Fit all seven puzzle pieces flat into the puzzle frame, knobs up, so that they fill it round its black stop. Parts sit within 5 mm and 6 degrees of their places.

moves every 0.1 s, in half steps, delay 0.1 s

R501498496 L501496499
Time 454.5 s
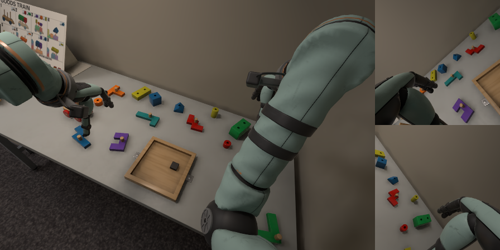C548 R549565320496600502523499597081t513490603i518589604m503589605e528584263 L457584321499600504478504403081t513510603i518411604m503410605e377554288

B501504499
R501496499 L501498496 B503513495
R497496500 B506525489
L490500502 B510537485
B513546481
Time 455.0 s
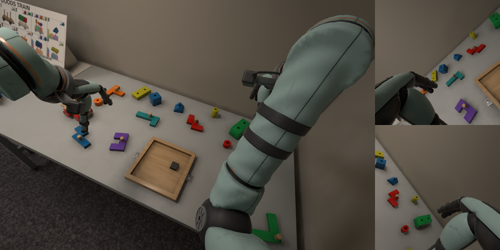C548 R547566321495600502525499597081t513490603i518589604m503589605e523584265 L454584324498600505476504403081t513510603i518411604m503410605e373554292

B514554478
B515558477
B516560476
B516558476
B515554478
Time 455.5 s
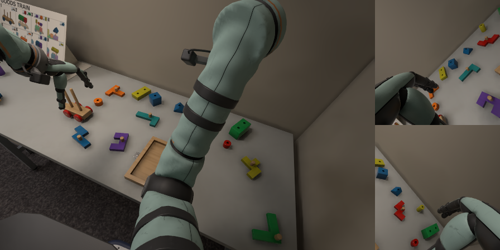C548 R524565332497600502534499594081t513490603i518589604m503589605e496584278 L432585344500600504467504406081t513510603i518411604m503410605e350554320

B513548481
B510539484
B507527489
B503514494
hold
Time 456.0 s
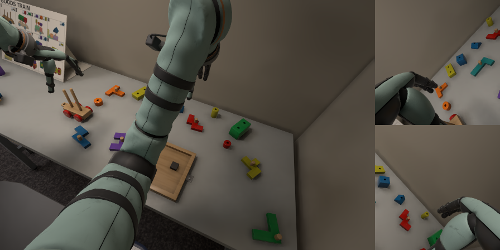C548 R513565338497600502539499592081t513490603i518589604m503589605e484584285 L422585355500600504462504408081t513510603i518411604m503410605e340554335

hold
hold
hold
hold
hold
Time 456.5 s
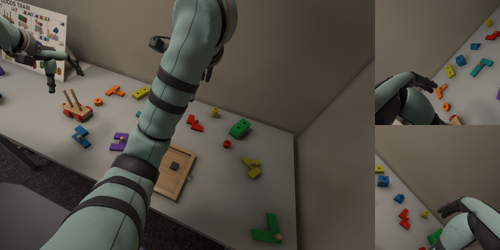C548 R515565337496600503539499592081t513490603i518589604m503589605e483584285 L423584354499600504462504408081t513510603i518411604m503410605e339554336

hold
hold
hold
hold
Ri501500500
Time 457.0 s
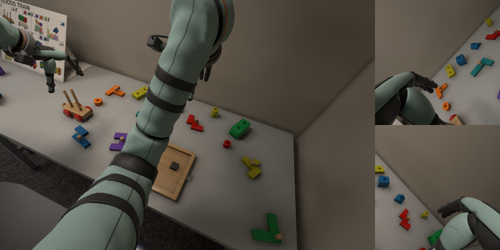C548 R514565337496600502539499592081t513490603i518589604m503589605e483584285 L423584354500600504462504408081t513510603i518411604m503410605e339554336

Rm501500500
Ri502500500m502500500
hold
hold
hold
hold
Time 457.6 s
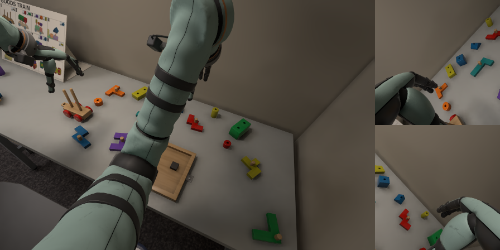C548 R514565337497600502539499592081t513490603i520589604m505589605e483584285 L423584355500600504462504408081t513510603i518411604m503410605e339554336

hold
R506512517500494500500t500505501i500492501m500494500e548514487 L503506520
R513530539500488500500t500511501i500486501m500489500e602522470 L506518544
R520550560501484501500t500511501i500487501m500488500e643514456 L511528568
R528566576501478501500t500512500i500489500m500488500e640494456 L516532586
R534576581500476503500t500511500i500489500m500488500e595482474 L514536596
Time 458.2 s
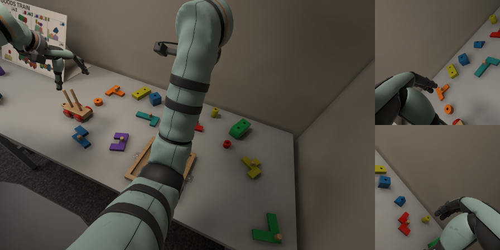C548 R516571346497600502532499595067t513499605i520576606m505580605e501587280 L424588364500600504462503408081t513510603i518411604m503410605e341558335

R534576581503476503500t500512500i500490500m500488500 L512538599
R525578576506478503500t500512500i500489500m500488500 L509540599
R519580567504480501500t500510500i500495500m500495500 L509538602
R514572549504486501500t500503500i500496500m500495500 L512538599
R511562529504492501500t500503500m500497500 L513538594
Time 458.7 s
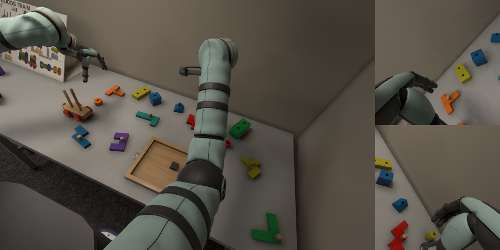C548 R524594368496600500511501599034t513515605i520561606m505563605e516580279 L428600391499600503462502408081t513510603i518411604m503410605e350564337

R508558518504494498500t500502499i500497499 L511536590
R503558511503494500500t501511498i500494499m500495499 L508534582
R502558504t500502500i500499500m500499500 L505526562
R500558500i500502500 L504516539
R500558497t499496501 L502506518
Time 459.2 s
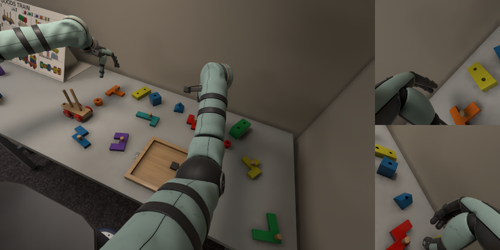C548 R526613374495600501505500600023t513522604i520557605m505558605e514581280 L430611416499600503462503408081t513510603i518411604m503410605e368565340

R500558494m500501500
R500552494 L499494499503500500500
R500542497
R499522499
R500504497
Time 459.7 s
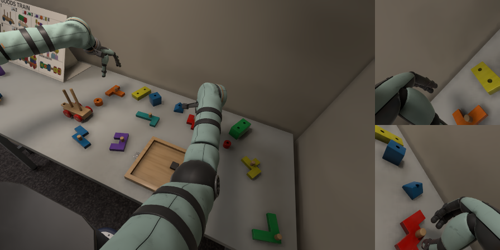C548 R526627374495600501506499600028t512519605i520560605m505560605e513582279 L431611418500600504462504408081t513510603i518411604m503410605e369565340

hold
R500496497
hold
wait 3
R498494496
R500492494 L500494494
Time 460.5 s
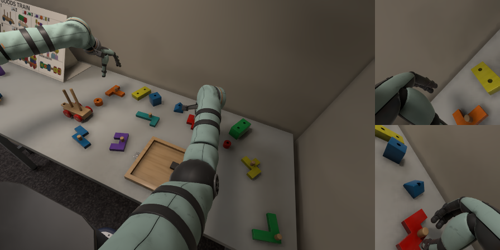C548 R526628374495600501506499600028t512519605i520560605m505560605e512582279 L431611418500600505462504408081t513510603i518411604m503410605e369565340

R500494494
hold
hold
R493508502501500499500t500502500i500499500m500498500
R489520506t500503500i500500501m500499500
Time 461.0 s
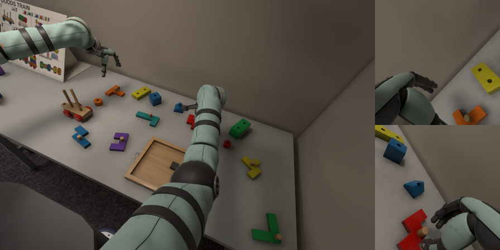C548 R526628374495600501506499600028t512519605i520560605m505560605e512582279 L431611417500600505462504408081t513510603i518411604m503410605e368565340

R493524504t501507499i500498500m500497499
R496522499t500505500i500496500m500496500
R498512496t500504500i500494500m500496500
Rt500503500i500495500m500496500
R498496496t500504500i500495500m500495500
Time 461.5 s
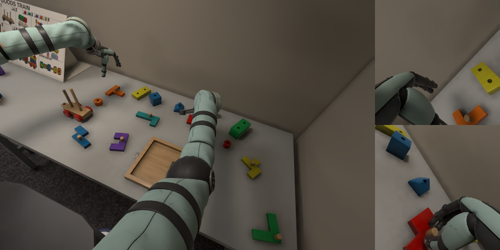C548 R524634375496600502506499600016t513526604i520555606m505554605e510582281 L431611417500600505462504408081t513510603i518411604m503410605e368565340

Rt500504500i500494500
Rt500504500i500495500m500496500
Rt500502500i500494500
Rt500499500i500494500m500501500
Ri500494500m500501500
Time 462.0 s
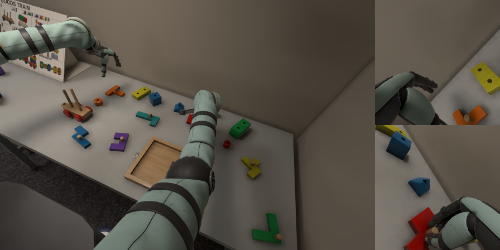C548 R524634375496600502506499600009t513528605i520548606m505551605e510582281 L431611417500600505462504408081t513510603i518411604m503410605e368565340

Rt500505499i499498499m500498499
Rt500508498i499499498m500496499
R500492497t500506499m500497499
R499470499i500499499m500496499
R497446497t500505499
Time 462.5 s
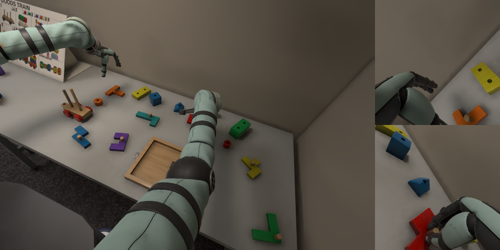C548 R524631375496600502506499600006t513530605i520545605m505551605e511582281 L431611417500600505462504408081t513510603i518411604m503410605e368565340

R494424495
R490412488t500506498m500495498
R469426466499502501500t500507498
R447448439499506501500i499498500m499494498
R438470420500508500500t500507498e488558442
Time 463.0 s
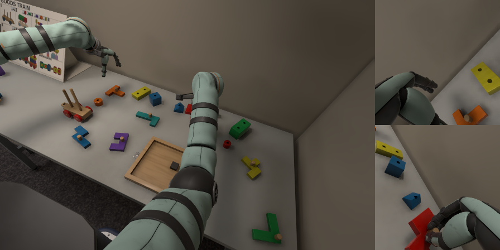C548 R519614370496600502507499600006t513530605i520545605m506551606e512585277 L431611418500600504462504408081t513510603i518411604m503410605e368565340

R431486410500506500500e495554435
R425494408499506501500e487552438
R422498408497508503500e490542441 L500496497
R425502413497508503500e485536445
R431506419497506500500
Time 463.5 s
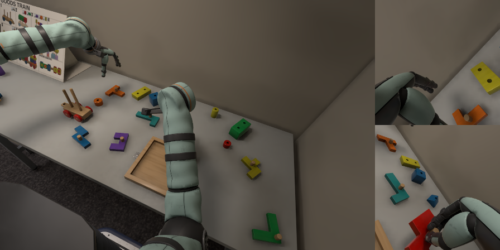C548 R498611344496600503515497599005t513530605i519544605m505551606e508602256 L431611417500600505462504408081t513510603i518411604m503410605e368564340

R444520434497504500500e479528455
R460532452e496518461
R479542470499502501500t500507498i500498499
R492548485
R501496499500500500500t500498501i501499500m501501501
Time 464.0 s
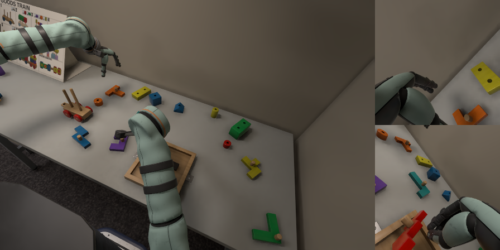C548 R488620333496600503518498598000t513535603i519543605m505545604e505607246 L430611417500600505462504408081t513510603i518411604m503410605e369564340

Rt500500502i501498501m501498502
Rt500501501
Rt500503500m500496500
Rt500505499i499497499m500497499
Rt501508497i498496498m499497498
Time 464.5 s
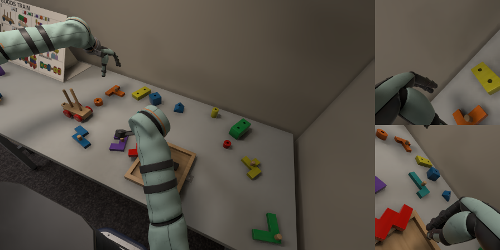C548 R489618333496600503518498598000t512536605i520542605m505543605e505607246 L431611417500600505462504408081t513510603i518411604m503410605e369564340

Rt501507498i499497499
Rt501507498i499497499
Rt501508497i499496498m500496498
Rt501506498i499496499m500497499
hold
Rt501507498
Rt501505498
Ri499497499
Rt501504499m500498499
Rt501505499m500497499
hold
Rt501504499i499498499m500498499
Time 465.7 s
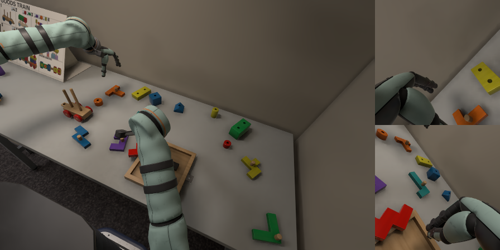C548 R489618333496600503518498598000t512537605i520542605m505543605e505607246 L431611417500600505462504408081t513510603i518411604m503410605e369564340

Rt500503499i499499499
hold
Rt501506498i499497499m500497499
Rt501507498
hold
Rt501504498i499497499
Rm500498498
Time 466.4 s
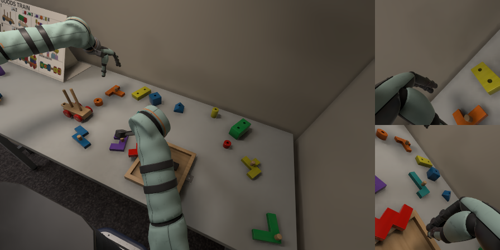C548 R489618333496600503518498598000t513537605i520542606m505543606e505607246 L431611417500600505462504408081t513510603i518411604m503410605e369564340

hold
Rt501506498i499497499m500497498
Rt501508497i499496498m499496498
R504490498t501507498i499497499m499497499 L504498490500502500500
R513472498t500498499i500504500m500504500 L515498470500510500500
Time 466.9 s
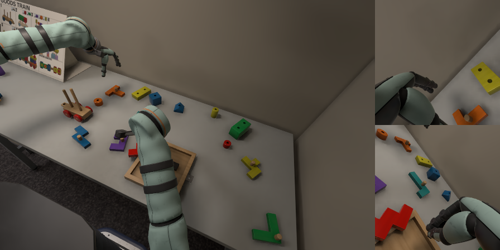C548 R489618333496600503518498598000t513537604i520542605m505543605e505607246 L431611417500600505461504408081t513510603i518411604m503410605e369564340

R526450502499500504500t500485501i501514501m501515501 L528500444500520500500
R540428510499500516500t500479501i500517501m501519501 L543502419500528500500
R550418520497500530500i500516500m500516500 L553506402500534500500
R549428527494500544500i499510499 L559506396500538500500
R539442531493500557500t500495499 L563504395499540499500
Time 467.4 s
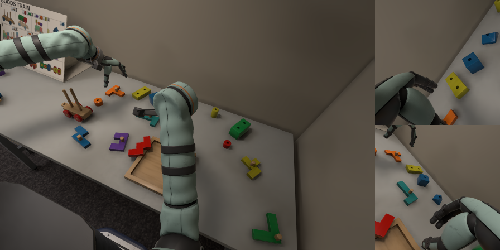C548 R499600338474597500517505598031t513518605i520560606m505562605e509602257 L443613395501600506438505422081t513510603i518411604m503410605e363570337

R532452533494502562500 L563504395497540500500
R529456533494502562500 L564502393497538500500
R528460534493500560500i500501500 L564504390499540499500
R528464534493500560500 L563506392499540499500
R528466534495502561500 L564506390499540501500
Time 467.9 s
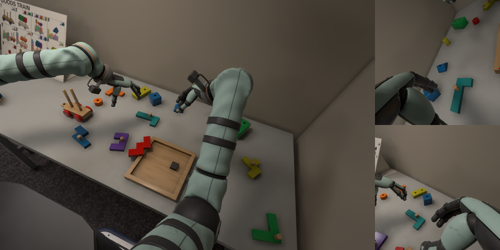C548 R506590347429570494511519598035t513515604i520563605m505563605e514593266 L459614368502600505415505447081t513510603i518411604m503410605e365574335

R527466533493502560500 L564506393499538501500
R524468530493502557500 L560510395499538499500
R519474526495502550500 L552516406499534499500
R512480519496502537500 L535530431499524499500
R506486511498502523500 L520540455499514499500
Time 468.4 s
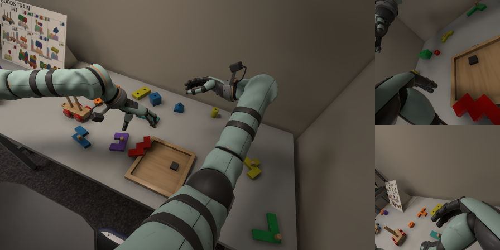C548 R513582356403524491498528596035t513515604i520563605m505563605e519582275 L475619341503600504403504478081t513510603i518411604m503410605e376579333

R502490504499500510500 L506542479500508500500
L500536492
L499520499
R497498497 L499504499
hold
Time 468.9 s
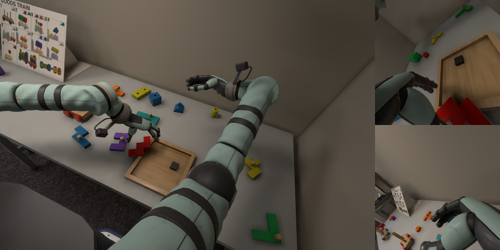C548 R514581357402517491496529596035t513515604i520563605m505563605e519580277 L477628336503600503402504483081t513510603i518411604m503410605e379584329

hold
L499508499t500497501i500503501m500504500
L500518500t500491501i500509501m500509500
L500524500t500497501i500502501m500501500
L501524499t500492502i500505501m500503500
L500524497t500496500i500503500m500504500
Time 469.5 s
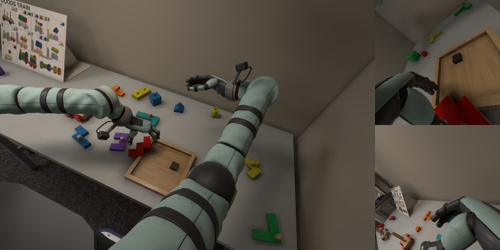C548 R514581357402517491496529596035t513515604i520563605m505563605e519580277 L478633337503600503402504483077t513505605i518415606m503415605e379586328

L498522496t500496500i500502500m500505500
L499512499m500504500
Lt500500499
Li500496498
Lt500497500i500496498m500503500
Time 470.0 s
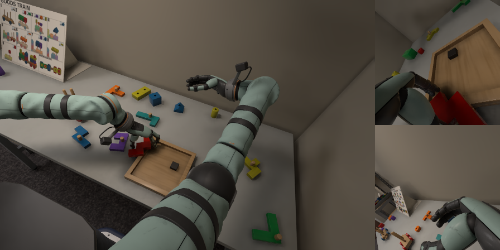C548 R514581357402517491496529596035t513515604i520563605m505563605e519580277 L478637336503600503402504483067t513500605i518421607m504421605e380587326

Lt500496500i500492498m500505500
Lt500495500m500505500
Lm500505500
Lt500496500m500505500
Lt500496500m500505500
Lt500496500m500505500
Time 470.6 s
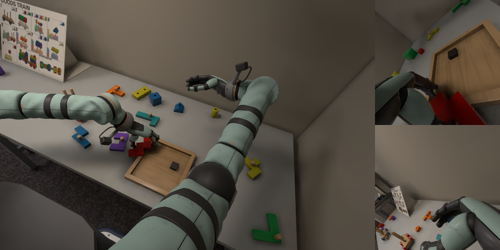C548 R514581357402517491496529596035t513515604i520563605m505563605e519580277 L478637336503600503402504483062t513495605i518413605m504428605e380587326

Lt500496500m500505500
Lt500501500m500501500
Lt500495500i500503501m500501500
Lt500489499i500507502m500503499
Lt500486499i500509502m500504499
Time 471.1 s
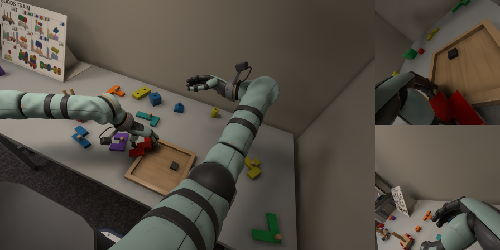C548 R514581357402517491496529596035t513515604i520563605m505563605e519580277 L478637337503600503402504483058t513493605i518414605m504431605e380587326

Lm500505499
Li500505501m500509499
Li500503500m500511498
hold
Lt499490499
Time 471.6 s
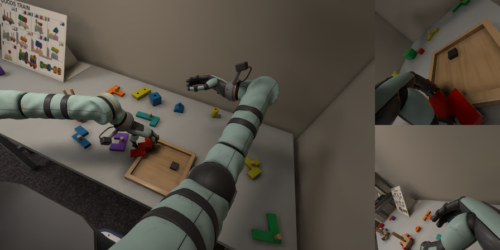C548 R514581357402517491496529596035t513515604i520563605m505563605e519580277 L478637336503600503402504483049t514488605i517424608m503429605e380587326

L497494497i500501500
L497474497
L499454499
L500442500499498499500
L500438500500498497500
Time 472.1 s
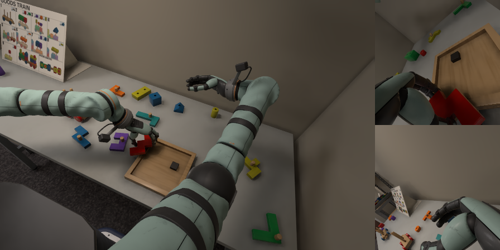C548 R514581357402517491496529596035t513515604i520563605m505563605e519580277 L478632336504600503402504483048t514488605i517426607m503430605e379585328

L499436504502498489500
L497440506502496477500t498489499
L496450510502492463500
L496458513503490453500
L495464514503490448500
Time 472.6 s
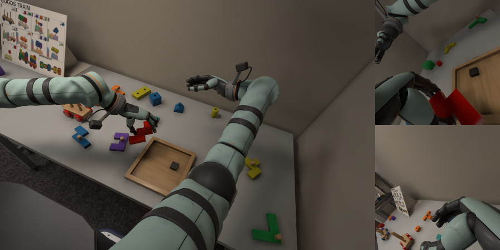C548 R514581357402517491496529596035t513515604i520563605m505563605e519580277 L479616338520598505405521479048t513488605i517426607m503430605e373584329

L496466516501490446500
L498468517501490446500
L498470517501490446500
L498470517498490446500
L498470517498490446500
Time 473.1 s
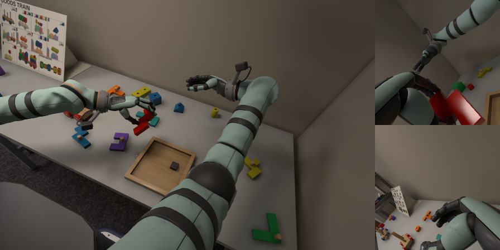C548 R514581357402517491496529596035t513515604i520563605m505563605e519580277 L480605344563577510428563471048t513488605i517426607m503430605e362595318

L498470517498492446500
R496498499 L499470516497494445500
R484500496500502500500 L501472517497494445500
R473502494501502501500 L502472518497494445500
R466504493e473524497 L502472516494496445500
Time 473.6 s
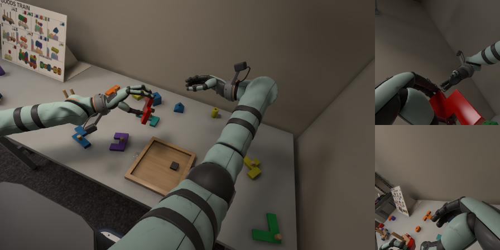C548 R512581357402517492497529596035t513515604i520563605m505563605e518581276 L480594349592537513469589465048t513488605i517426607m503430605e362599313

R464506494e472522495 L502472516495496446500
R464506494501502501500e485522489 L502472516495498446500
R464504494e494522483 L502472516496500449500
R466504493503500500500e493516488 L503478511496500461500
R472502495e494512489 L503486506498500473500
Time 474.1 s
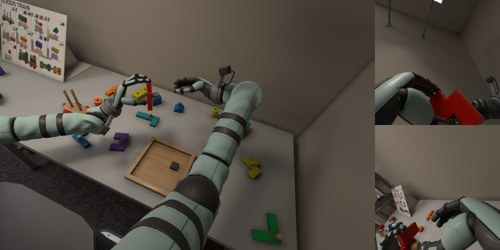C548 R503583356402516493498528596035t513515604i520563605m505563605e513588273 L480584354598489514516590461048t513488605i517426607m503430605e373600313

R481500496e497506494 L501490501500500486500
Re500502500
hold
hold
R484500499499496504500
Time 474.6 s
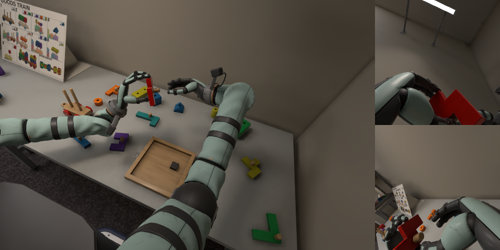C548 R499584355402516493498527596035t513515604i520563605m505563605e513590272 L480582355596477514527587459048t513488605i517426607m503430605e379600313

R473504499497490506500t500502500i500498500m500497500 Lt498489498m502511499
R467504497499490504500i500499500m500499500e497496503
R466502495t500506500i500497500m500497500e503502494
R470502494499498501500t500504500i500496500m500496500e501506493
R474500492t500504500i500495500m500495500e498506493 L498496496
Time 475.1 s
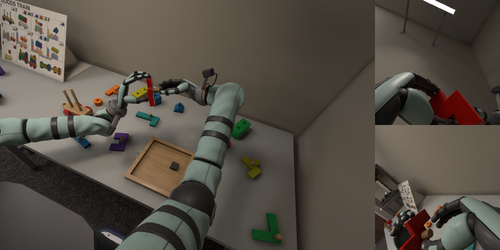C548 R491586355402513487491528596028t513520604i520560605m505560605e512591271 L480582355596477514527587459048t511488604i517426607m504429606e379600313

R483500495t500503500i500495500m500495500e503502494
Rt500503500i500495500m500495500e508498497 Lt501489499m499511498
Rt500503500i500495500m500495500
Rt500503500i500495500m500495500
Rt500503500i500495500m500495500
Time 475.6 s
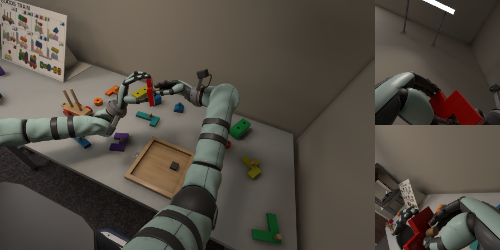C548 R489586355402512487491529595018t513523604i520553605m505553605e513591270 L480582355596477514527587459048t512488604i517426607m503430606e379600313

Rt500504500i500495500m500495500
Rt500504500i500495500m500495500
Rt500504500i500495500m500495500
Rt500499500i500494500m500500499
Rt500503499i499498499m500498499
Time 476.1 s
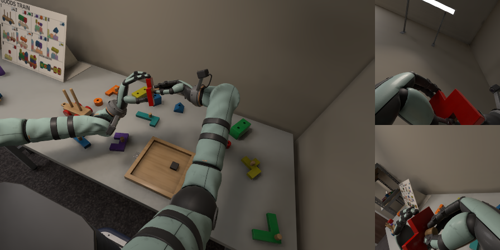C548 R489586355402512487491529595009t513526605i520547606m505547606e513591270 L480582355596477514527587459048t513488605i517426607m503430606e379600313

Rt500508498i499498498m500497498 Lt500491499m501508499
Rt500507498i499500499m500497499 Lt500497500m500503500
Ri500499499 Lt500501500m500499500
Rt501505499i499498499 Lt500501500i500498500m500499500
Lt500502500i500497500m500498500
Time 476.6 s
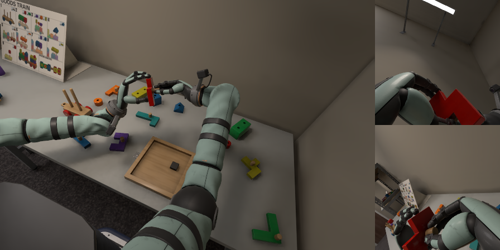C548 R489586355402512487491529595008t513527604i520547605m505548605e513591270 L480582355596477514527587459051t513490605i517426607m503428606e379600313

Lt500502500i500497500m500498500
Lt500508500i500495500m500493500
Ri500497499 Lt500515500i500492498m500487499
Lt500518499i500492498m500485499
Rt500506498 Li500492498
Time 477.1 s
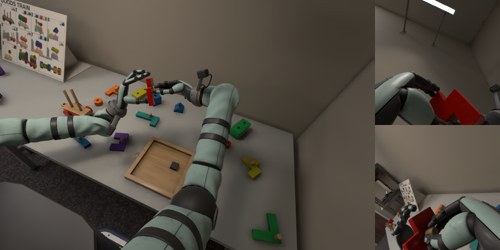C548 R489586355402512487491529595008t513527604i520547605m505547605e513591270 L480582355596477514527587459075t513504605i517418606m503416606e379600313

hold
Li500496499
hold
Li500498499
Rm500496498
hold
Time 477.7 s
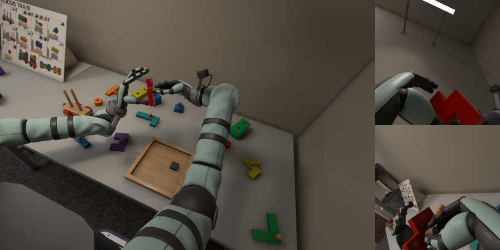C548 R489586355402512487491529595008t513527604i520547605m505548605e513591270 L480582355596477514527587459081t513510603i518412604m503411605e379600313

Rt500506498
hold
Rt500507498i499497499
hold
hold
hold
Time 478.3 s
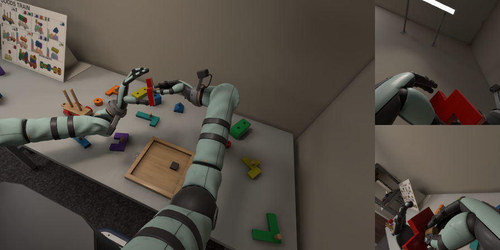C548 R489586355402512487491529595007t513527604i520547605m506547605e513591270 L480582355596477514527587459081t513510603i518411604m503411605e379600313

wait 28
L494496497
L477490495
L456482494
L440478493497500503500
R501496499 L436480498495500509500
R518494501 L452484510488500524500
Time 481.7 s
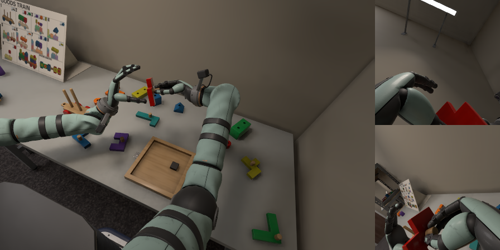C548 R489586355402512487491529595007t513527604i520547605m506547605e513591270 L472580355596478515526587459081t513510603i518411604m503411605e369601311

R533494503501500496500 L474488525481500540500
R530502495502500483500 L490490531476500549500
R519512485503500470500 L500490533473498555500
R506518476506500459500 L502490530475498556500e544538453
R498524468508500453500 L497494530476496557500e572534461
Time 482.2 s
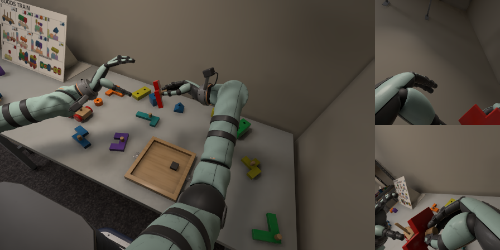C548 R495587354404525487494528596007t513527604i520547605m506547605e517589270 L467579362597519516494582442081t513510603i518411604m503410605e357601309

R490528466508500450500 L490500537475490559500
R489530468507500449500 L486506547475486559500
R488530469507500449500 L479514557478484559500
R486530471507500449500e498518476 L471520566479484560500
R485530469507500449500e494518478 L460530575482484557500
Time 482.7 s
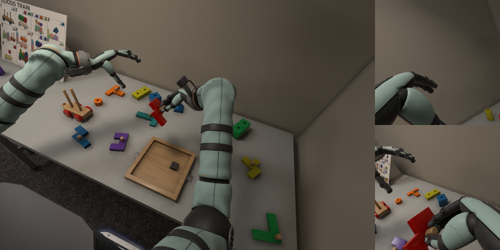C548 R494596346426567491507520598007t513527604i520547605m506547605e520594261 L464583374572568512462553424081t513510603i518411604m503410605e371601311

R485532467507500449500e492518476 L450540582485484554500
R485532467507500449500 L443544581489484547500
R485530467507500449500 L437544578491486541500
R485534469507500452500 L436546577493488537500
R486540471507500454500 L437546578495488534500
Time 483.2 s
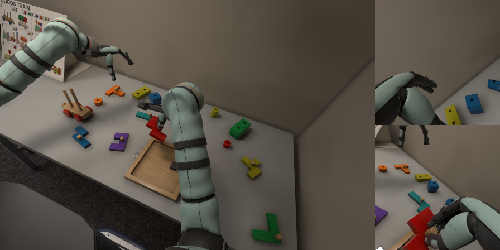C548 R491607337471596498515506599007t513527604i520547605m506547605e517600252 L447598399528596507456519412081t513510603i518411604m503410605e373585329

R488544478505500466500 L437546576497490533500
R492548485502500477500 L439542569498490531500
R495550490501500487500 L455532551499492524500
R497546494501500493500 L471522533501494517500
R498542496 L486510515
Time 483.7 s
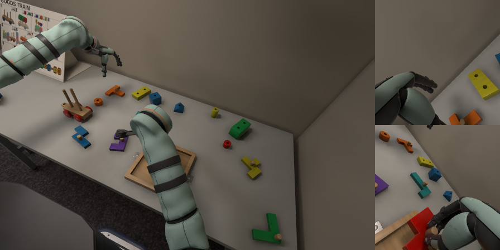C548 R489619333495600502516499599007t513527604i520547605m506547605e515603247 L432610416504600504461505408081t513510603i518411604m503410605e376576334

R500534497 L496500502
R500518497
R500504497
hold
hold
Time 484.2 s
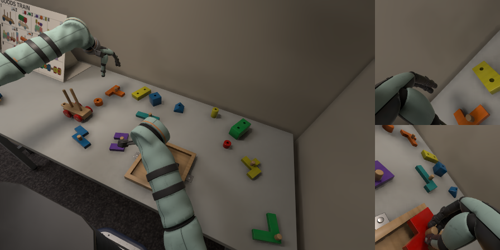C548 R489627333496600502516499599007t513527604i520547605m506547605e515604245 L430612418500600505462504408081t513510603i518411604m503410605e376575335

hold
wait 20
R500498497501500501500
R504502496503504506500
R505504494504506507500
R503504494
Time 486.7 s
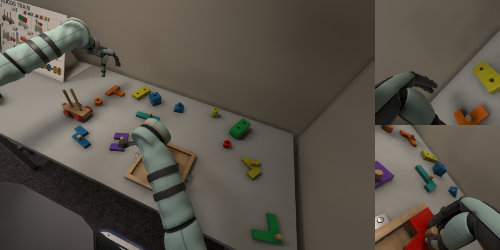C548 R489628332494600503517498598007t513527604i520547605m506547605e515604243 L430612419500600505462504408081t513510603i518411604m503410605e376575335

R500504497
R501504499
R500504500
R499506501
R499506501
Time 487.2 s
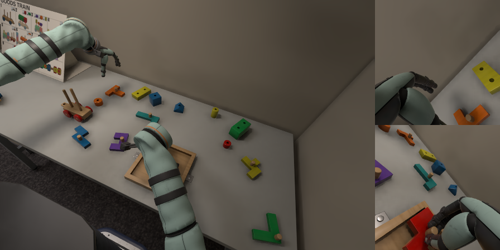C548 R489630332493600504519497598007t513527604i520547605m506547605e515605242 L430612418500600505462504408081t513510603i518411604m503410605e376575335

R497508500
R497508500
hold
R499498499
hold
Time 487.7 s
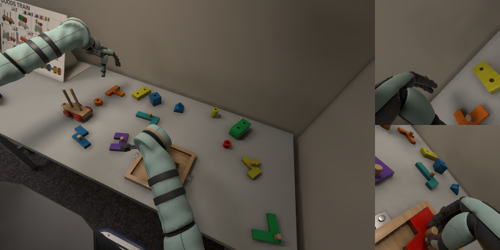C548 R489632333493600504519497598007t513527604i520547605m506547605e514605242 L430612418500600505462504408081t513510603i518411604m503410605e376575335

hold
Rt501507498m499497499
Rt501504499i500499499m500498499
R499494499t500501500i500499500m500499500
Rt500499500i500501500m500501500
Rt500498500i500502500m500502500
Rt500498500i500502500m500503500
Rt500497500i500503500m500503500
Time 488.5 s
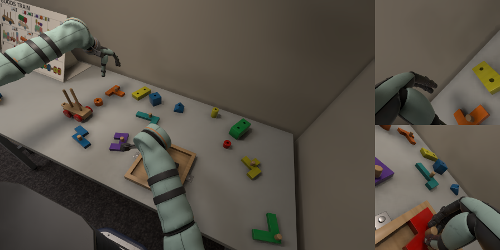C548 R489632333493600504519497598010t513526604i520549605m505548605e514605242 L430612418500600505462504408081t513510603i518411604m503410605e376575335

Rt500492500i500510500m500510500
Rt500494500
hold
Rt500499500m500503500
hold
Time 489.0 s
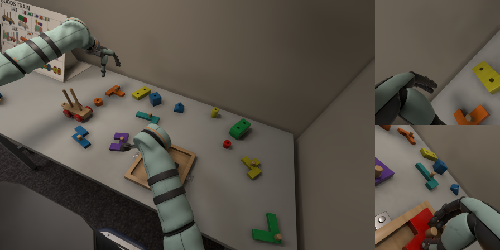C548 R489632333493600504519497598027t513519604i520558605m505558605e514605242 L430612418500600505462504408081t513510603i518411604m503410605e376575335

hold
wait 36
R501472499499500499500
R497448500498498496500
R475436506498486496500
R448434514498472496500
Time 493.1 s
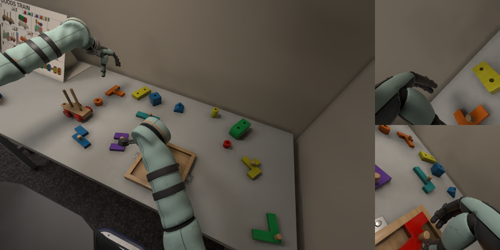C548 R488625333494600503517498599028t513519604i520559605m506560605e514604244 L430612418500600505462504408081t513510603i518411604m503410605e376575335

R417456521497456497500
R395480527499444499500
R393498529500442500500
R402508526500446500500
R426522518500458503500
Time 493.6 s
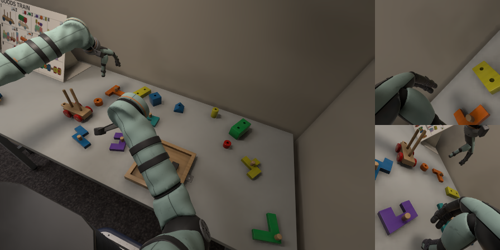C548 R461618341497600499467500594028t513519604i520559605m505560605e509598263 L430612419500600505462504408081t513510603i518411604m503410605e376575335

R452536510500474503500
R475540504501486501500
R491536497
R498520496
R500504497
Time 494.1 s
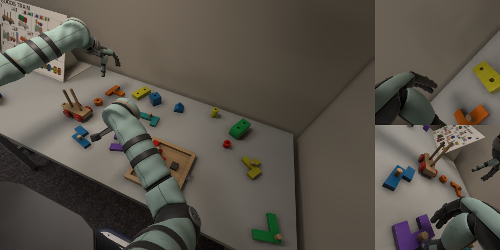C548 R454627343496600499455499589028t513519604i520559605m505560605e506599264 L430612418500600505462504408081t513510603i518411604m503410605e376575335

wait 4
R503498497
hold
hold
hold
R500510500t500502500i500498500m500498500
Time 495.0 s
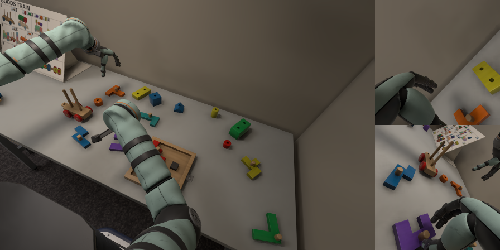C548 R454628343496600499455499589028t513519604i520559605m505560605e506599263 L430612418500600505462504408081t513510603i518411604m503410605e376575335

R501522501t500504500
R501524499t500502500m500498500
R501522496t500504500i500495500m500495500
R501512496t500504500m500495500
Ri500495500m500495500
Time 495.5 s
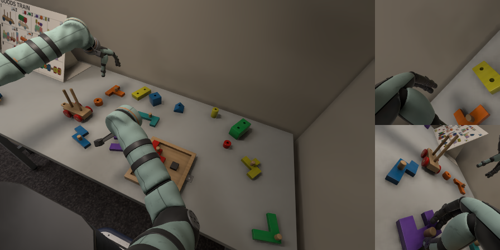C548 R455634343496600499455499589021t513522604i520555605m505556605e505600262 L430612419500600505462504408081t513510603i518411604m503410605e376575335

Rt500504500i500495500m500495500
Ri500495500m500495500
Rt500504500i500495500m500495500
Rt499504500i500495500m500495500
Rt500499500i499500500m500494500
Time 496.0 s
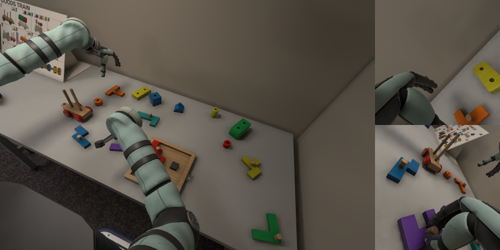C548 R455634343496600499455499589009t513527605i521549606m505548606e505600262 L430612419500600505462504408081t513510603i518411604m503410605e376575335

Rt500503499i499498499m500498499
Rt501508498i499497499m500498498
Rt500507498i500498499m500500498
Rt500507498i499497499m500498499
hold
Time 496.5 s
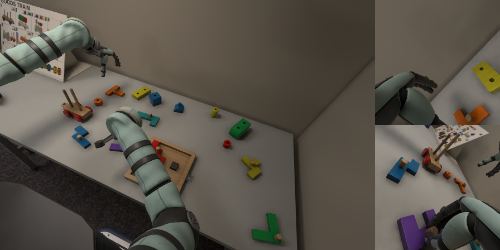C548 R455634343496600499455499589008t513528604i520548605m506548605e505600262 L430612419500600505462504408081t513510603i518411604m503410605e376575335

Ri499496499
R500486497
R500464497
R501440496
R503422494500502500500t501506499
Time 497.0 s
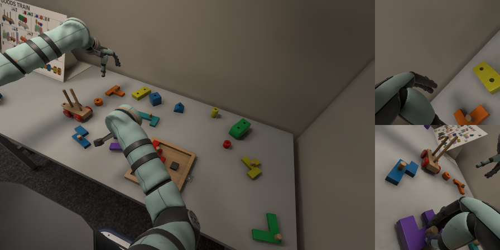C548 R455629343496600499455499589008t513528604i520548606m506548606e506599264 L430612419500600505462504408081t513510603i518411604m503410605e376575335

R519420482500506500500m499496498
R546432466500510500500t501507498
R569456450499512501500t501508498i499495499
R583482438499516501500
R590496433499518499500i499495498
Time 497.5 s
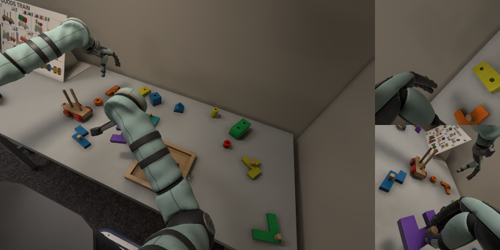C548 R464613337495600500461498592007t513528604i520548606m505547605e514598260 L430612419500600505462504408081t513510603i518411604m503410605e376575335

R594498432499518499500
R594498432499518499500
R591498432499518499500
R588500435499520499500e538490410
R583504438497518500500e530488410
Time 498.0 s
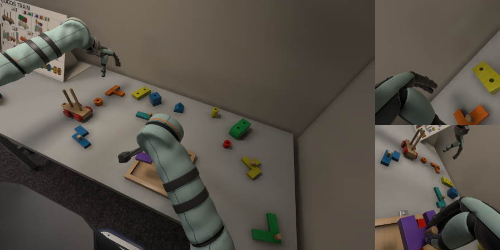C548 R491613317495600501479498598007t513528605i520548605m505547605e531597232 L430612418500600505462504408081t513510603i518411604m503410605e376575335

R570514445497514500500e520488420
R551528460499510499500e508494436
R532538475501508499500
R515542487
R505542494
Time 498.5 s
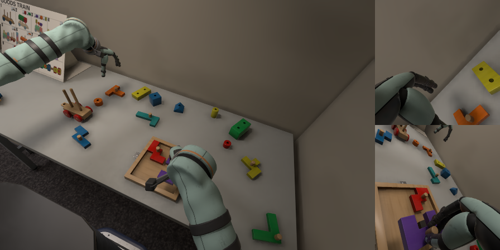C548 R506620306495600501490498599007t513528605i520548605m505547605e532596215 L430612418500600505462504408081t513510603i518411604m503410605e377575335

R503538497
R500526497
R499510499
hold
hold
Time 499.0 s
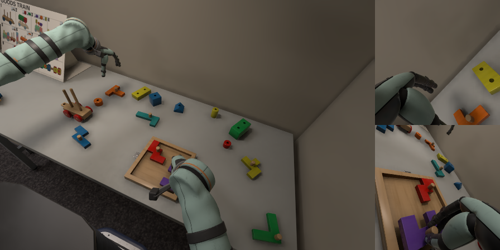C548 R506628306495600501490499599007t513528605i520548605m505547605e530597213 L430612418500600505462504408081t513510603i518411604m503410605e377575335

hold
hold
hold
R499496499
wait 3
R497496497501498501500
R491496495509494503500
R491498495511494502500
R496500496507496501500
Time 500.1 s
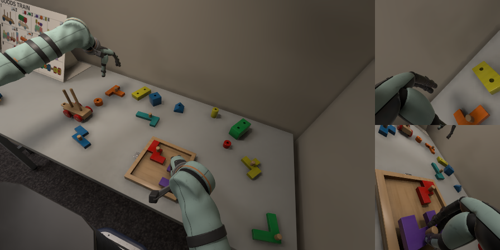C548 R505627305494600506487493599007t513528605i520548605m505547605e529597211 L430612418500600505462504408081t513510603i518411604m503410605e377575335

R497504497
R497504497
R498504496
R498502493500498500500
R498502493
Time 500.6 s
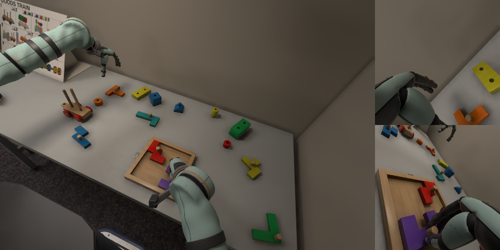C548 R505629305494600506486493599007t513528605i520548605m505547605e529598210 L430612418500600505462504408081t513510603i518411604m503410605e377575335

R498504496
R498506496
R500506497
R501506499496500502500
R501506501490500505500
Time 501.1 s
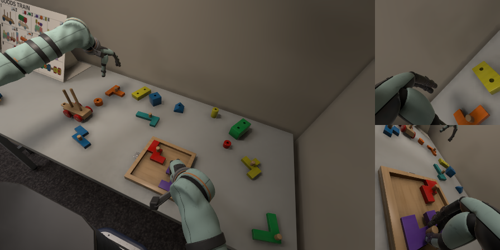C548 R505631305493600506485493599007t513529604i520548605m505548605e529598209 L430612418500600505462504408081t513510603i518411604m503410605e377575335

R501504501487500505500
hold
hold
hold
hold
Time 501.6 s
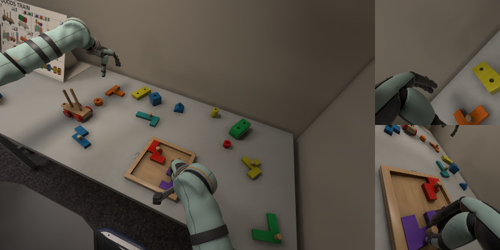C548 R506632305491600500485499599007t513529604i520548605m505548605e530597212 L430612418500600505462504408081t513510603i518411604m503410605e377575335

R499494499t500505498i499496499m500498499
Rt500501500i500499500m500499500
R500494497t500499500i500501500m500501500
Rt500499500i500502500m500502500
Rt500498500i500502500m500503500
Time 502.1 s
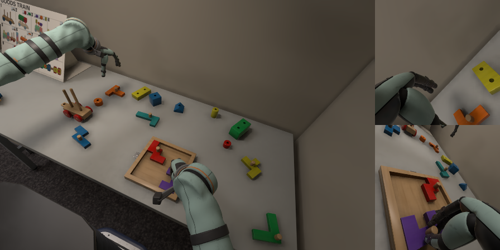C548 R506631305491600500485499599010t513527605i520550606m505549605e531597212 L430612418500600505462504408081t513510603i518411604m503410605e377575335

Rt500498500i500503500m500503500
Rt500494500i500507500m500508500
Rt500493500i500509500m500509500
hold
hold
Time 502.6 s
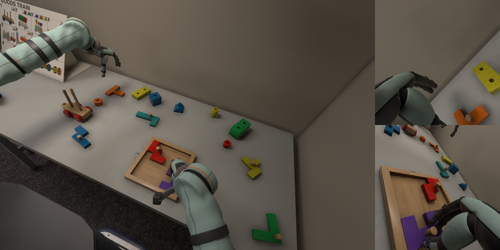C548 R506631305491600500485499599024t513521605i520558606m505557605e531597212 L430612418500600505462504408081t513510603i518411604m503410605e377575335

hold
R500470500500502497500
R506444497500504494500
R529434483500512494500e522478494
R556438467501522496500e525470471
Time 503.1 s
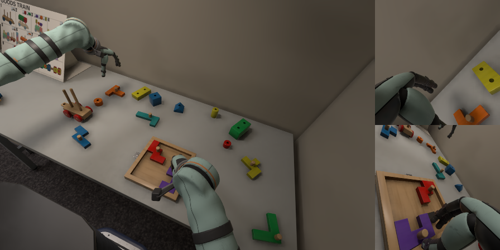C548 R509622304494600500490499599028t513519605i521560606m505560606e534594212 L430612419500600505462504408081t513510603i518411604m503410605e377575335

R582460453500532497500e519468444
R599482444500540497500
R606494440500546500500
R608500440500552500500
R607502444499560499500e480494451
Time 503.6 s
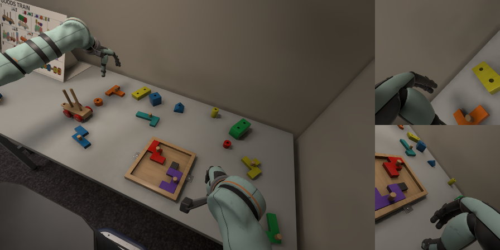C548 R535617289495600503528499596028t513519605i520560606m505560606e536585194 L430611418500600505462504408081t513510603i518411604m503410605e377575335

R602500447499564499500e476506467
R595500452500568497500
R588500453498568496500
R581500455499568499500
R578498458499568499500
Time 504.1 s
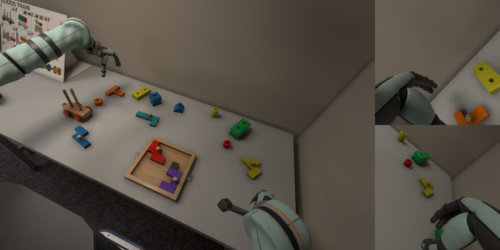C548 R558617278497600504575499567028t513519605i520560606m505560606e531587189 L430612418500600505462504408081t513510603i518411604m503410605e377575335

R574498459499566499500
R569502461499564499500
R556520467500552497500
R539536476498536496500
R521544487499520499500
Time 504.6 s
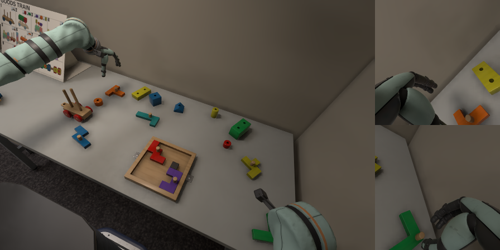C548 R577621268500600505599499515028t513519605i520560606m505560606e528593195 L430612418500600505462504408081t513510603i518411604m503410605e377575335

R508542494499508499500
R501524499
hold
hold
hold
R499510499t500502500i500498500m500498500
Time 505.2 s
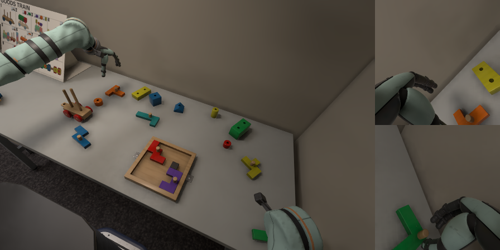C548 R578628267501600504599499512028t513519605i520560606m505560606e527594195 L430612418500600505462504408081t513510603i518411604m503410605e377575335

R499524499t500504500i500495500m500497500
R499526499t500506500i500493500m500494500
R499522499t500506500i499493500m500494500
R497512500501498501500t500505500i499493500m500494500
Rt500505500i500493500m500494500
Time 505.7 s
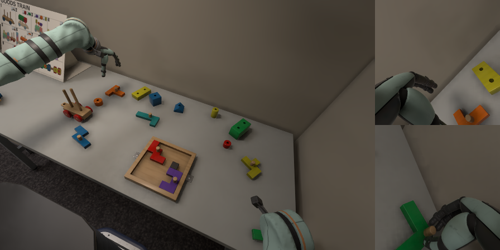C548 R578634268500600504599499512015t513525605i520553606m505553606e526595195 L430612418500600505462504408081t513510603i518411604m503410605e377575335

R500496500t500505500i500493500m500494500
Rt500505499i500492499m500494499
Rt500502499i500497499m500498499
R499498499t500506498i499496498m500498498
Rt501510497i498495498m500497498
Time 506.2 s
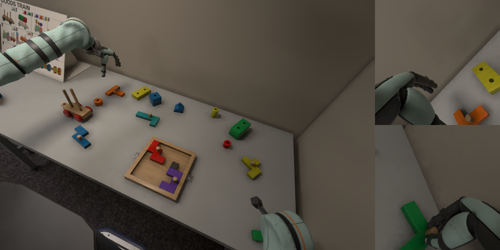C548 R578634268500600505599500513008t513527605i521546606m505548606e526595196 L430612418500600505462504408081t513510603i518411604m503410605e377575335

hold
hold
hold
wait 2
R499470499
R497442500
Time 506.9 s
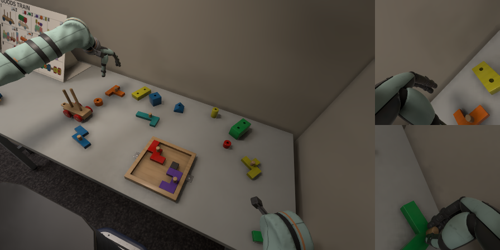C548 R578633268500600505599500513007t512528605i520547606m505548605e526595196 L430612418500600505462504408081t513510603i518411604m503410605e377575335

R492420503499498499500e519486504
R483410512499492499500
R459426538500478500500
R436452563500464500500
R419474578500454500500
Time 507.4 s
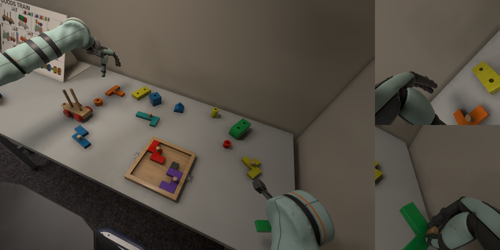C548 R570614276500600504596499528007t512528605i520547606m505548605e531593199 L430612418500600505462504408081t513510603i518411604m503410605e377575335

R412488582500450500500
R412494585501450501500
R412494585501448501500
R412494585501448501500
R411496586501448501500
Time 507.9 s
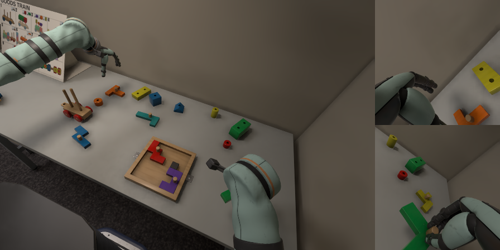C548 R549612296499600504576499565007t512528604i520547606m505548605e533594209 L430612418500600505462504408081t513510603i518411604m503410605e377575335

R408496586501448501500
R407496588500450503500
R405496587501450501500
R409500582501450501500
R426512565501458501500
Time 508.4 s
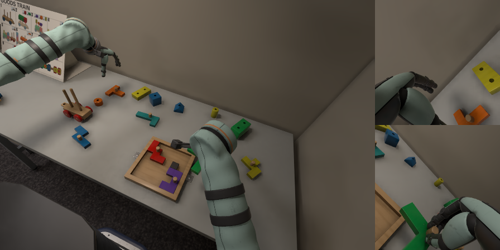C548 R525612320497600502537499593007t512528604i520547606m505548605e533595229 L430612418500600505462504408081t513510603i518411604m503410605e377575335

R446524546501470501500
R470536526501482501500
R486544512501492501500
R494546503501496501500
R496540499
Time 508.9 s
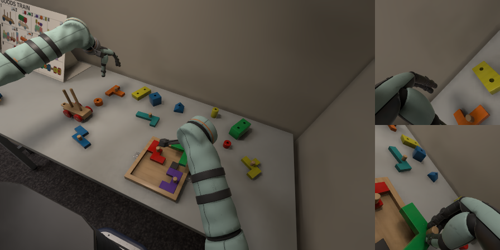C548 R515622330496600501518500598007t512528604i520547606m505548605e530596238 L430612418500600505462504408081t513510603i518411604m503410605e376575335

R499522499t503509498
R499506499
hold
hold
hold
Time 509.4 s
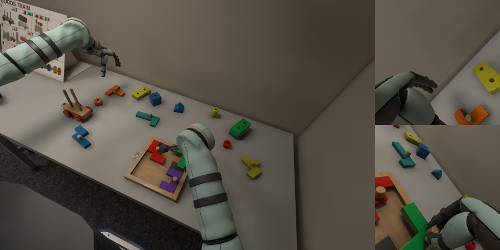C548 R515627330496600501518499598007t513528605i520547606m505548605e528598237 L430612418500600505462504408081t513510603i518411604m503410605e376575335

R497496497500498497500
R496494496496494496500
R496496496496492496500
R497500497497494497500
R499502499t501508497m500498499
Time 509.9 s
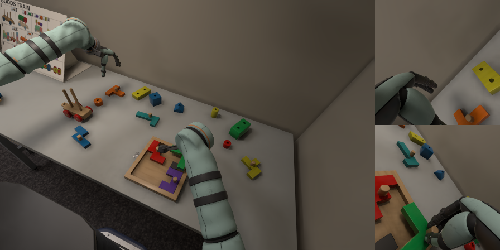C548 R515627329498600499513501599007t514528605i520547606m505548605e529597237 L430612418500600505462504408081t513510603i518411604m503410605e376575335

R500504497
R500504497
R500502497
R500502500
R500502500
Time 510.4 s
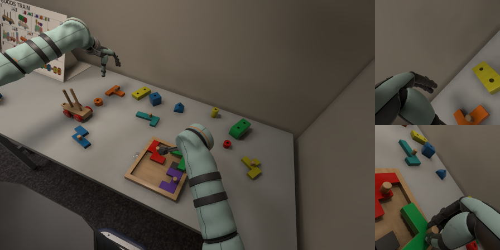C548 R515628329498600499513502599007t513528604i520547606m505548605e529597237 L430612418500600505462504408081t513510603i518411604m503410605e376575335

R499502499
R496502496500504500500
R496502496
R497504497500504500500
R500504497503502503500
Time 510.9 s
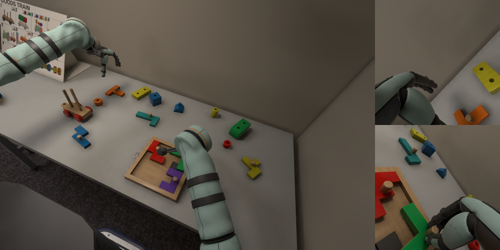C548 R514630329498600499515502599007t513529604i520547606m505548605e528598237 L430612418500600505462504408081t513510603i518411604m503410605e376575335

R503504497506500508500
R506506497505500513500
R506506497505500513500
R504506496506500511500
hold
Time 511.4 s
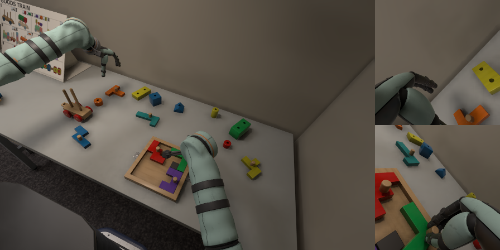C548 R515632329489599503515499599007t513529604i520547606m505548605e528598234 L430612418500600505462504408081t513510603i518411604m503410605e376575335

R501500499500500503500
hold
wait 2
R500496497t500504499i499496499m500499500
Rt500501500i500499500m500499500
R500496497t500499500i500501500m500501500
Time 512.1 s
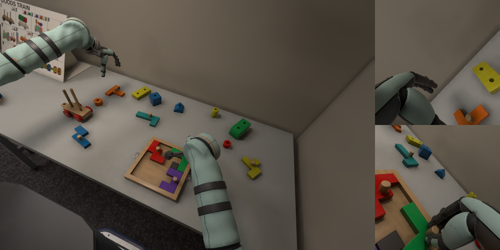C548 R516632329487599504516499599007t513528604i520547606m505548605e529598233 L430612418500600505462504408081t513510603i518411604m503410605e377575335

Rt500498500i500502500m500502500
Rt500498500i499502500m500503500
Rt500497500i500503500m500503500
Rt500493500i499511499m500508500
Rt500493500i500512499m500508500
Rt500495500i500508499
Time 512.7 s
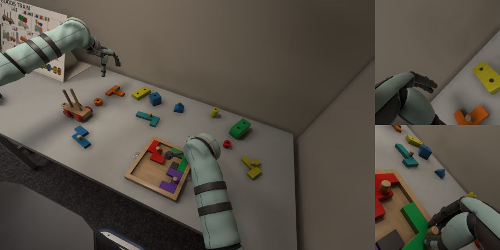C548 R516632329487599503516499599016t513524605i520552606m505553605e529598233 L430612418500600505462504408081t513510603i518411604m503410605e376575335

Rm500503500
hold
hold
R499492499
R501474499500502494500
R506452497498502490500
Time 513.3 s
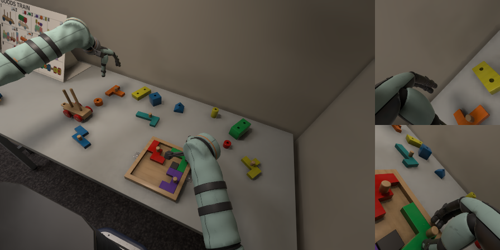C548 R516632329487599503516499599028t513519605i520560605m505559605e529598233 L430612418500600505462504408081t513510603i518411604m503410605e376575335

R523436496498506490500
R547434497498514490500
R576454498497522492500
R600478495497530497500
R612490492500532500500
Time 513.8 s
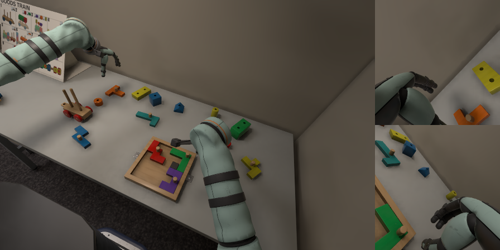C548 R526618328496600502526499597028t513519605i520560605m505559605e534593235 L430612418500600505462504408081t513510603i518411604m503410605e376575335

R613494488500532500500
R613498488500532497500
R611500489500534497500
R607500491501532499500
R600504492501528499500
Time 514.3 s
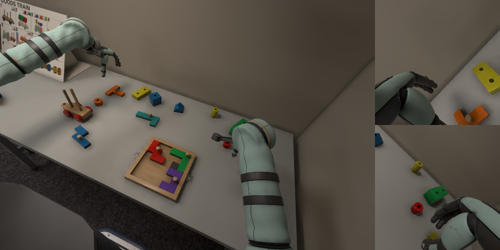C548 R560618326496600503557499582028t513519605i520560605m505559605e540587234 L430612418500600505462504408081t513510603i518411604m503410605e376575335

R575520496500522497500
R548536496500514497500
R521538498501508499500
R506534500
R499518499
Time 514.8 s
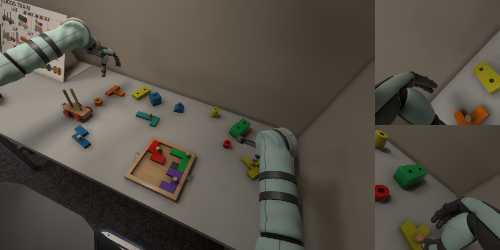C548 R576624325497600504568499573028t513519605i520560605m505559605e540587237 L430612418500600505462504408081t513510603i518411604m503410605e376575335

R496504499
hold
hold
hold
R497508497t500503500i500499500m500499500
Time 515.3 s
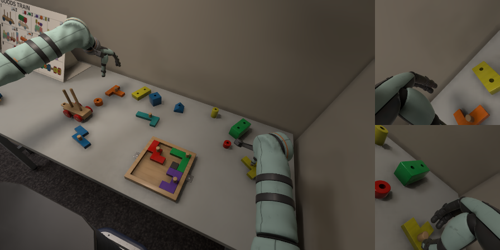C548 R576627325498600504569499573028t513519605i520560605m505559605e539587237 L430612418500600505462504408081t513510603i518411604m503410605e376575335

R497520497t500507499i500497499m500497499
R497524497t500506500i500495500m500495500
R497522497i500495500
R497514497t500503500m500496500
Rt500504500i500495500m500495500
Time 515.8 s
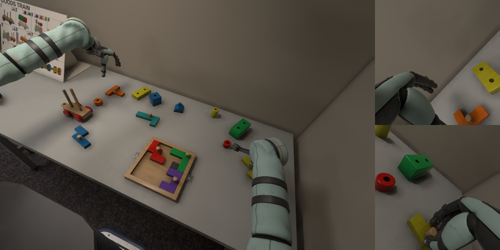C548 R575633325498600504568499573018t513525604i520555605m505555605e538589237 L430612418500600505462504408081t513510603i518411604m503410605e376575335

Ri500495500m500495500
Rt500504500i500495500m500496500
Rt500504500i500495500m500495500
Rt500499500i500495500m501500500
Rt500501500i500499500m500499500
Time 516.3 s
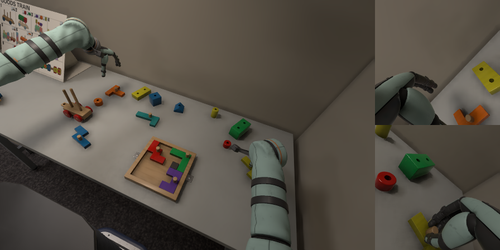C548 R575634325498600504568499573009t513528605i520549606m505550606e538589237 L430612418500600505462504408081t513510603i518411604m503410605e376575335

Rt500506498i499498499m500498499
Rt500509498m499497499
Rt500507498
Ri500497499m500496498
hold
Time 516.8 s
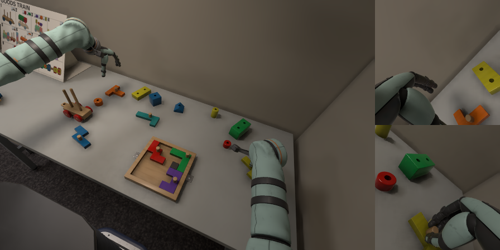C548 R575634325498600504568499573008t513529605i520549606m505550606e538589237 L430612418500600505462504408081t513510603i518411604m503410605e376575335

hold
hold
R499470499
R497442500
R493418499500496500500
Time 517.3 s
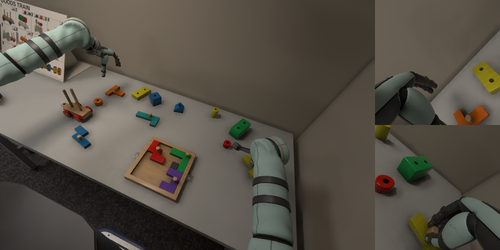C548 R575628325498600504569499573007t513529604i521548605m506549605e539588237 L430612418500600505462504408081t513510603i518411604m503410605e376575335

R489406498500488500500t501507498i499497499
R473424497500468500500t501508498
R456454497497450500500i499496499
R448476497499440501500
R445490498500434500500
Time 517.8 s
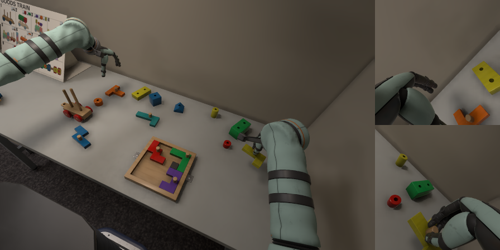C548 R568613325497600503545499589007t513529605i521548606m506549605e543583234 L430612418500600505462504408081t513510603i518411604m503410605e376575335

R443496496500432500500
R442496495500434503500
R440496496500434503500
R440498496499434501500
R440498496499434501500e495502523
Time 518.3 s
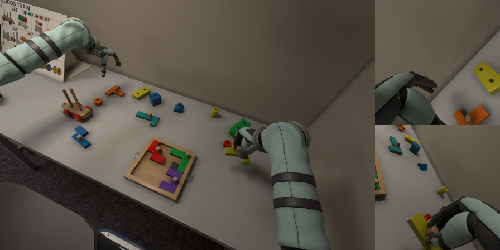C548 R552612324496600500479500598007t513530605i521548606m506549605e545580232 L430612418500600505462504408081t513510603i518411604m503410605e376575335

R440498496501432501500
R441498499501432501500
R442498498499434501500
R440496496499434501500
R440496496499434501500
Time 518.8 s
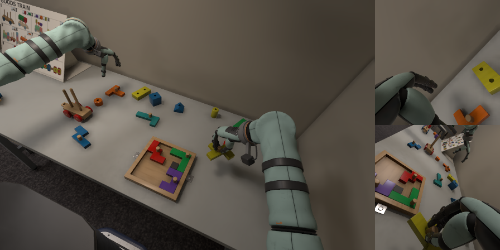C548 R537613324497600498425499566007t513530605i521548606m506549605e544580240 L430612418500600505462504408081t513510603i518411604m503410605e376575335

R440496493499434501500
R440498493500434500500
R439498498500432500500
R442498500499432501500
R442496498499434501500e476494557
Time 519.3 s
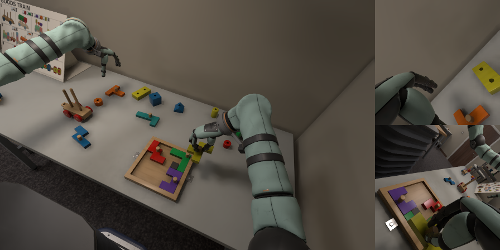C548 R521613324499600496400499509007t513530605i521548606m506549605e541577253 L430612418500600505462504408081t513510603i518411604m503410605e376575335

R442496495500436500500
R442496495500436500500
R440496496500434500500t502507498
R440496496500434500500
R443496496499436499500
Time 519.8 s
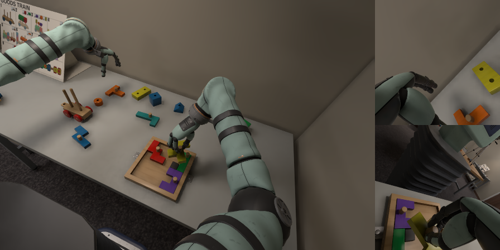C548 R506613323501600496411499454007t513530605i521548606m506549605e536575264 L430612418500600505462504408081t513510603i518411604m503410605e376575335

R443496496499436499500
R442496495499434501500e471466555
R442494495499436501500e472452556
R445496495500438500500e469452553
R455510496500446500500e465472544
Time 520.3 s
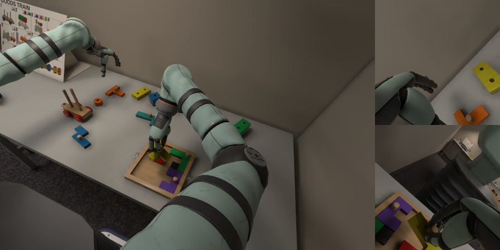C548 R490612323504600497455499411007t514529605i521548606m506549605e529567278 L430612419500600505462504408081t513510603i518411604m503410605e376575335

R465526497500460500500e463494531
R480540498500476500500e468510517
R491548497501488501500e475526504
R498548496
R500540494
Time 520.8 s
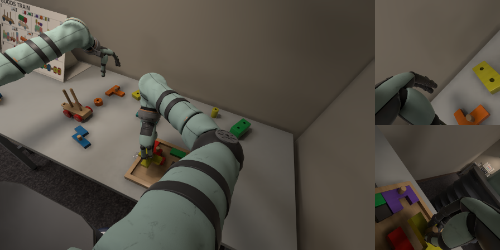C548 R483624323504600498481499402007t514529605i521548606m506549605e519568285 L430612419500600505462504408081t513510603i518411604m503410605e376575335

R501520496500500500500
R500504497
R499498499501500499500t500506498m500498499
hold
R500496497m500498500
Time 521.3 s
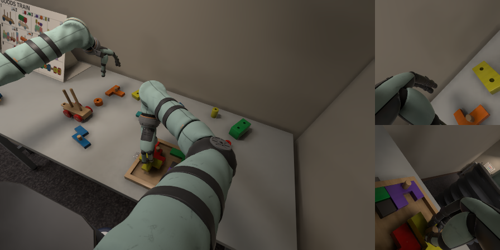C548 R483627323505600498481499402007t514529605i521548606m506549605e518570284 L430612419500600505462504408081t513510603i518411604m503410605e376575335

R501496496500500503500 L500496497
R501496496502500507500
R501498496503498511500
R503498494503498514500
R503498494503498511500
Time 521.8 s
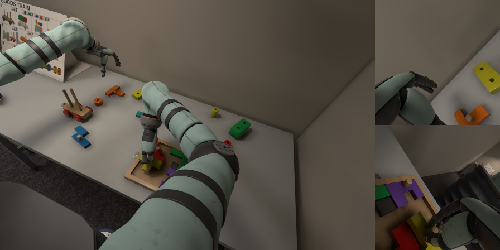C548 R483627322497600500482499402007t514529604i521548606m506549606e520572282 L430612419500600505462504408081t513510603i518411604m503410605e376575335

R501500496
R499502499
R499504499500498500500
hold
R504502498500502500500
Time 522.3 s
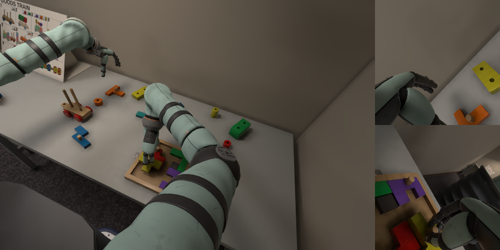C548 R483629322495600500484499401007t514529604i521548606m506549606e520573281 L430612419500600505462504408081t513510603i518411604m503410605e376575335

R507504498500504500500
R504504498
R501504499
R499504499
R497506500498500496500
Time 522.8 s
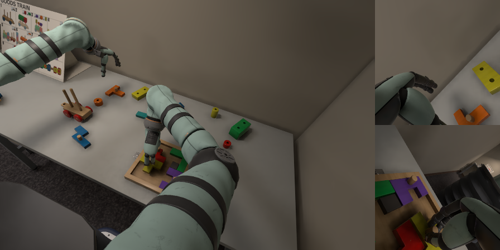C548 R484630322495600500482499402007t514530604i521548606m506549606e520574281 L430612419500600505462504408081t513510603i518411604m503410605e376575335

R496506502495500490500
R494504500495500487500
hold
R499498499
Ri498496498m500497498
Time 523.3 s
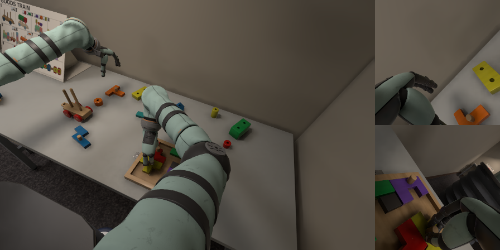C548 R483632323501600497482497402007t514530604i521548606m506549606e516573283 L430612419500600505462504408081t513510603i518411604m503410605e376575335

Rt500507498i498495498m500496498
Rt500506498i499496498
R499496499t500503500i500498500m500499500
R499494499t500499500i501500500m500501500
R500494497t500499500i500501500m500501500
Rt500498500i500502500m500502500
Rt500498500i500503500m500503500
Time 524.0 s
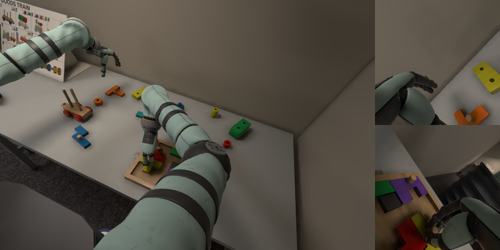C548 R483631323501600497482497402010t513528605i521550606m506551606e516573284 L430612419500600505462504408081t513510603i518411604m503410605e376575335

Rt500496500i500505500m500505500
Rt500491500i499509500m500509500
Rt500493500m500507500
hold
hold
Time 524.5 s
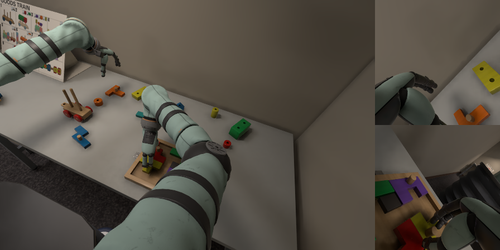C548 R483631323501600497482497402027t513520605i520559606m506559606e516573283 L430612419500600505462504408081t513510603i518411604m503410605e376575335

hold
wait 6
R501474496501502499500
R499450499501504499500
R480436506501512496500
R455434513501524496500
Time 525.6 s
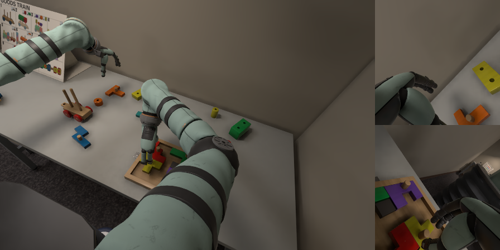C548 R483625323502600498479499402028t513519605i520560606m506560606e519570284 L430612419500600505462504408081t513510603i518411604m503410605e376575335

R426454521500540497500
R403480524500552500500
R395494527499558501500
R392500528500558503500
R391498529501558501500
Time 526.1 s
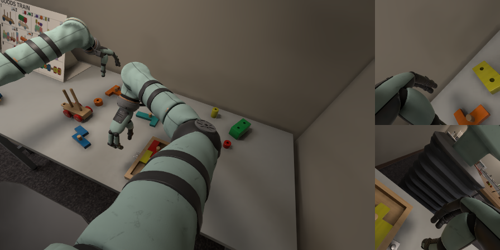C548 R459617330504600496440499420028t513519605i520560606m506560606e511566290 L430612419500600505462504408081t513510603i518411604m503410605e376575335

R391496529501558501500
R392496530501560501500
R395498530501560501500
R401502530504556501500
R409508527504550501500
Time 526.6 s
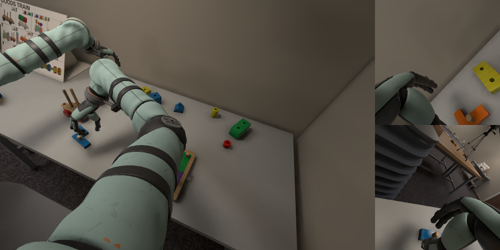C548 R430617339501600494407499464028t513519605i520560606m506560606e496569293 L430612419500600505462504408081t513510603i518411604m503410605e376575335

R433522519503538503500
R461536510503524503500e469508501
R482542502503512500500e482500502
R497536497e489500500
R503520497e493500499
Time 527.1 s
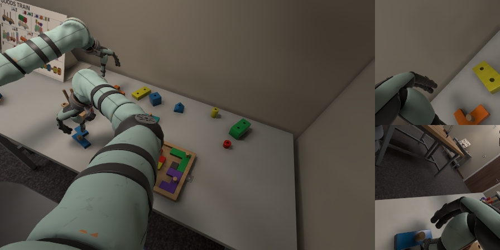C548 R417626343500600495401499488028t513519605i520560606m506560606e486570294 L430612419500600505462504408081t513510603i518411604m503410605e376575335

hold
hold
hold
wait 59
R500498497t499502500i500498500m500498500
R498510496e493500502
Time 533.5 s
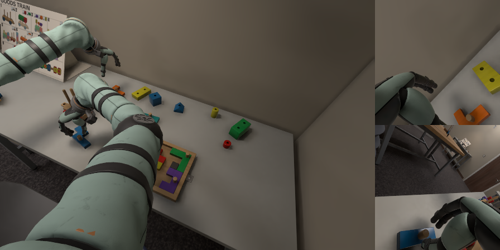C548 R417627343500600496401499488028t513519605i520560606m506560606e485570294 L430612419500600505462504408081t513510603i518411604m503410605e376575335

R500522494t500504500i500496500m500497500e489500500
R501526496t500506500i500494500m500494500e484502499
R500520497i500494500m500494500e483502498
R498510496t500505500i500493500m500494500e489500500
R501500496t500505500i500493500m500494500e497496503
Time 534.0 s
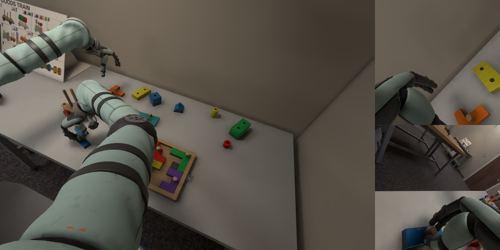C548 R417634343500600495401499488015t513526605i520553606m506553606e482570294 L430612419500600505462504408081t513510603i518411604m503410605e376575335

R503498497t500505500i500493500m500494500e499494504
R501498496i500493499m500494499e497494503
Rt500504499i499497499m500498499e497494503
Rt501509497i499497498m499497498
Rt501511496i499497498
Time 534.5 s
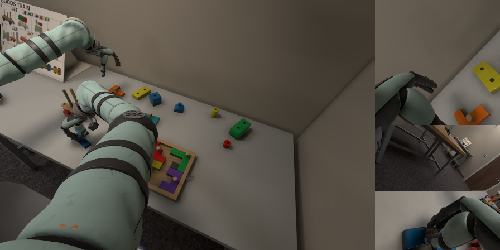C548 R417634343500600496401499488008t513528605i520547606m506549606e483569295 L430612419500600505462504408081t513510603i518411604m503410605e376575335

Rt501510497
Rt501508497i499495498m500496498
hold
hold
hold
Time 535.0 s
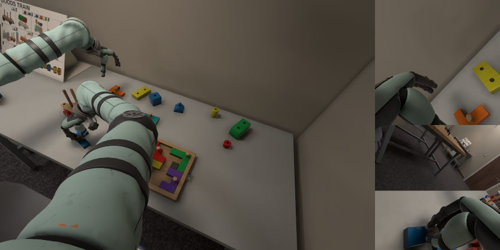C548 R417634343500600496401499488007t513529604i521547605m505549605e483569295 L430612419500600505462504408081t513510603i518411604m503410605e376575335

R503496497
hold
hold
R501496496
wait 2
R501470499e510476510
R503442497e525458518
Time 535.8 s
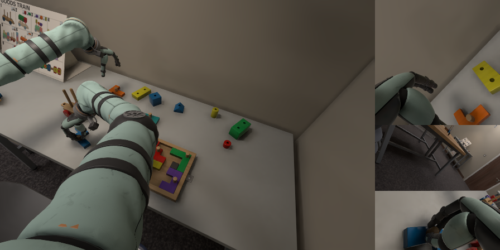C548 R417633343500600495401499488007t513529604i521547605m505549605e483569295 L430612419500600505462504408081t513510603i518411604m503410605e376575335

R508422494e536452517
R517412491499498501500e544450514
R548426487499496501500
R580450482500494500500
R606472481500492500500
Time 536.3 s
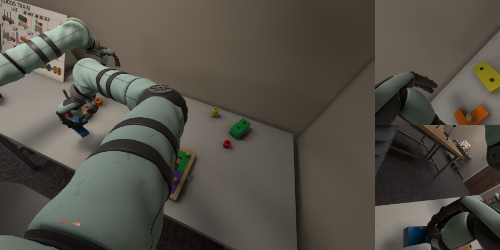C548 R424614341500600496401499486007t513529604i521547605m505549605e496556299 L429612419500600505462504408081t513510603i518411604m503410605e376575335

R618490479499490501500
R621498479497490500500e581500466
R621500479497490500500e574496462
R620500478499490499500e569498458
R618498476499490499500e565496457
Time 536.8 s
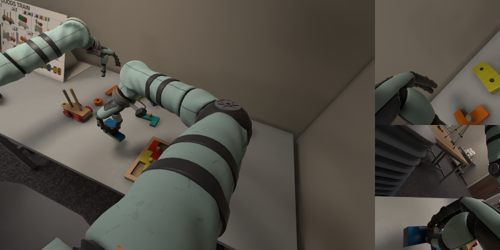C548 R456612336499600496402499478007t513529604i521547605m505549605e520554290 L430612419500600505462504408081t513510603i518411604m503410605e376575335

R621500476499490499500e561496456
R621500476499490499500e554496454
R621500476499492499500e547494456
R617502478499492499500e538496459
R593514483500492500500e522504474
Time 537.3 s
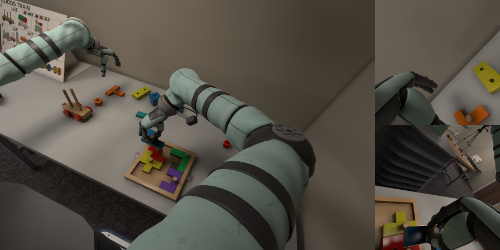C548 R488612330500600496405499470006t513529604i520547605m505549605e537552277 L430612419500600505462504408081t513510603i518411604m503410605e376575335

R563528491
R537538496499498499500
R518544498499498499500
R507544498
R501536499
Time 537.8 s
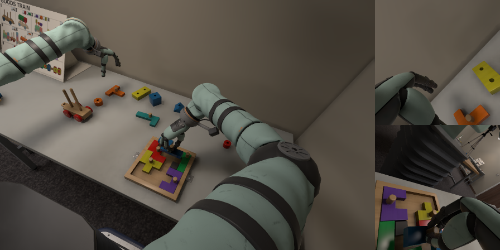C548 R501624329500600495406498467006t513529604i520547605m505549605e538558273 L430612419500600505462504408081t513510603i518411604m503410605e376575335

R500520497
hold
hold
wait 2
Rt500508498i499497499
R497498500
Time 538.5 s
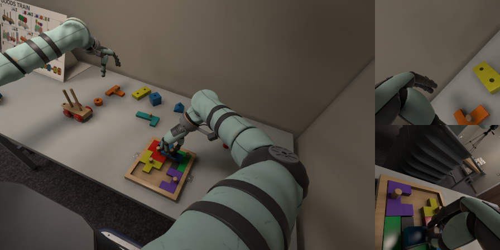C548 R502626329500600496406499466006t513529604i520547605m505549605e538560273 L430612419500600505462504408081t513510603i518411604m503410605e376575335

hold
hold
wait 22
R500498497500498506500
R501498496502496516500
R500500494502496521500
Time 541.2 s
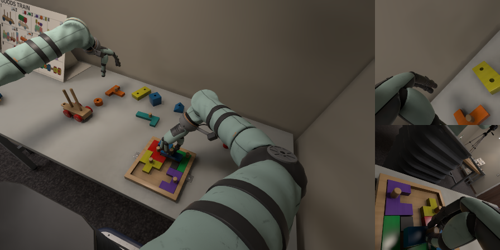C548 R501627329499600496406497466007t513529604i520547605m505549605e537560273 L430612419500600505462504408081t513510603i518411604m503410605e376575335

R501500496502496521500
R501500496502498516500
R500502497e492520500
R500502500501496501500e487520505
R500502500500492500500e485514510
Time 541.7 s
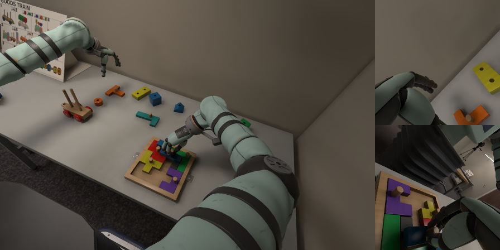C548 R502628329484599497408484464007t513529604i520547605m505549605e536565272 L430612419500600505462504408081t513510603i518411604m503410605e376575335

R501504501e485512508
R501502501501502499500e492512503
R501502499500504500500
R503502497500504500500
R500502497
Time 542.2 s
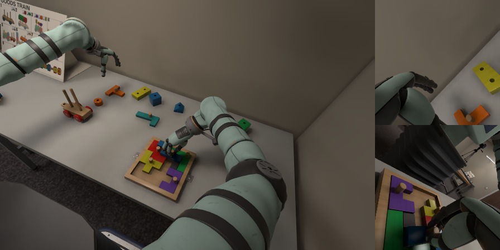C548 R502629329484599496409483462007t513529604i520547605m505549606e534568272 L430612419500600505462504408081t513510603i518411604m503410605e376575335

R497502497
R497504497503500497500
R496504499504500493500
R493504496505500489500
R493504496507500484500
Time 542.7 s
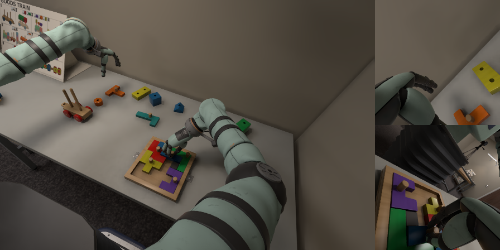C548 R502631330486599498408487463007t513529604i520547605m505549606e534569272 L430612419500600505462504408081t513510603i518411604m503410605e376575335

R494502497507500487500
R497500497503500494500
hold
hold
R500496497t499507498m500495498
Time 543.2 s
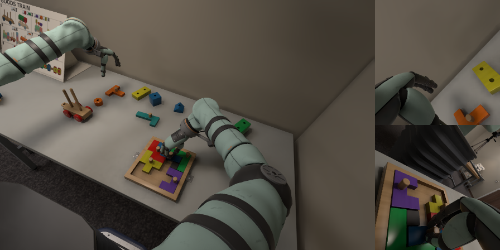C548 R501632329495600502408496462006t513529604i520547605m505549606e536568271 L430612418500600505462504408081t513510603i518411604m503410605e376575335

R500494497t500503499i500499500m500498499
Rt500499500i500501500m500501500
Ri500501500
Rt500498500i500502500m500502500
Rt500498500i500503500m500502500
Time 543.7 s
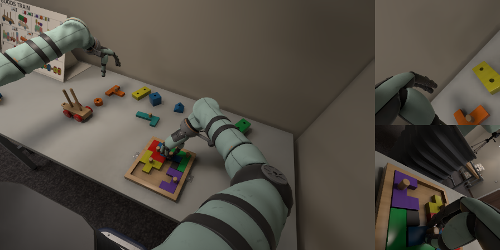C548 R501632329495600501408496462010t513528605i521548605m505551606e536568270 L430612419500600505462504408081t513510603i518411604m503410605e376575335

Rt500496500i500504500m500504500
Rt500492500i500510500m500508500
hold
hold
R499470499497500497500
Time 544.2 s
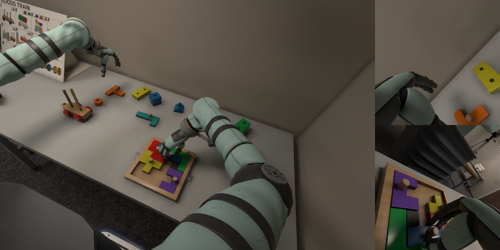C548 R501632329495600501408496462026t513520605i521558605m505559606e536568270 L430612419500600505462504408081t513510603i518411604m503410605e376575335

R494444503494504495500i499501500
R486432517493518493500
R477434536493534493500
R468458555493548496500
R464484568497560500500
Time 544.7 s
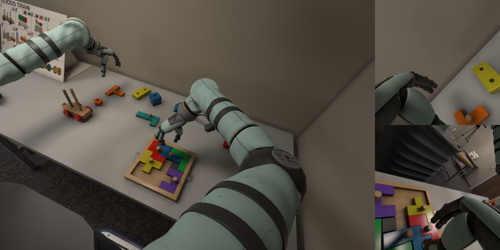C548 R498618335500600496402499480028t513519605i520560605m505560606e537561273 L430612418500600505462504408081t513510603i518411604m503410605e376575335

R463496572500564500500
R463496572501564499500e477496525
R463496572503564500500e475492526
R464496571503566500500e473492526
R461496571503566500500e468488531
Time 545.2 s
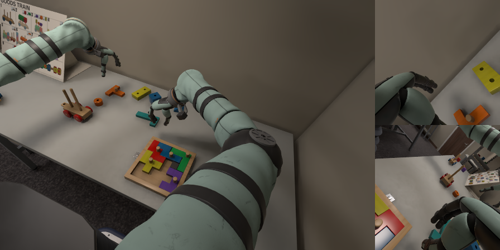C548 R488617355497600495408499539028t513519605i520560605m505560606e531559280 L430612419500600505462504408081t513510603i518411604m503410605e376575335

R460498569503564500500
R460502569503564500500
R463504566504560498500
R469520553504548498500
R479534537503534500500
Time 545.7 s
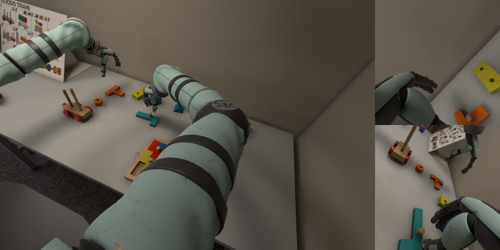C548 R477618374495600498445500583028t513519605i520560605m505560606e519555290 L430612419500600505462504408081t513510603i518411604m503410605e376575335

R488542519503518500500
R496540504
R501524499
hold
hold
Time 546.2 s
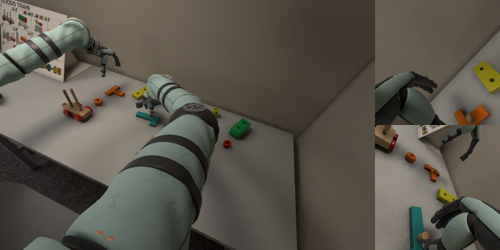C548 R475628378495600499454499589028t513519605i520560605m505560606e509560293 L430612419500600505462504408081t513510603i518411604m503410605e376575335

hold
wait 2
R500496494
hold
R501494496
hold
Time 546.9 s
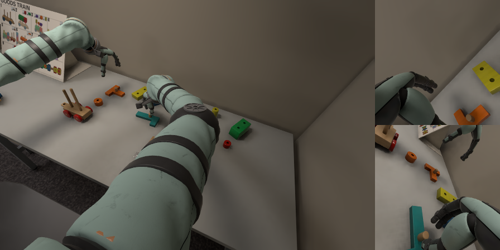C548 R475628378495600499454499589028t513519605i520560605m505560606e509560293 L430612419500600505462504408081t513510603i518411604m503410605e376575335

hold
hold
R500510494t500503500i500499500m500498499
R500522494t501507499i500497500m500496499
R501524496499500499500t500505500i500495500m500494500
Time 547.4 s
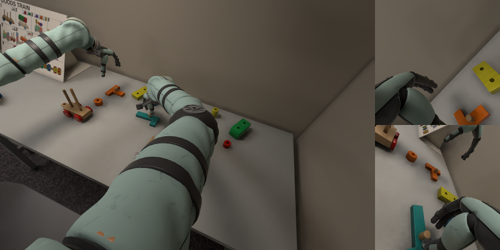C548 R475629378495600499454499589026t513520605i520559605m505559605e509561293 L430612419500600505462504408081t513510603i518411604m503410605e376575335

R501522496t500505500i500495500
R501510496i500495500m500495500
Rt500503500i500495500m500494500
R500496494t500504500i500495500m500494500
Rt500504500i500494500m500495500
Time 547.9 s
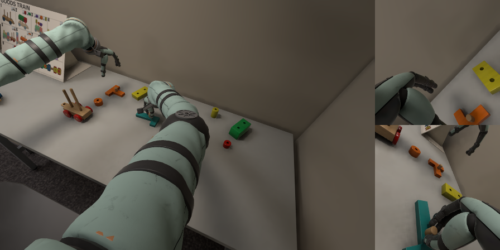C548 R476634378496600498454500589012t513526604i520552606m505550606e506564293 L430612419500600505462504408081t513510603i518411604m503410605e376575335

R498498496t500504500i500494500m500494500
Rt500502499i500499499m500498499
Rt500506498i500498499m500497498
Rt501509497
Ri499497499
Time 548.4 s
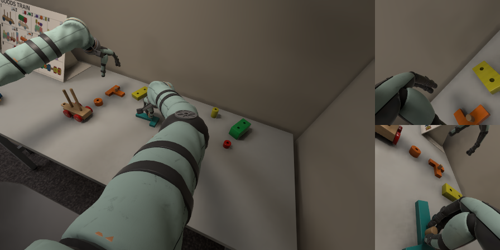C548 R475634378496600498454500589008t513528605i520549605m506548605e506564293 L430612419500600505462504408081t513510603i518411604m503410605e376575335

Ri499496499m499496499
Rm499496498
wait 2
R501472496
R503444494e530460503
R501422490501498501500e540446504
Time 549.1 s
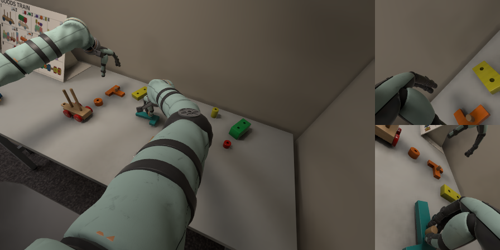C548 R475630378496600499454499589007t513528604i520549606m505547605e507563293 L430612419500600505462504408081t513510603i518411604m503410605e376575335

R501412484501492501500
R502424463500472500500
R502446439499454501500
R505470422499442501500
R504486416499436501500
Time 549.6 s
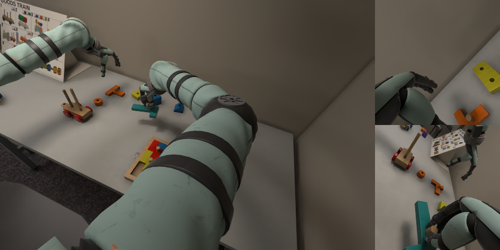C548 R476613368496600499434499575007t513529604i520549606m505547605e521552290 L430612419500600505462504408081t513510603i518411604m503410605e376575335

R504496419499436501500
R505498425499436501500i499495498m500498500
R503496432497436500500
R502496439497434500500e501506496
R501498443499434501500
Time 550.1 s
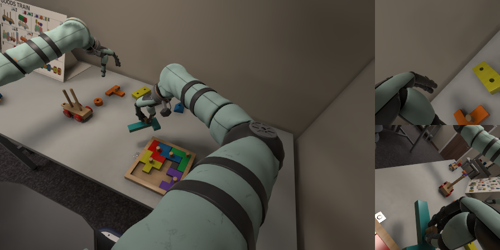C548 R477612349498600497403499524007t513529604i520549606m505547605e531557282 L430612419500600505462504408081t513510603i518411604m503410605e376575335

R500498448499436501500
R500498450497436500500
R501498455499436499500
R503498456500436500500
R500498456499434501500
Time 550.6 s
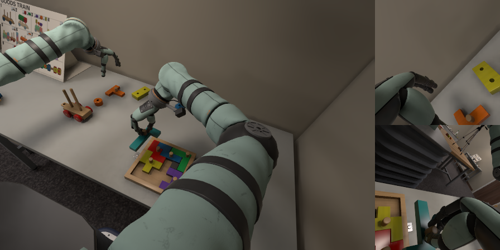C548 R478612336501600497406499465007t513529604i520549606m505547605e529557282 L430612419500600505462504408081t513510603i518411604m503410605e376575335

R499498458497434500500
R499496460499436499500
R499496463499436499500
R502498463499436499500e481486518
R502498463500436500500
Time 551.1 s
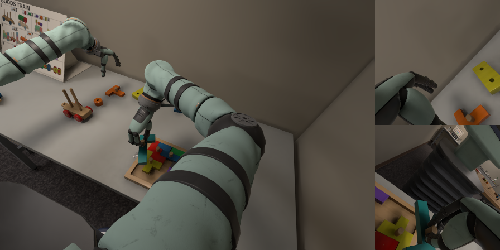C548 R477612326503600497443499418007t513529604i520549606m505547605e525557286 L430612419500600505462504408081t513510603i518411604m503410605e376575335

R503498462500436500500
R502498460499436499500
R500496462499436499500
R500496462500436500500
R502500463500438500500
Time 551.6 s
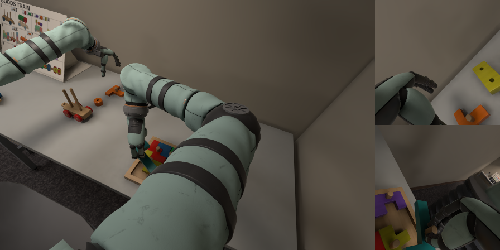C548 R477612316504600500501500400007t513529604i520549606m505547605e523554288 L430612419500600505462504408081t513510603i518411604m503410605e376575335

R500512470497448500500
R501526476499460499500
R501538484500476500500
R503544491500488500500
R501544496
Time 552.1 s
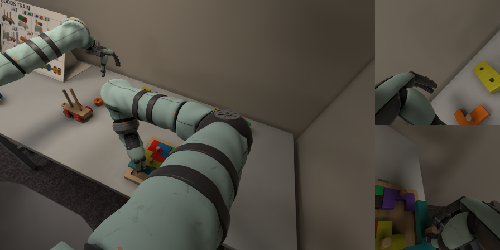C548 R478621310504600501539499408007t513529604i520549606m505547605e521560288 L430612419500600505462504408081t513510603i518411604m503410605e376575335

R500536497
R500520497
hold
hold
hold
hold
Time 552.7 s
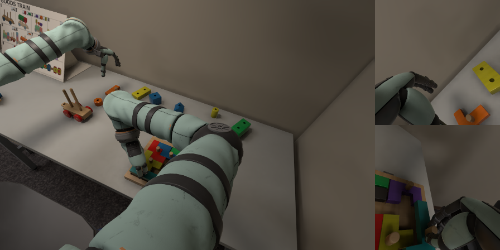C548 R478626310504600501539499408007t513529604i520549606m505546605e519564287 L430612419500600505462504408081t513510603i518411604m503410605e376575335

R501498499500498506500
R501500499499496510500
R500502497499498507500
R500502497
R500502497
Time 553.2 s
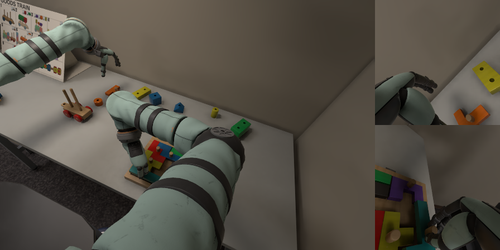C548 R478627310499600500540500408007t513529604i520549606m505546605e520566285 L430612419500600505462504408081t513510603i518411604m503410605e376575335

R500502497
R500504497
R501504496
R504502496500502500500
R507502496500506500500
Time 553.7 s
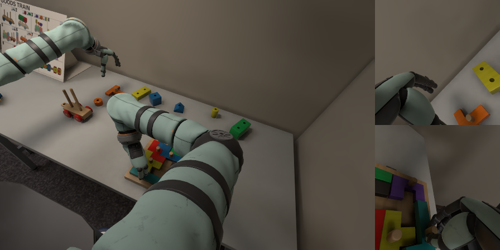C548 R478629310500600500540500408007t513529604i520549606m505546605e520567285 L430612419500600505462504408081t513510603i518411604m503410605e376575335

R506502497
R501504499500502500500
R497504500499500499500
R496504499498500496500
R496506499497500492500
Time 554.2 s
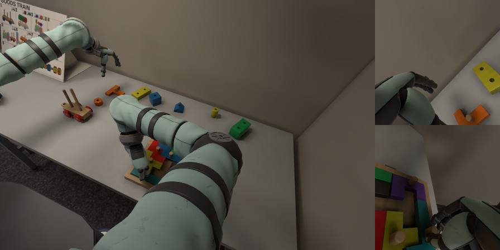C548 R478630310500600499538499407007t513529604i520549605m505546605e520568285 L430612419500600505462504408081t513510603i518411604m503410605e376575335

R496506499497500489500
hold
hold
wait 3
R500498497
hold
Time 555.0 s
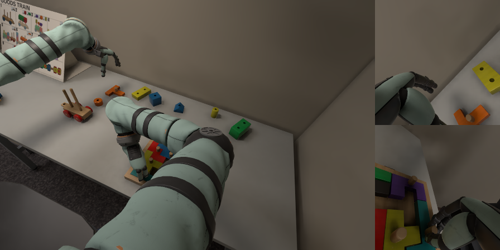C548 R477632310506600498538495407006t513529604i520549605m505546605e517567287 L430612419500600505462504408081t513510603i518411604m503410605e376575335

hold
R501496499t500506499
R501494499t500502499i499498499m500499499
Rt500499500i500501500m500501500
hold
Rt500499500i500502500m500502500
Rt500498500i500502500m500503500
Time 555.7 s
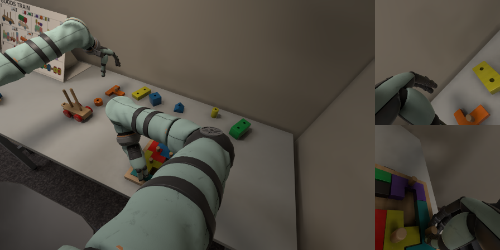C548 R478631310506600498538496407009t513527604i520550606m505547605e517567287 L430612419500600505462504408081t513510603i518411604m503410605e376575335

Rt500495500i500505500m500506500
Rt500491500i500509500m500511500
Rt500494500
hold
Rt500499500
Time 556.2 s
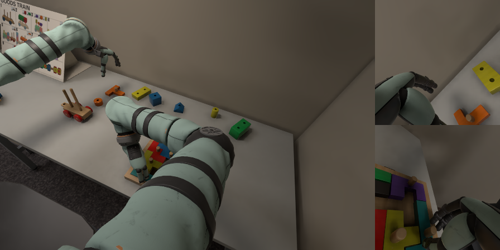C548 R478631310506600498538496407025t513520604i520558606m505557605e517567287 L430612419500600505462504408081t513510603i518411604m503410605e376575335

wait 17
Li501500500
Lm501500500
Li502500500m502500500
hold
hold
hold
hold
hold
hold
hold
R501474499501500501500 L500508497500490500500t500491501i500509501m500505500
R504448501 L500522497500480500500t500485501i500515501m500510500
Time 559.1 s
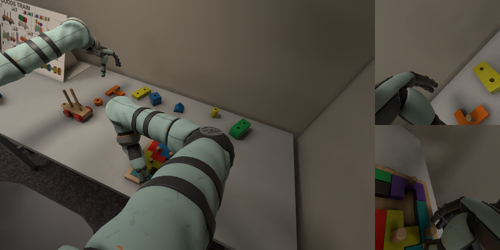C548 R478629310506600498538496407028t512519604i520560606m505560605e518565287 L430613419500600505465504407081t513508604i520413604m505411605e377576335

R519434506504500501500e527456503 L500538497500480500500t500485501i500515501m500512500
R539432514504500501500e535450497 L500550497500482500500t500488500i500513500m500512500
R566446526501500501500e535444495 L501550496501488501500t500488500i500513500m500512500
R590466538e534454490 L503546494501494501500t500487500i500512500m500512500
R599476543e527466489 L501540496t500493500i500505500m500512500
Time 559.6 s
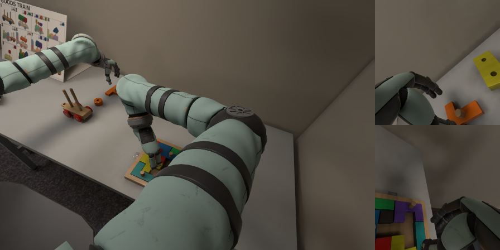C548 R489615315504600501538499407028t512519604i520560606m505560605e525554287 L429624419499600504477504403046t513489605i520434605m505428605e380578333

R599480546e518474492 L500532497i500505500m500507500
R598480548e510482495 L497514497t500497500m500505500
R598484545e503488500 L498504496t500499500i500501500m500501500
R593482541e497488506 Lt500493499i500503500m500503499
R585482535e493496507 Lt500499500i501500500m500501500
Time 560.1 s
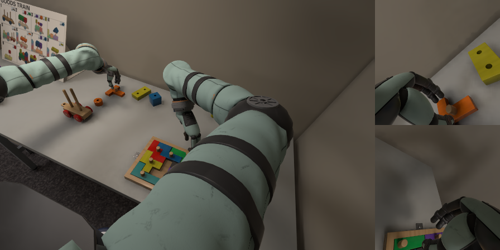C548 R516611328504600500538498407028t512519604i520560606m505560605e530547285 L430631419499600505478504403031t513483605i520440605m505438605e381579332

R566486526 Lt500495499i500503499m500503499
R544488517 Lt500501500i500499500m500501500
R522494509
R504496501
hold
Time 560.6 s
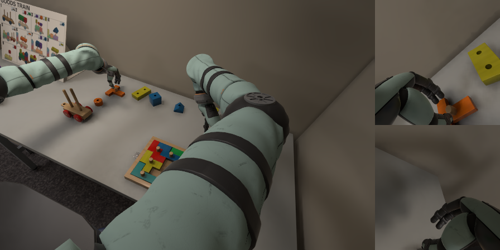C548 R530609334504600500538499407028t512519604i520560606m505560605e529547286 L430631419499600505478504403027t513480604i520441605m505440605e381579332

hold
hold
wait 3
R497496497
hold
hold
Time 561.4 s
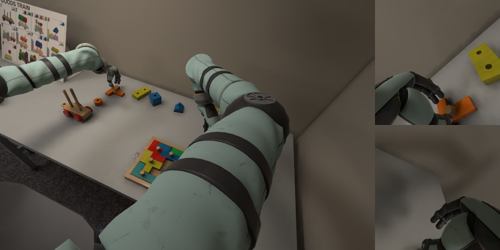C548 R529608334505600500538499407028t512519604i520560606m505560605e529546286 L430631419499600505478504403028t513481604i520440605m505440605e381579332

hold
L499510499t500499500
L497522500t500495500i500502500m500502500
L497526500t500499500
L499522499t500496500i500505500m501504500
L500510497t500496500i500505500m501504500
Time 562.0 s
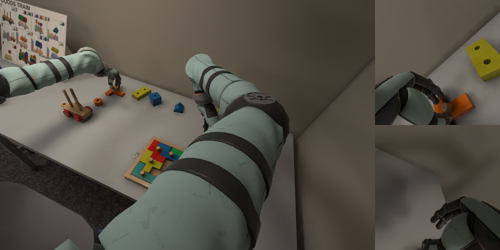C548 R529608334505600500538499407028t512519604i520560606m505560605e529546286 L429635419499600504478504403024t513478604i520442605m505442605e383579332

L498500496i500505500m500504500
Lt500497500i500505500m500504500
L498496496t500497500i500505500m500504500
Lt499497500i500505500m500504500
Lt499496500i500505500m500504500
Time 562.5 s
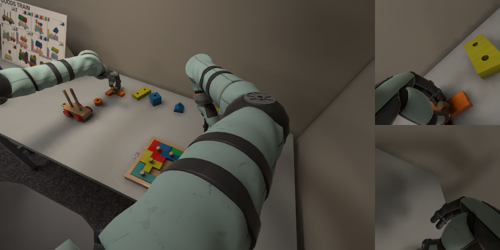C548 R529608334505600500538499407028t512519604i520560606m505560605e529546286 L429637419499600505478504403013t513474604i520449605m506448605e384578332

Lt500501500i500501500m500504500
Lm500504500
Lm500505500
Lt500498500i500502500m499500500
Lt500493498i499504499m500500499
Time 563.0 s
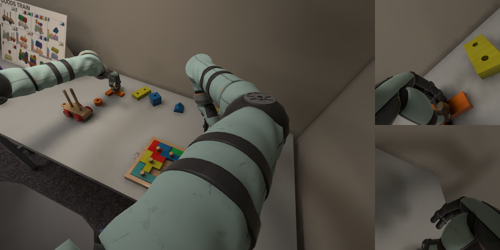C548 R529608334505600500538499407028t512519604i520560606m505560605e529546286 L429637419499600505478504403010t513475605i520451606m506453605e384578332

hold
Lt500494499m500501499
L498496496t501496499i500503499m500502499
Lt501495499i500504499
Lm500503499
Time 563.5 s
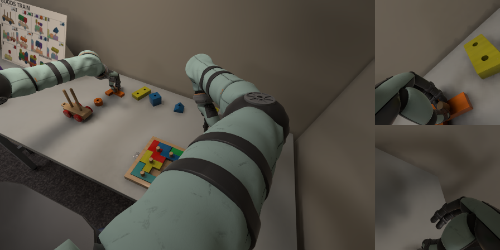C548 R529608334505600500538499407028t512519604i520560606m505560605e529546286 L429637419499600505478504403008t512472604i520452606m505452605e384579332

Lt501494499
hold
L498482496
L500456494
L501430493500502500500i499504498
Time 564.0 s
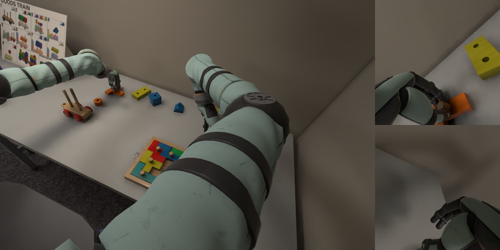C548 R529608334505600500538499407028t512519604i520560606m505560605e529546286 L429635419499600505478504403007t512472605i521452606m506453605e383579332

L501410490500506500500t501493498
L503414470500520500500t502492498i499505498
L508438442499540501500
L513462422497554500500
L514480412499562499500
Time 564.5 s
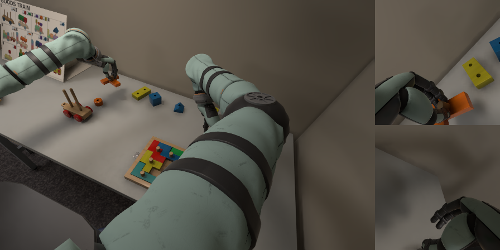C548 R529608334505600500538499407028t512519604i520560606m505560605e529546286 L432615408500600505453504412007t513472605i521452605m506453605e372583330

L514492409499566499500
L515496408497568500500
L518496407497568500500
L517496409497566500500
L517496409497566500500
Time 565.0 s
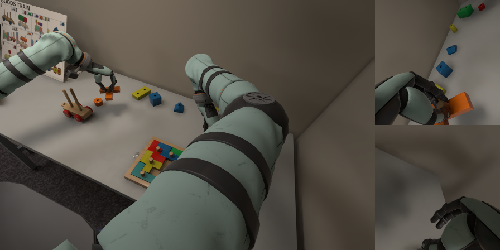C548 R529608334505600500538499407028t512519604i520560606m505560605e529547286 L437614384502600505413504451007t513472605i521452605m506453605e363588325

L517496409499566499500
L517494409499568499500
L517492409497568500500
L515492408497566500500
L515492408497566500500
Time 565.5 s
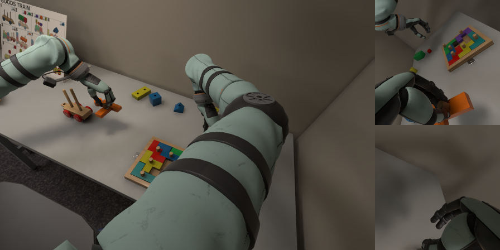C548 R529608334505600500538499407028t512519604i520560606m505560605e529547286 L441613358504600503401504511007t513472605i521452605m505453605e359589324

L515494408497568500500
L517494409497566500500
L517494409497564500500e530498509
L515494410497562500500e534498507
L513494425499554501500e533494509
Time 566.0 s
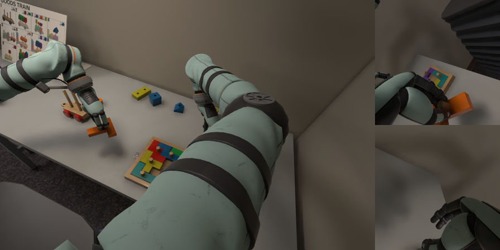C548 R529608334505600500538499407028t512519604i520560606m505560605e529547286 L444612330505600499429504570006t513472605i521452605m505453605e364588326

L511492444499540501500
R499498499 L507494466497524500500
hold
hold
hold
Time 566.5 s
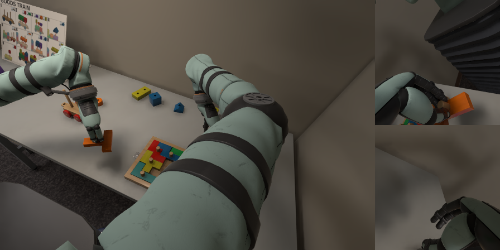C548 R529609335504600500538499407028t512519604i520560606m505560605e528547286 L445612322504600498445504583006t513471605i521452605m505453605e367587327

hold
hold
L501498499
hold
hold
Lt503493498i498506498
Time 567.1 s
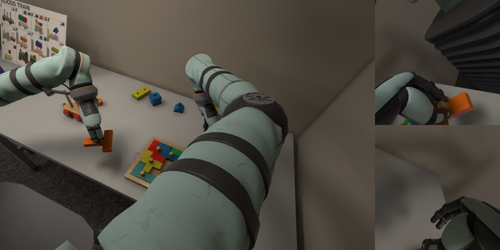C548 R529609335505600500538499407028t512519604i520560606m505560605e528547286 L446612323504600497445504583006t513471605i521452605m505453605e368587327

hold
B500499500
B498492500
B495479500
B492466500
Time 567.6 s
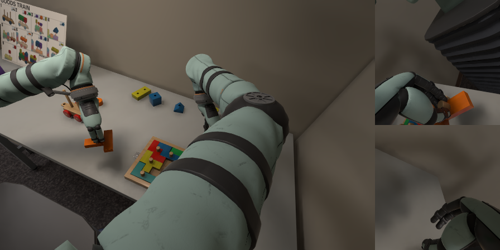C548 R530608334505600500538498407028t512519604i520560606m505560605e530547285 L447612322504600497445505583006t514472605i521451606m505454605e369587326

B490455500
B488447499
B487444499
Lt501492498m500501500 B488447500
B490454500
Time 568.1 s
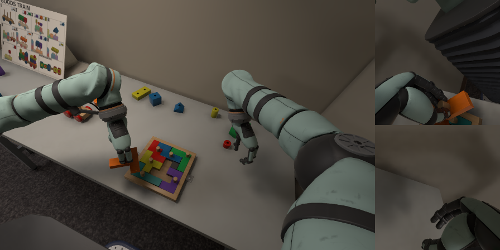C548 R555609317504600501538499407028t512519604i520560606m505560605e551547270 L472612305504600498445504583006t514472605i521451606m505454605e390587312

B492464500
B495478500
hold
hold
L493498504499512499500 B500500500
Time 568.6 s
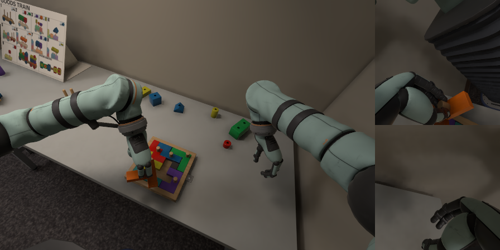C548 R566609309504600501538499407028t512519604i520560606m505560605e564547262 L482612298504600497445504583006t513471605i521451606m506453605e403587302

L503498503500528500500
L513498501501542501500
L514498502503552500500
L513498507501558499500
L507498510500560500500
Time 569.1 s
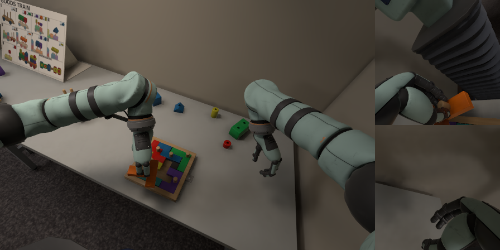C548 R566609309504600501538499407028t512519604i520560606m505560605e564547261 L483612299503600496477504597006t513471605i521451606m506453605e410582306

L505498513500562500500e557466515
L506498511500562500500e556460514
L507498510501560499500e550444520
L510498510501560499500e550434520
L510498510501560499500e553436514
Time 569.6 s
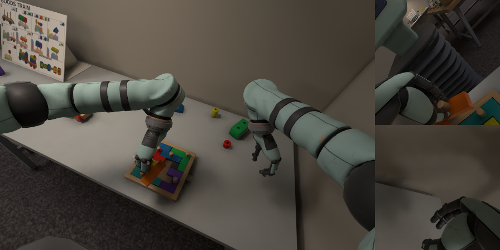C548 R565608310505600500538499407028t512519604i520560606m505560605e564547261 L484613304501600495535504593006t513471605i521451606m506453605e424570312

L509496511501560499500e553442508
L507498512503562500500e551446501
L509500511503562500500e551450496
L510498512501560499500e551454493
L510498515500560500500e543468489
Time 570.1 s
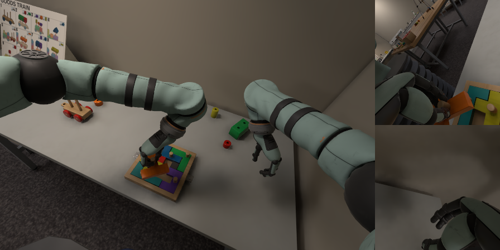C548 R565609310505600500538499407028t512519604i520560606m505560605e564547261 L486613309499600496581504558006t513471605i521451606m506453605e438554313

L513498518500562500500e538476486
L516500521501560499500e536480485
L516504521501558499500e528492485
L515510519501552499500e521506487
L509526514501538499500e511526488
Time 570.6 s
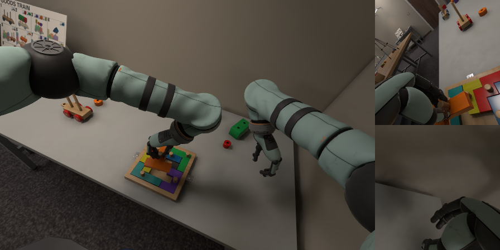C548 R565609310504600500538499407028t512519604i520560606m505560605e564547261 L491615317496600497600504501006t513471605i521451606m506453605e449548309

L504542507501526499500
L500548503501514499500
L499548499
L499544499501500499500
L499538499
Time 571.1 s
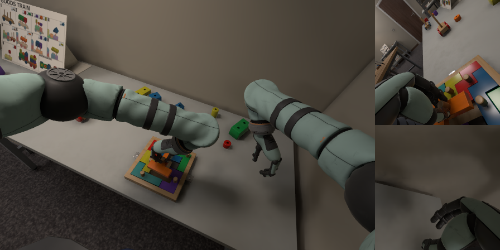C548 R565609310504600500538499407028t512519604i520560606m505560605e564547261 L493627318496600498599504488006t513471605i521451606m506453605e450557306

L497520497
L497504497
hold
hold
hold
hold
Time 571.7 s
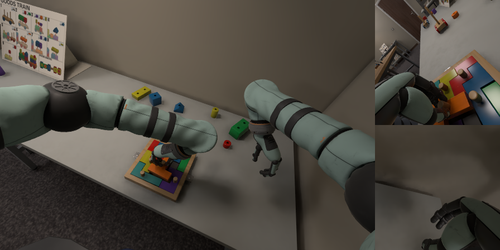C548 R565609310504600500538499407028t512519604i520560606m505560605e564547261 L493631318496600498599504488006t513471605i521451606m506453605e450562304

hold
L496496499
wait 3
L498496496500498497500
L501494493497492492500
L501496493497488489500
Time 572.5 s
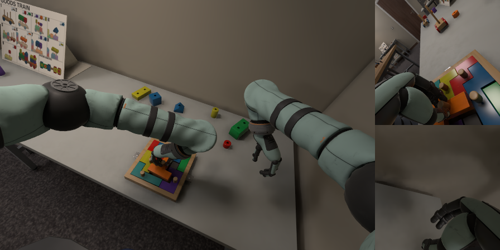C548 R565609310504600500538499407028t512519604i520560606m505560605e564547261 L493631318498600498599502490006t513471605i521451606m506453605e450562304

L498498496
L497500497
L496502499500502500500
L496502499500504500500
L494502497t500493498
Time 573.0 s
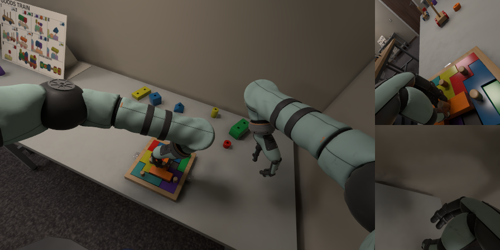C548 R565609310504600500538499407028t512519604i520560606m505560605e564547261 L493632317502600497600498493006t513471605i521451606m506453605e448562305

L494502497
L496502499500498500500
L496502499
hold
L499502499
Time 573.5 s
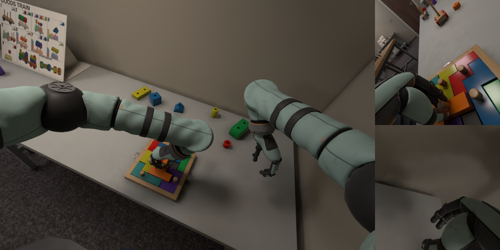C548 R565609310504600500538499407028t512519604i520560606m505560605e564547261 L493633317502600496600498493006t513471605i521451606m506453605e448563305

L499504499499500501500
L500506500497500506500
L503506500497500509500
L503502500497500509500
L501498499
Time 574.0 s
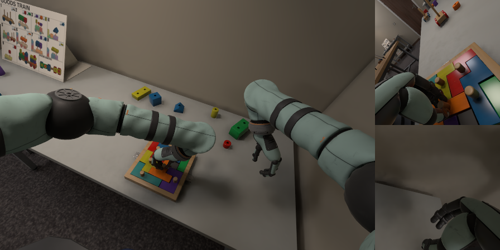C548 R565609310505600500538499407028t512519604i520560606m505560605e564547261 L493635317497600494600503493006t513471605i521452606m505453605e451565302

L499498499t502492497m500501500
hold
hold
L496496499t501495499i499504499
L496492499t500499500i500501500m500500499
Lt500501500i500499500m500499500
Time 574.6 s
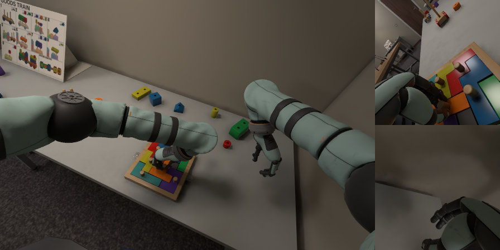C548 R565609310504600500538499407028t512519604i520560606m505560605e564547261 L493635317496600494600504493007t513472604i521452606m505453605e453565300

Lt500501500i500498500m500498500
Lt500502500i500498500m500497500
Lt500502500i500497500m500497500
Lt500507500i500493500m500491500
Lt500507500i499491499m500490500
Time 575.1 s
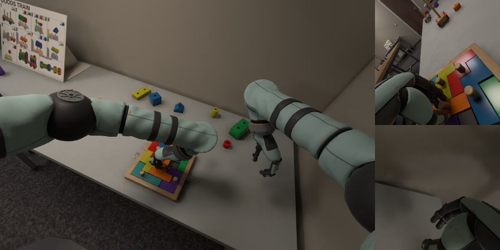C548 R565609310504600500538499407028t512519604i520560606m505560605e564547261 L493635318496600494600504493012t512474605i521449606m505450605e453564301

hold
hold
L497470497i500499500
L497440497503500500500
L497418497506500500500
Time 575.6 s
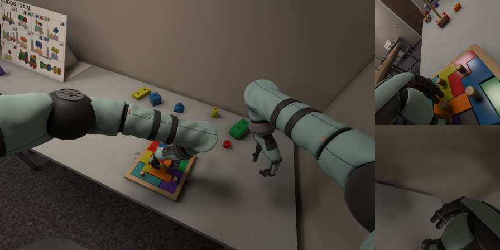C548 R565609310504600500538499407028t512519604i520560606m505560605e564547261 L493632317496600494600504493028t512481605i520440605m506440605e452563302

L497404497506500500500
L497394497e497406524
L494394497e501398517
L494412497
L496440499
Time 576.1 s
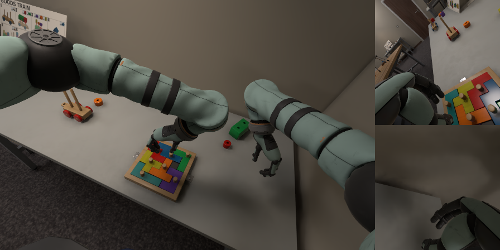C548 R565609310504600500538499407028t512519604i520560606m505560605e564547261 L493607317497600498600503493028t512481605i520440605m506440605e450540310

L496468499
hold
L499496499500500500500
hold
hold
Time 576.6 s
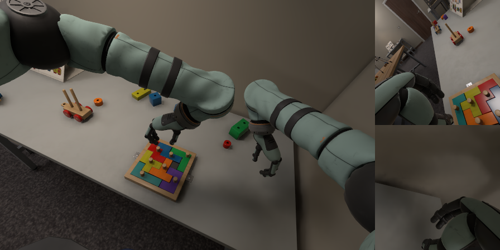C548 R565609310504600500538499407028t512519604i520560606m505560605e564547261 L493599317496600498600504493028t512481605i520440605m506440605e450533310

hold
L496498499
hold
hold
hold
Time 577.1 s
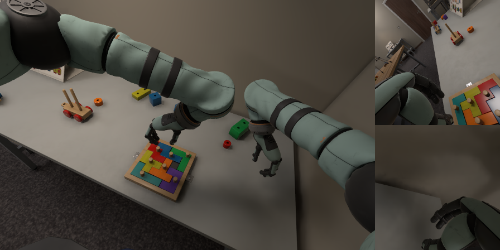C548 R565609310504600500538499407028t512519604i520560606m505560605e564547261 L493600317496600498600504493028t512481605i520440605m506440605e450533310

hold
hold
hold
hold
hold
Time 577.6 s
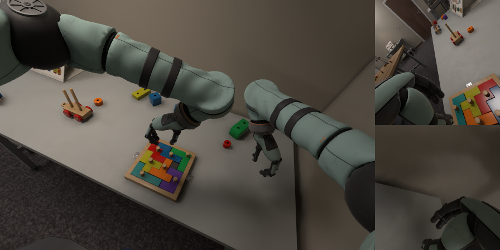C548 R565609310504600500538499407028t512519604i520560606m505560605e564547261 L493600317496600498600504493028t512481605i520440605m506440605e450533310

done
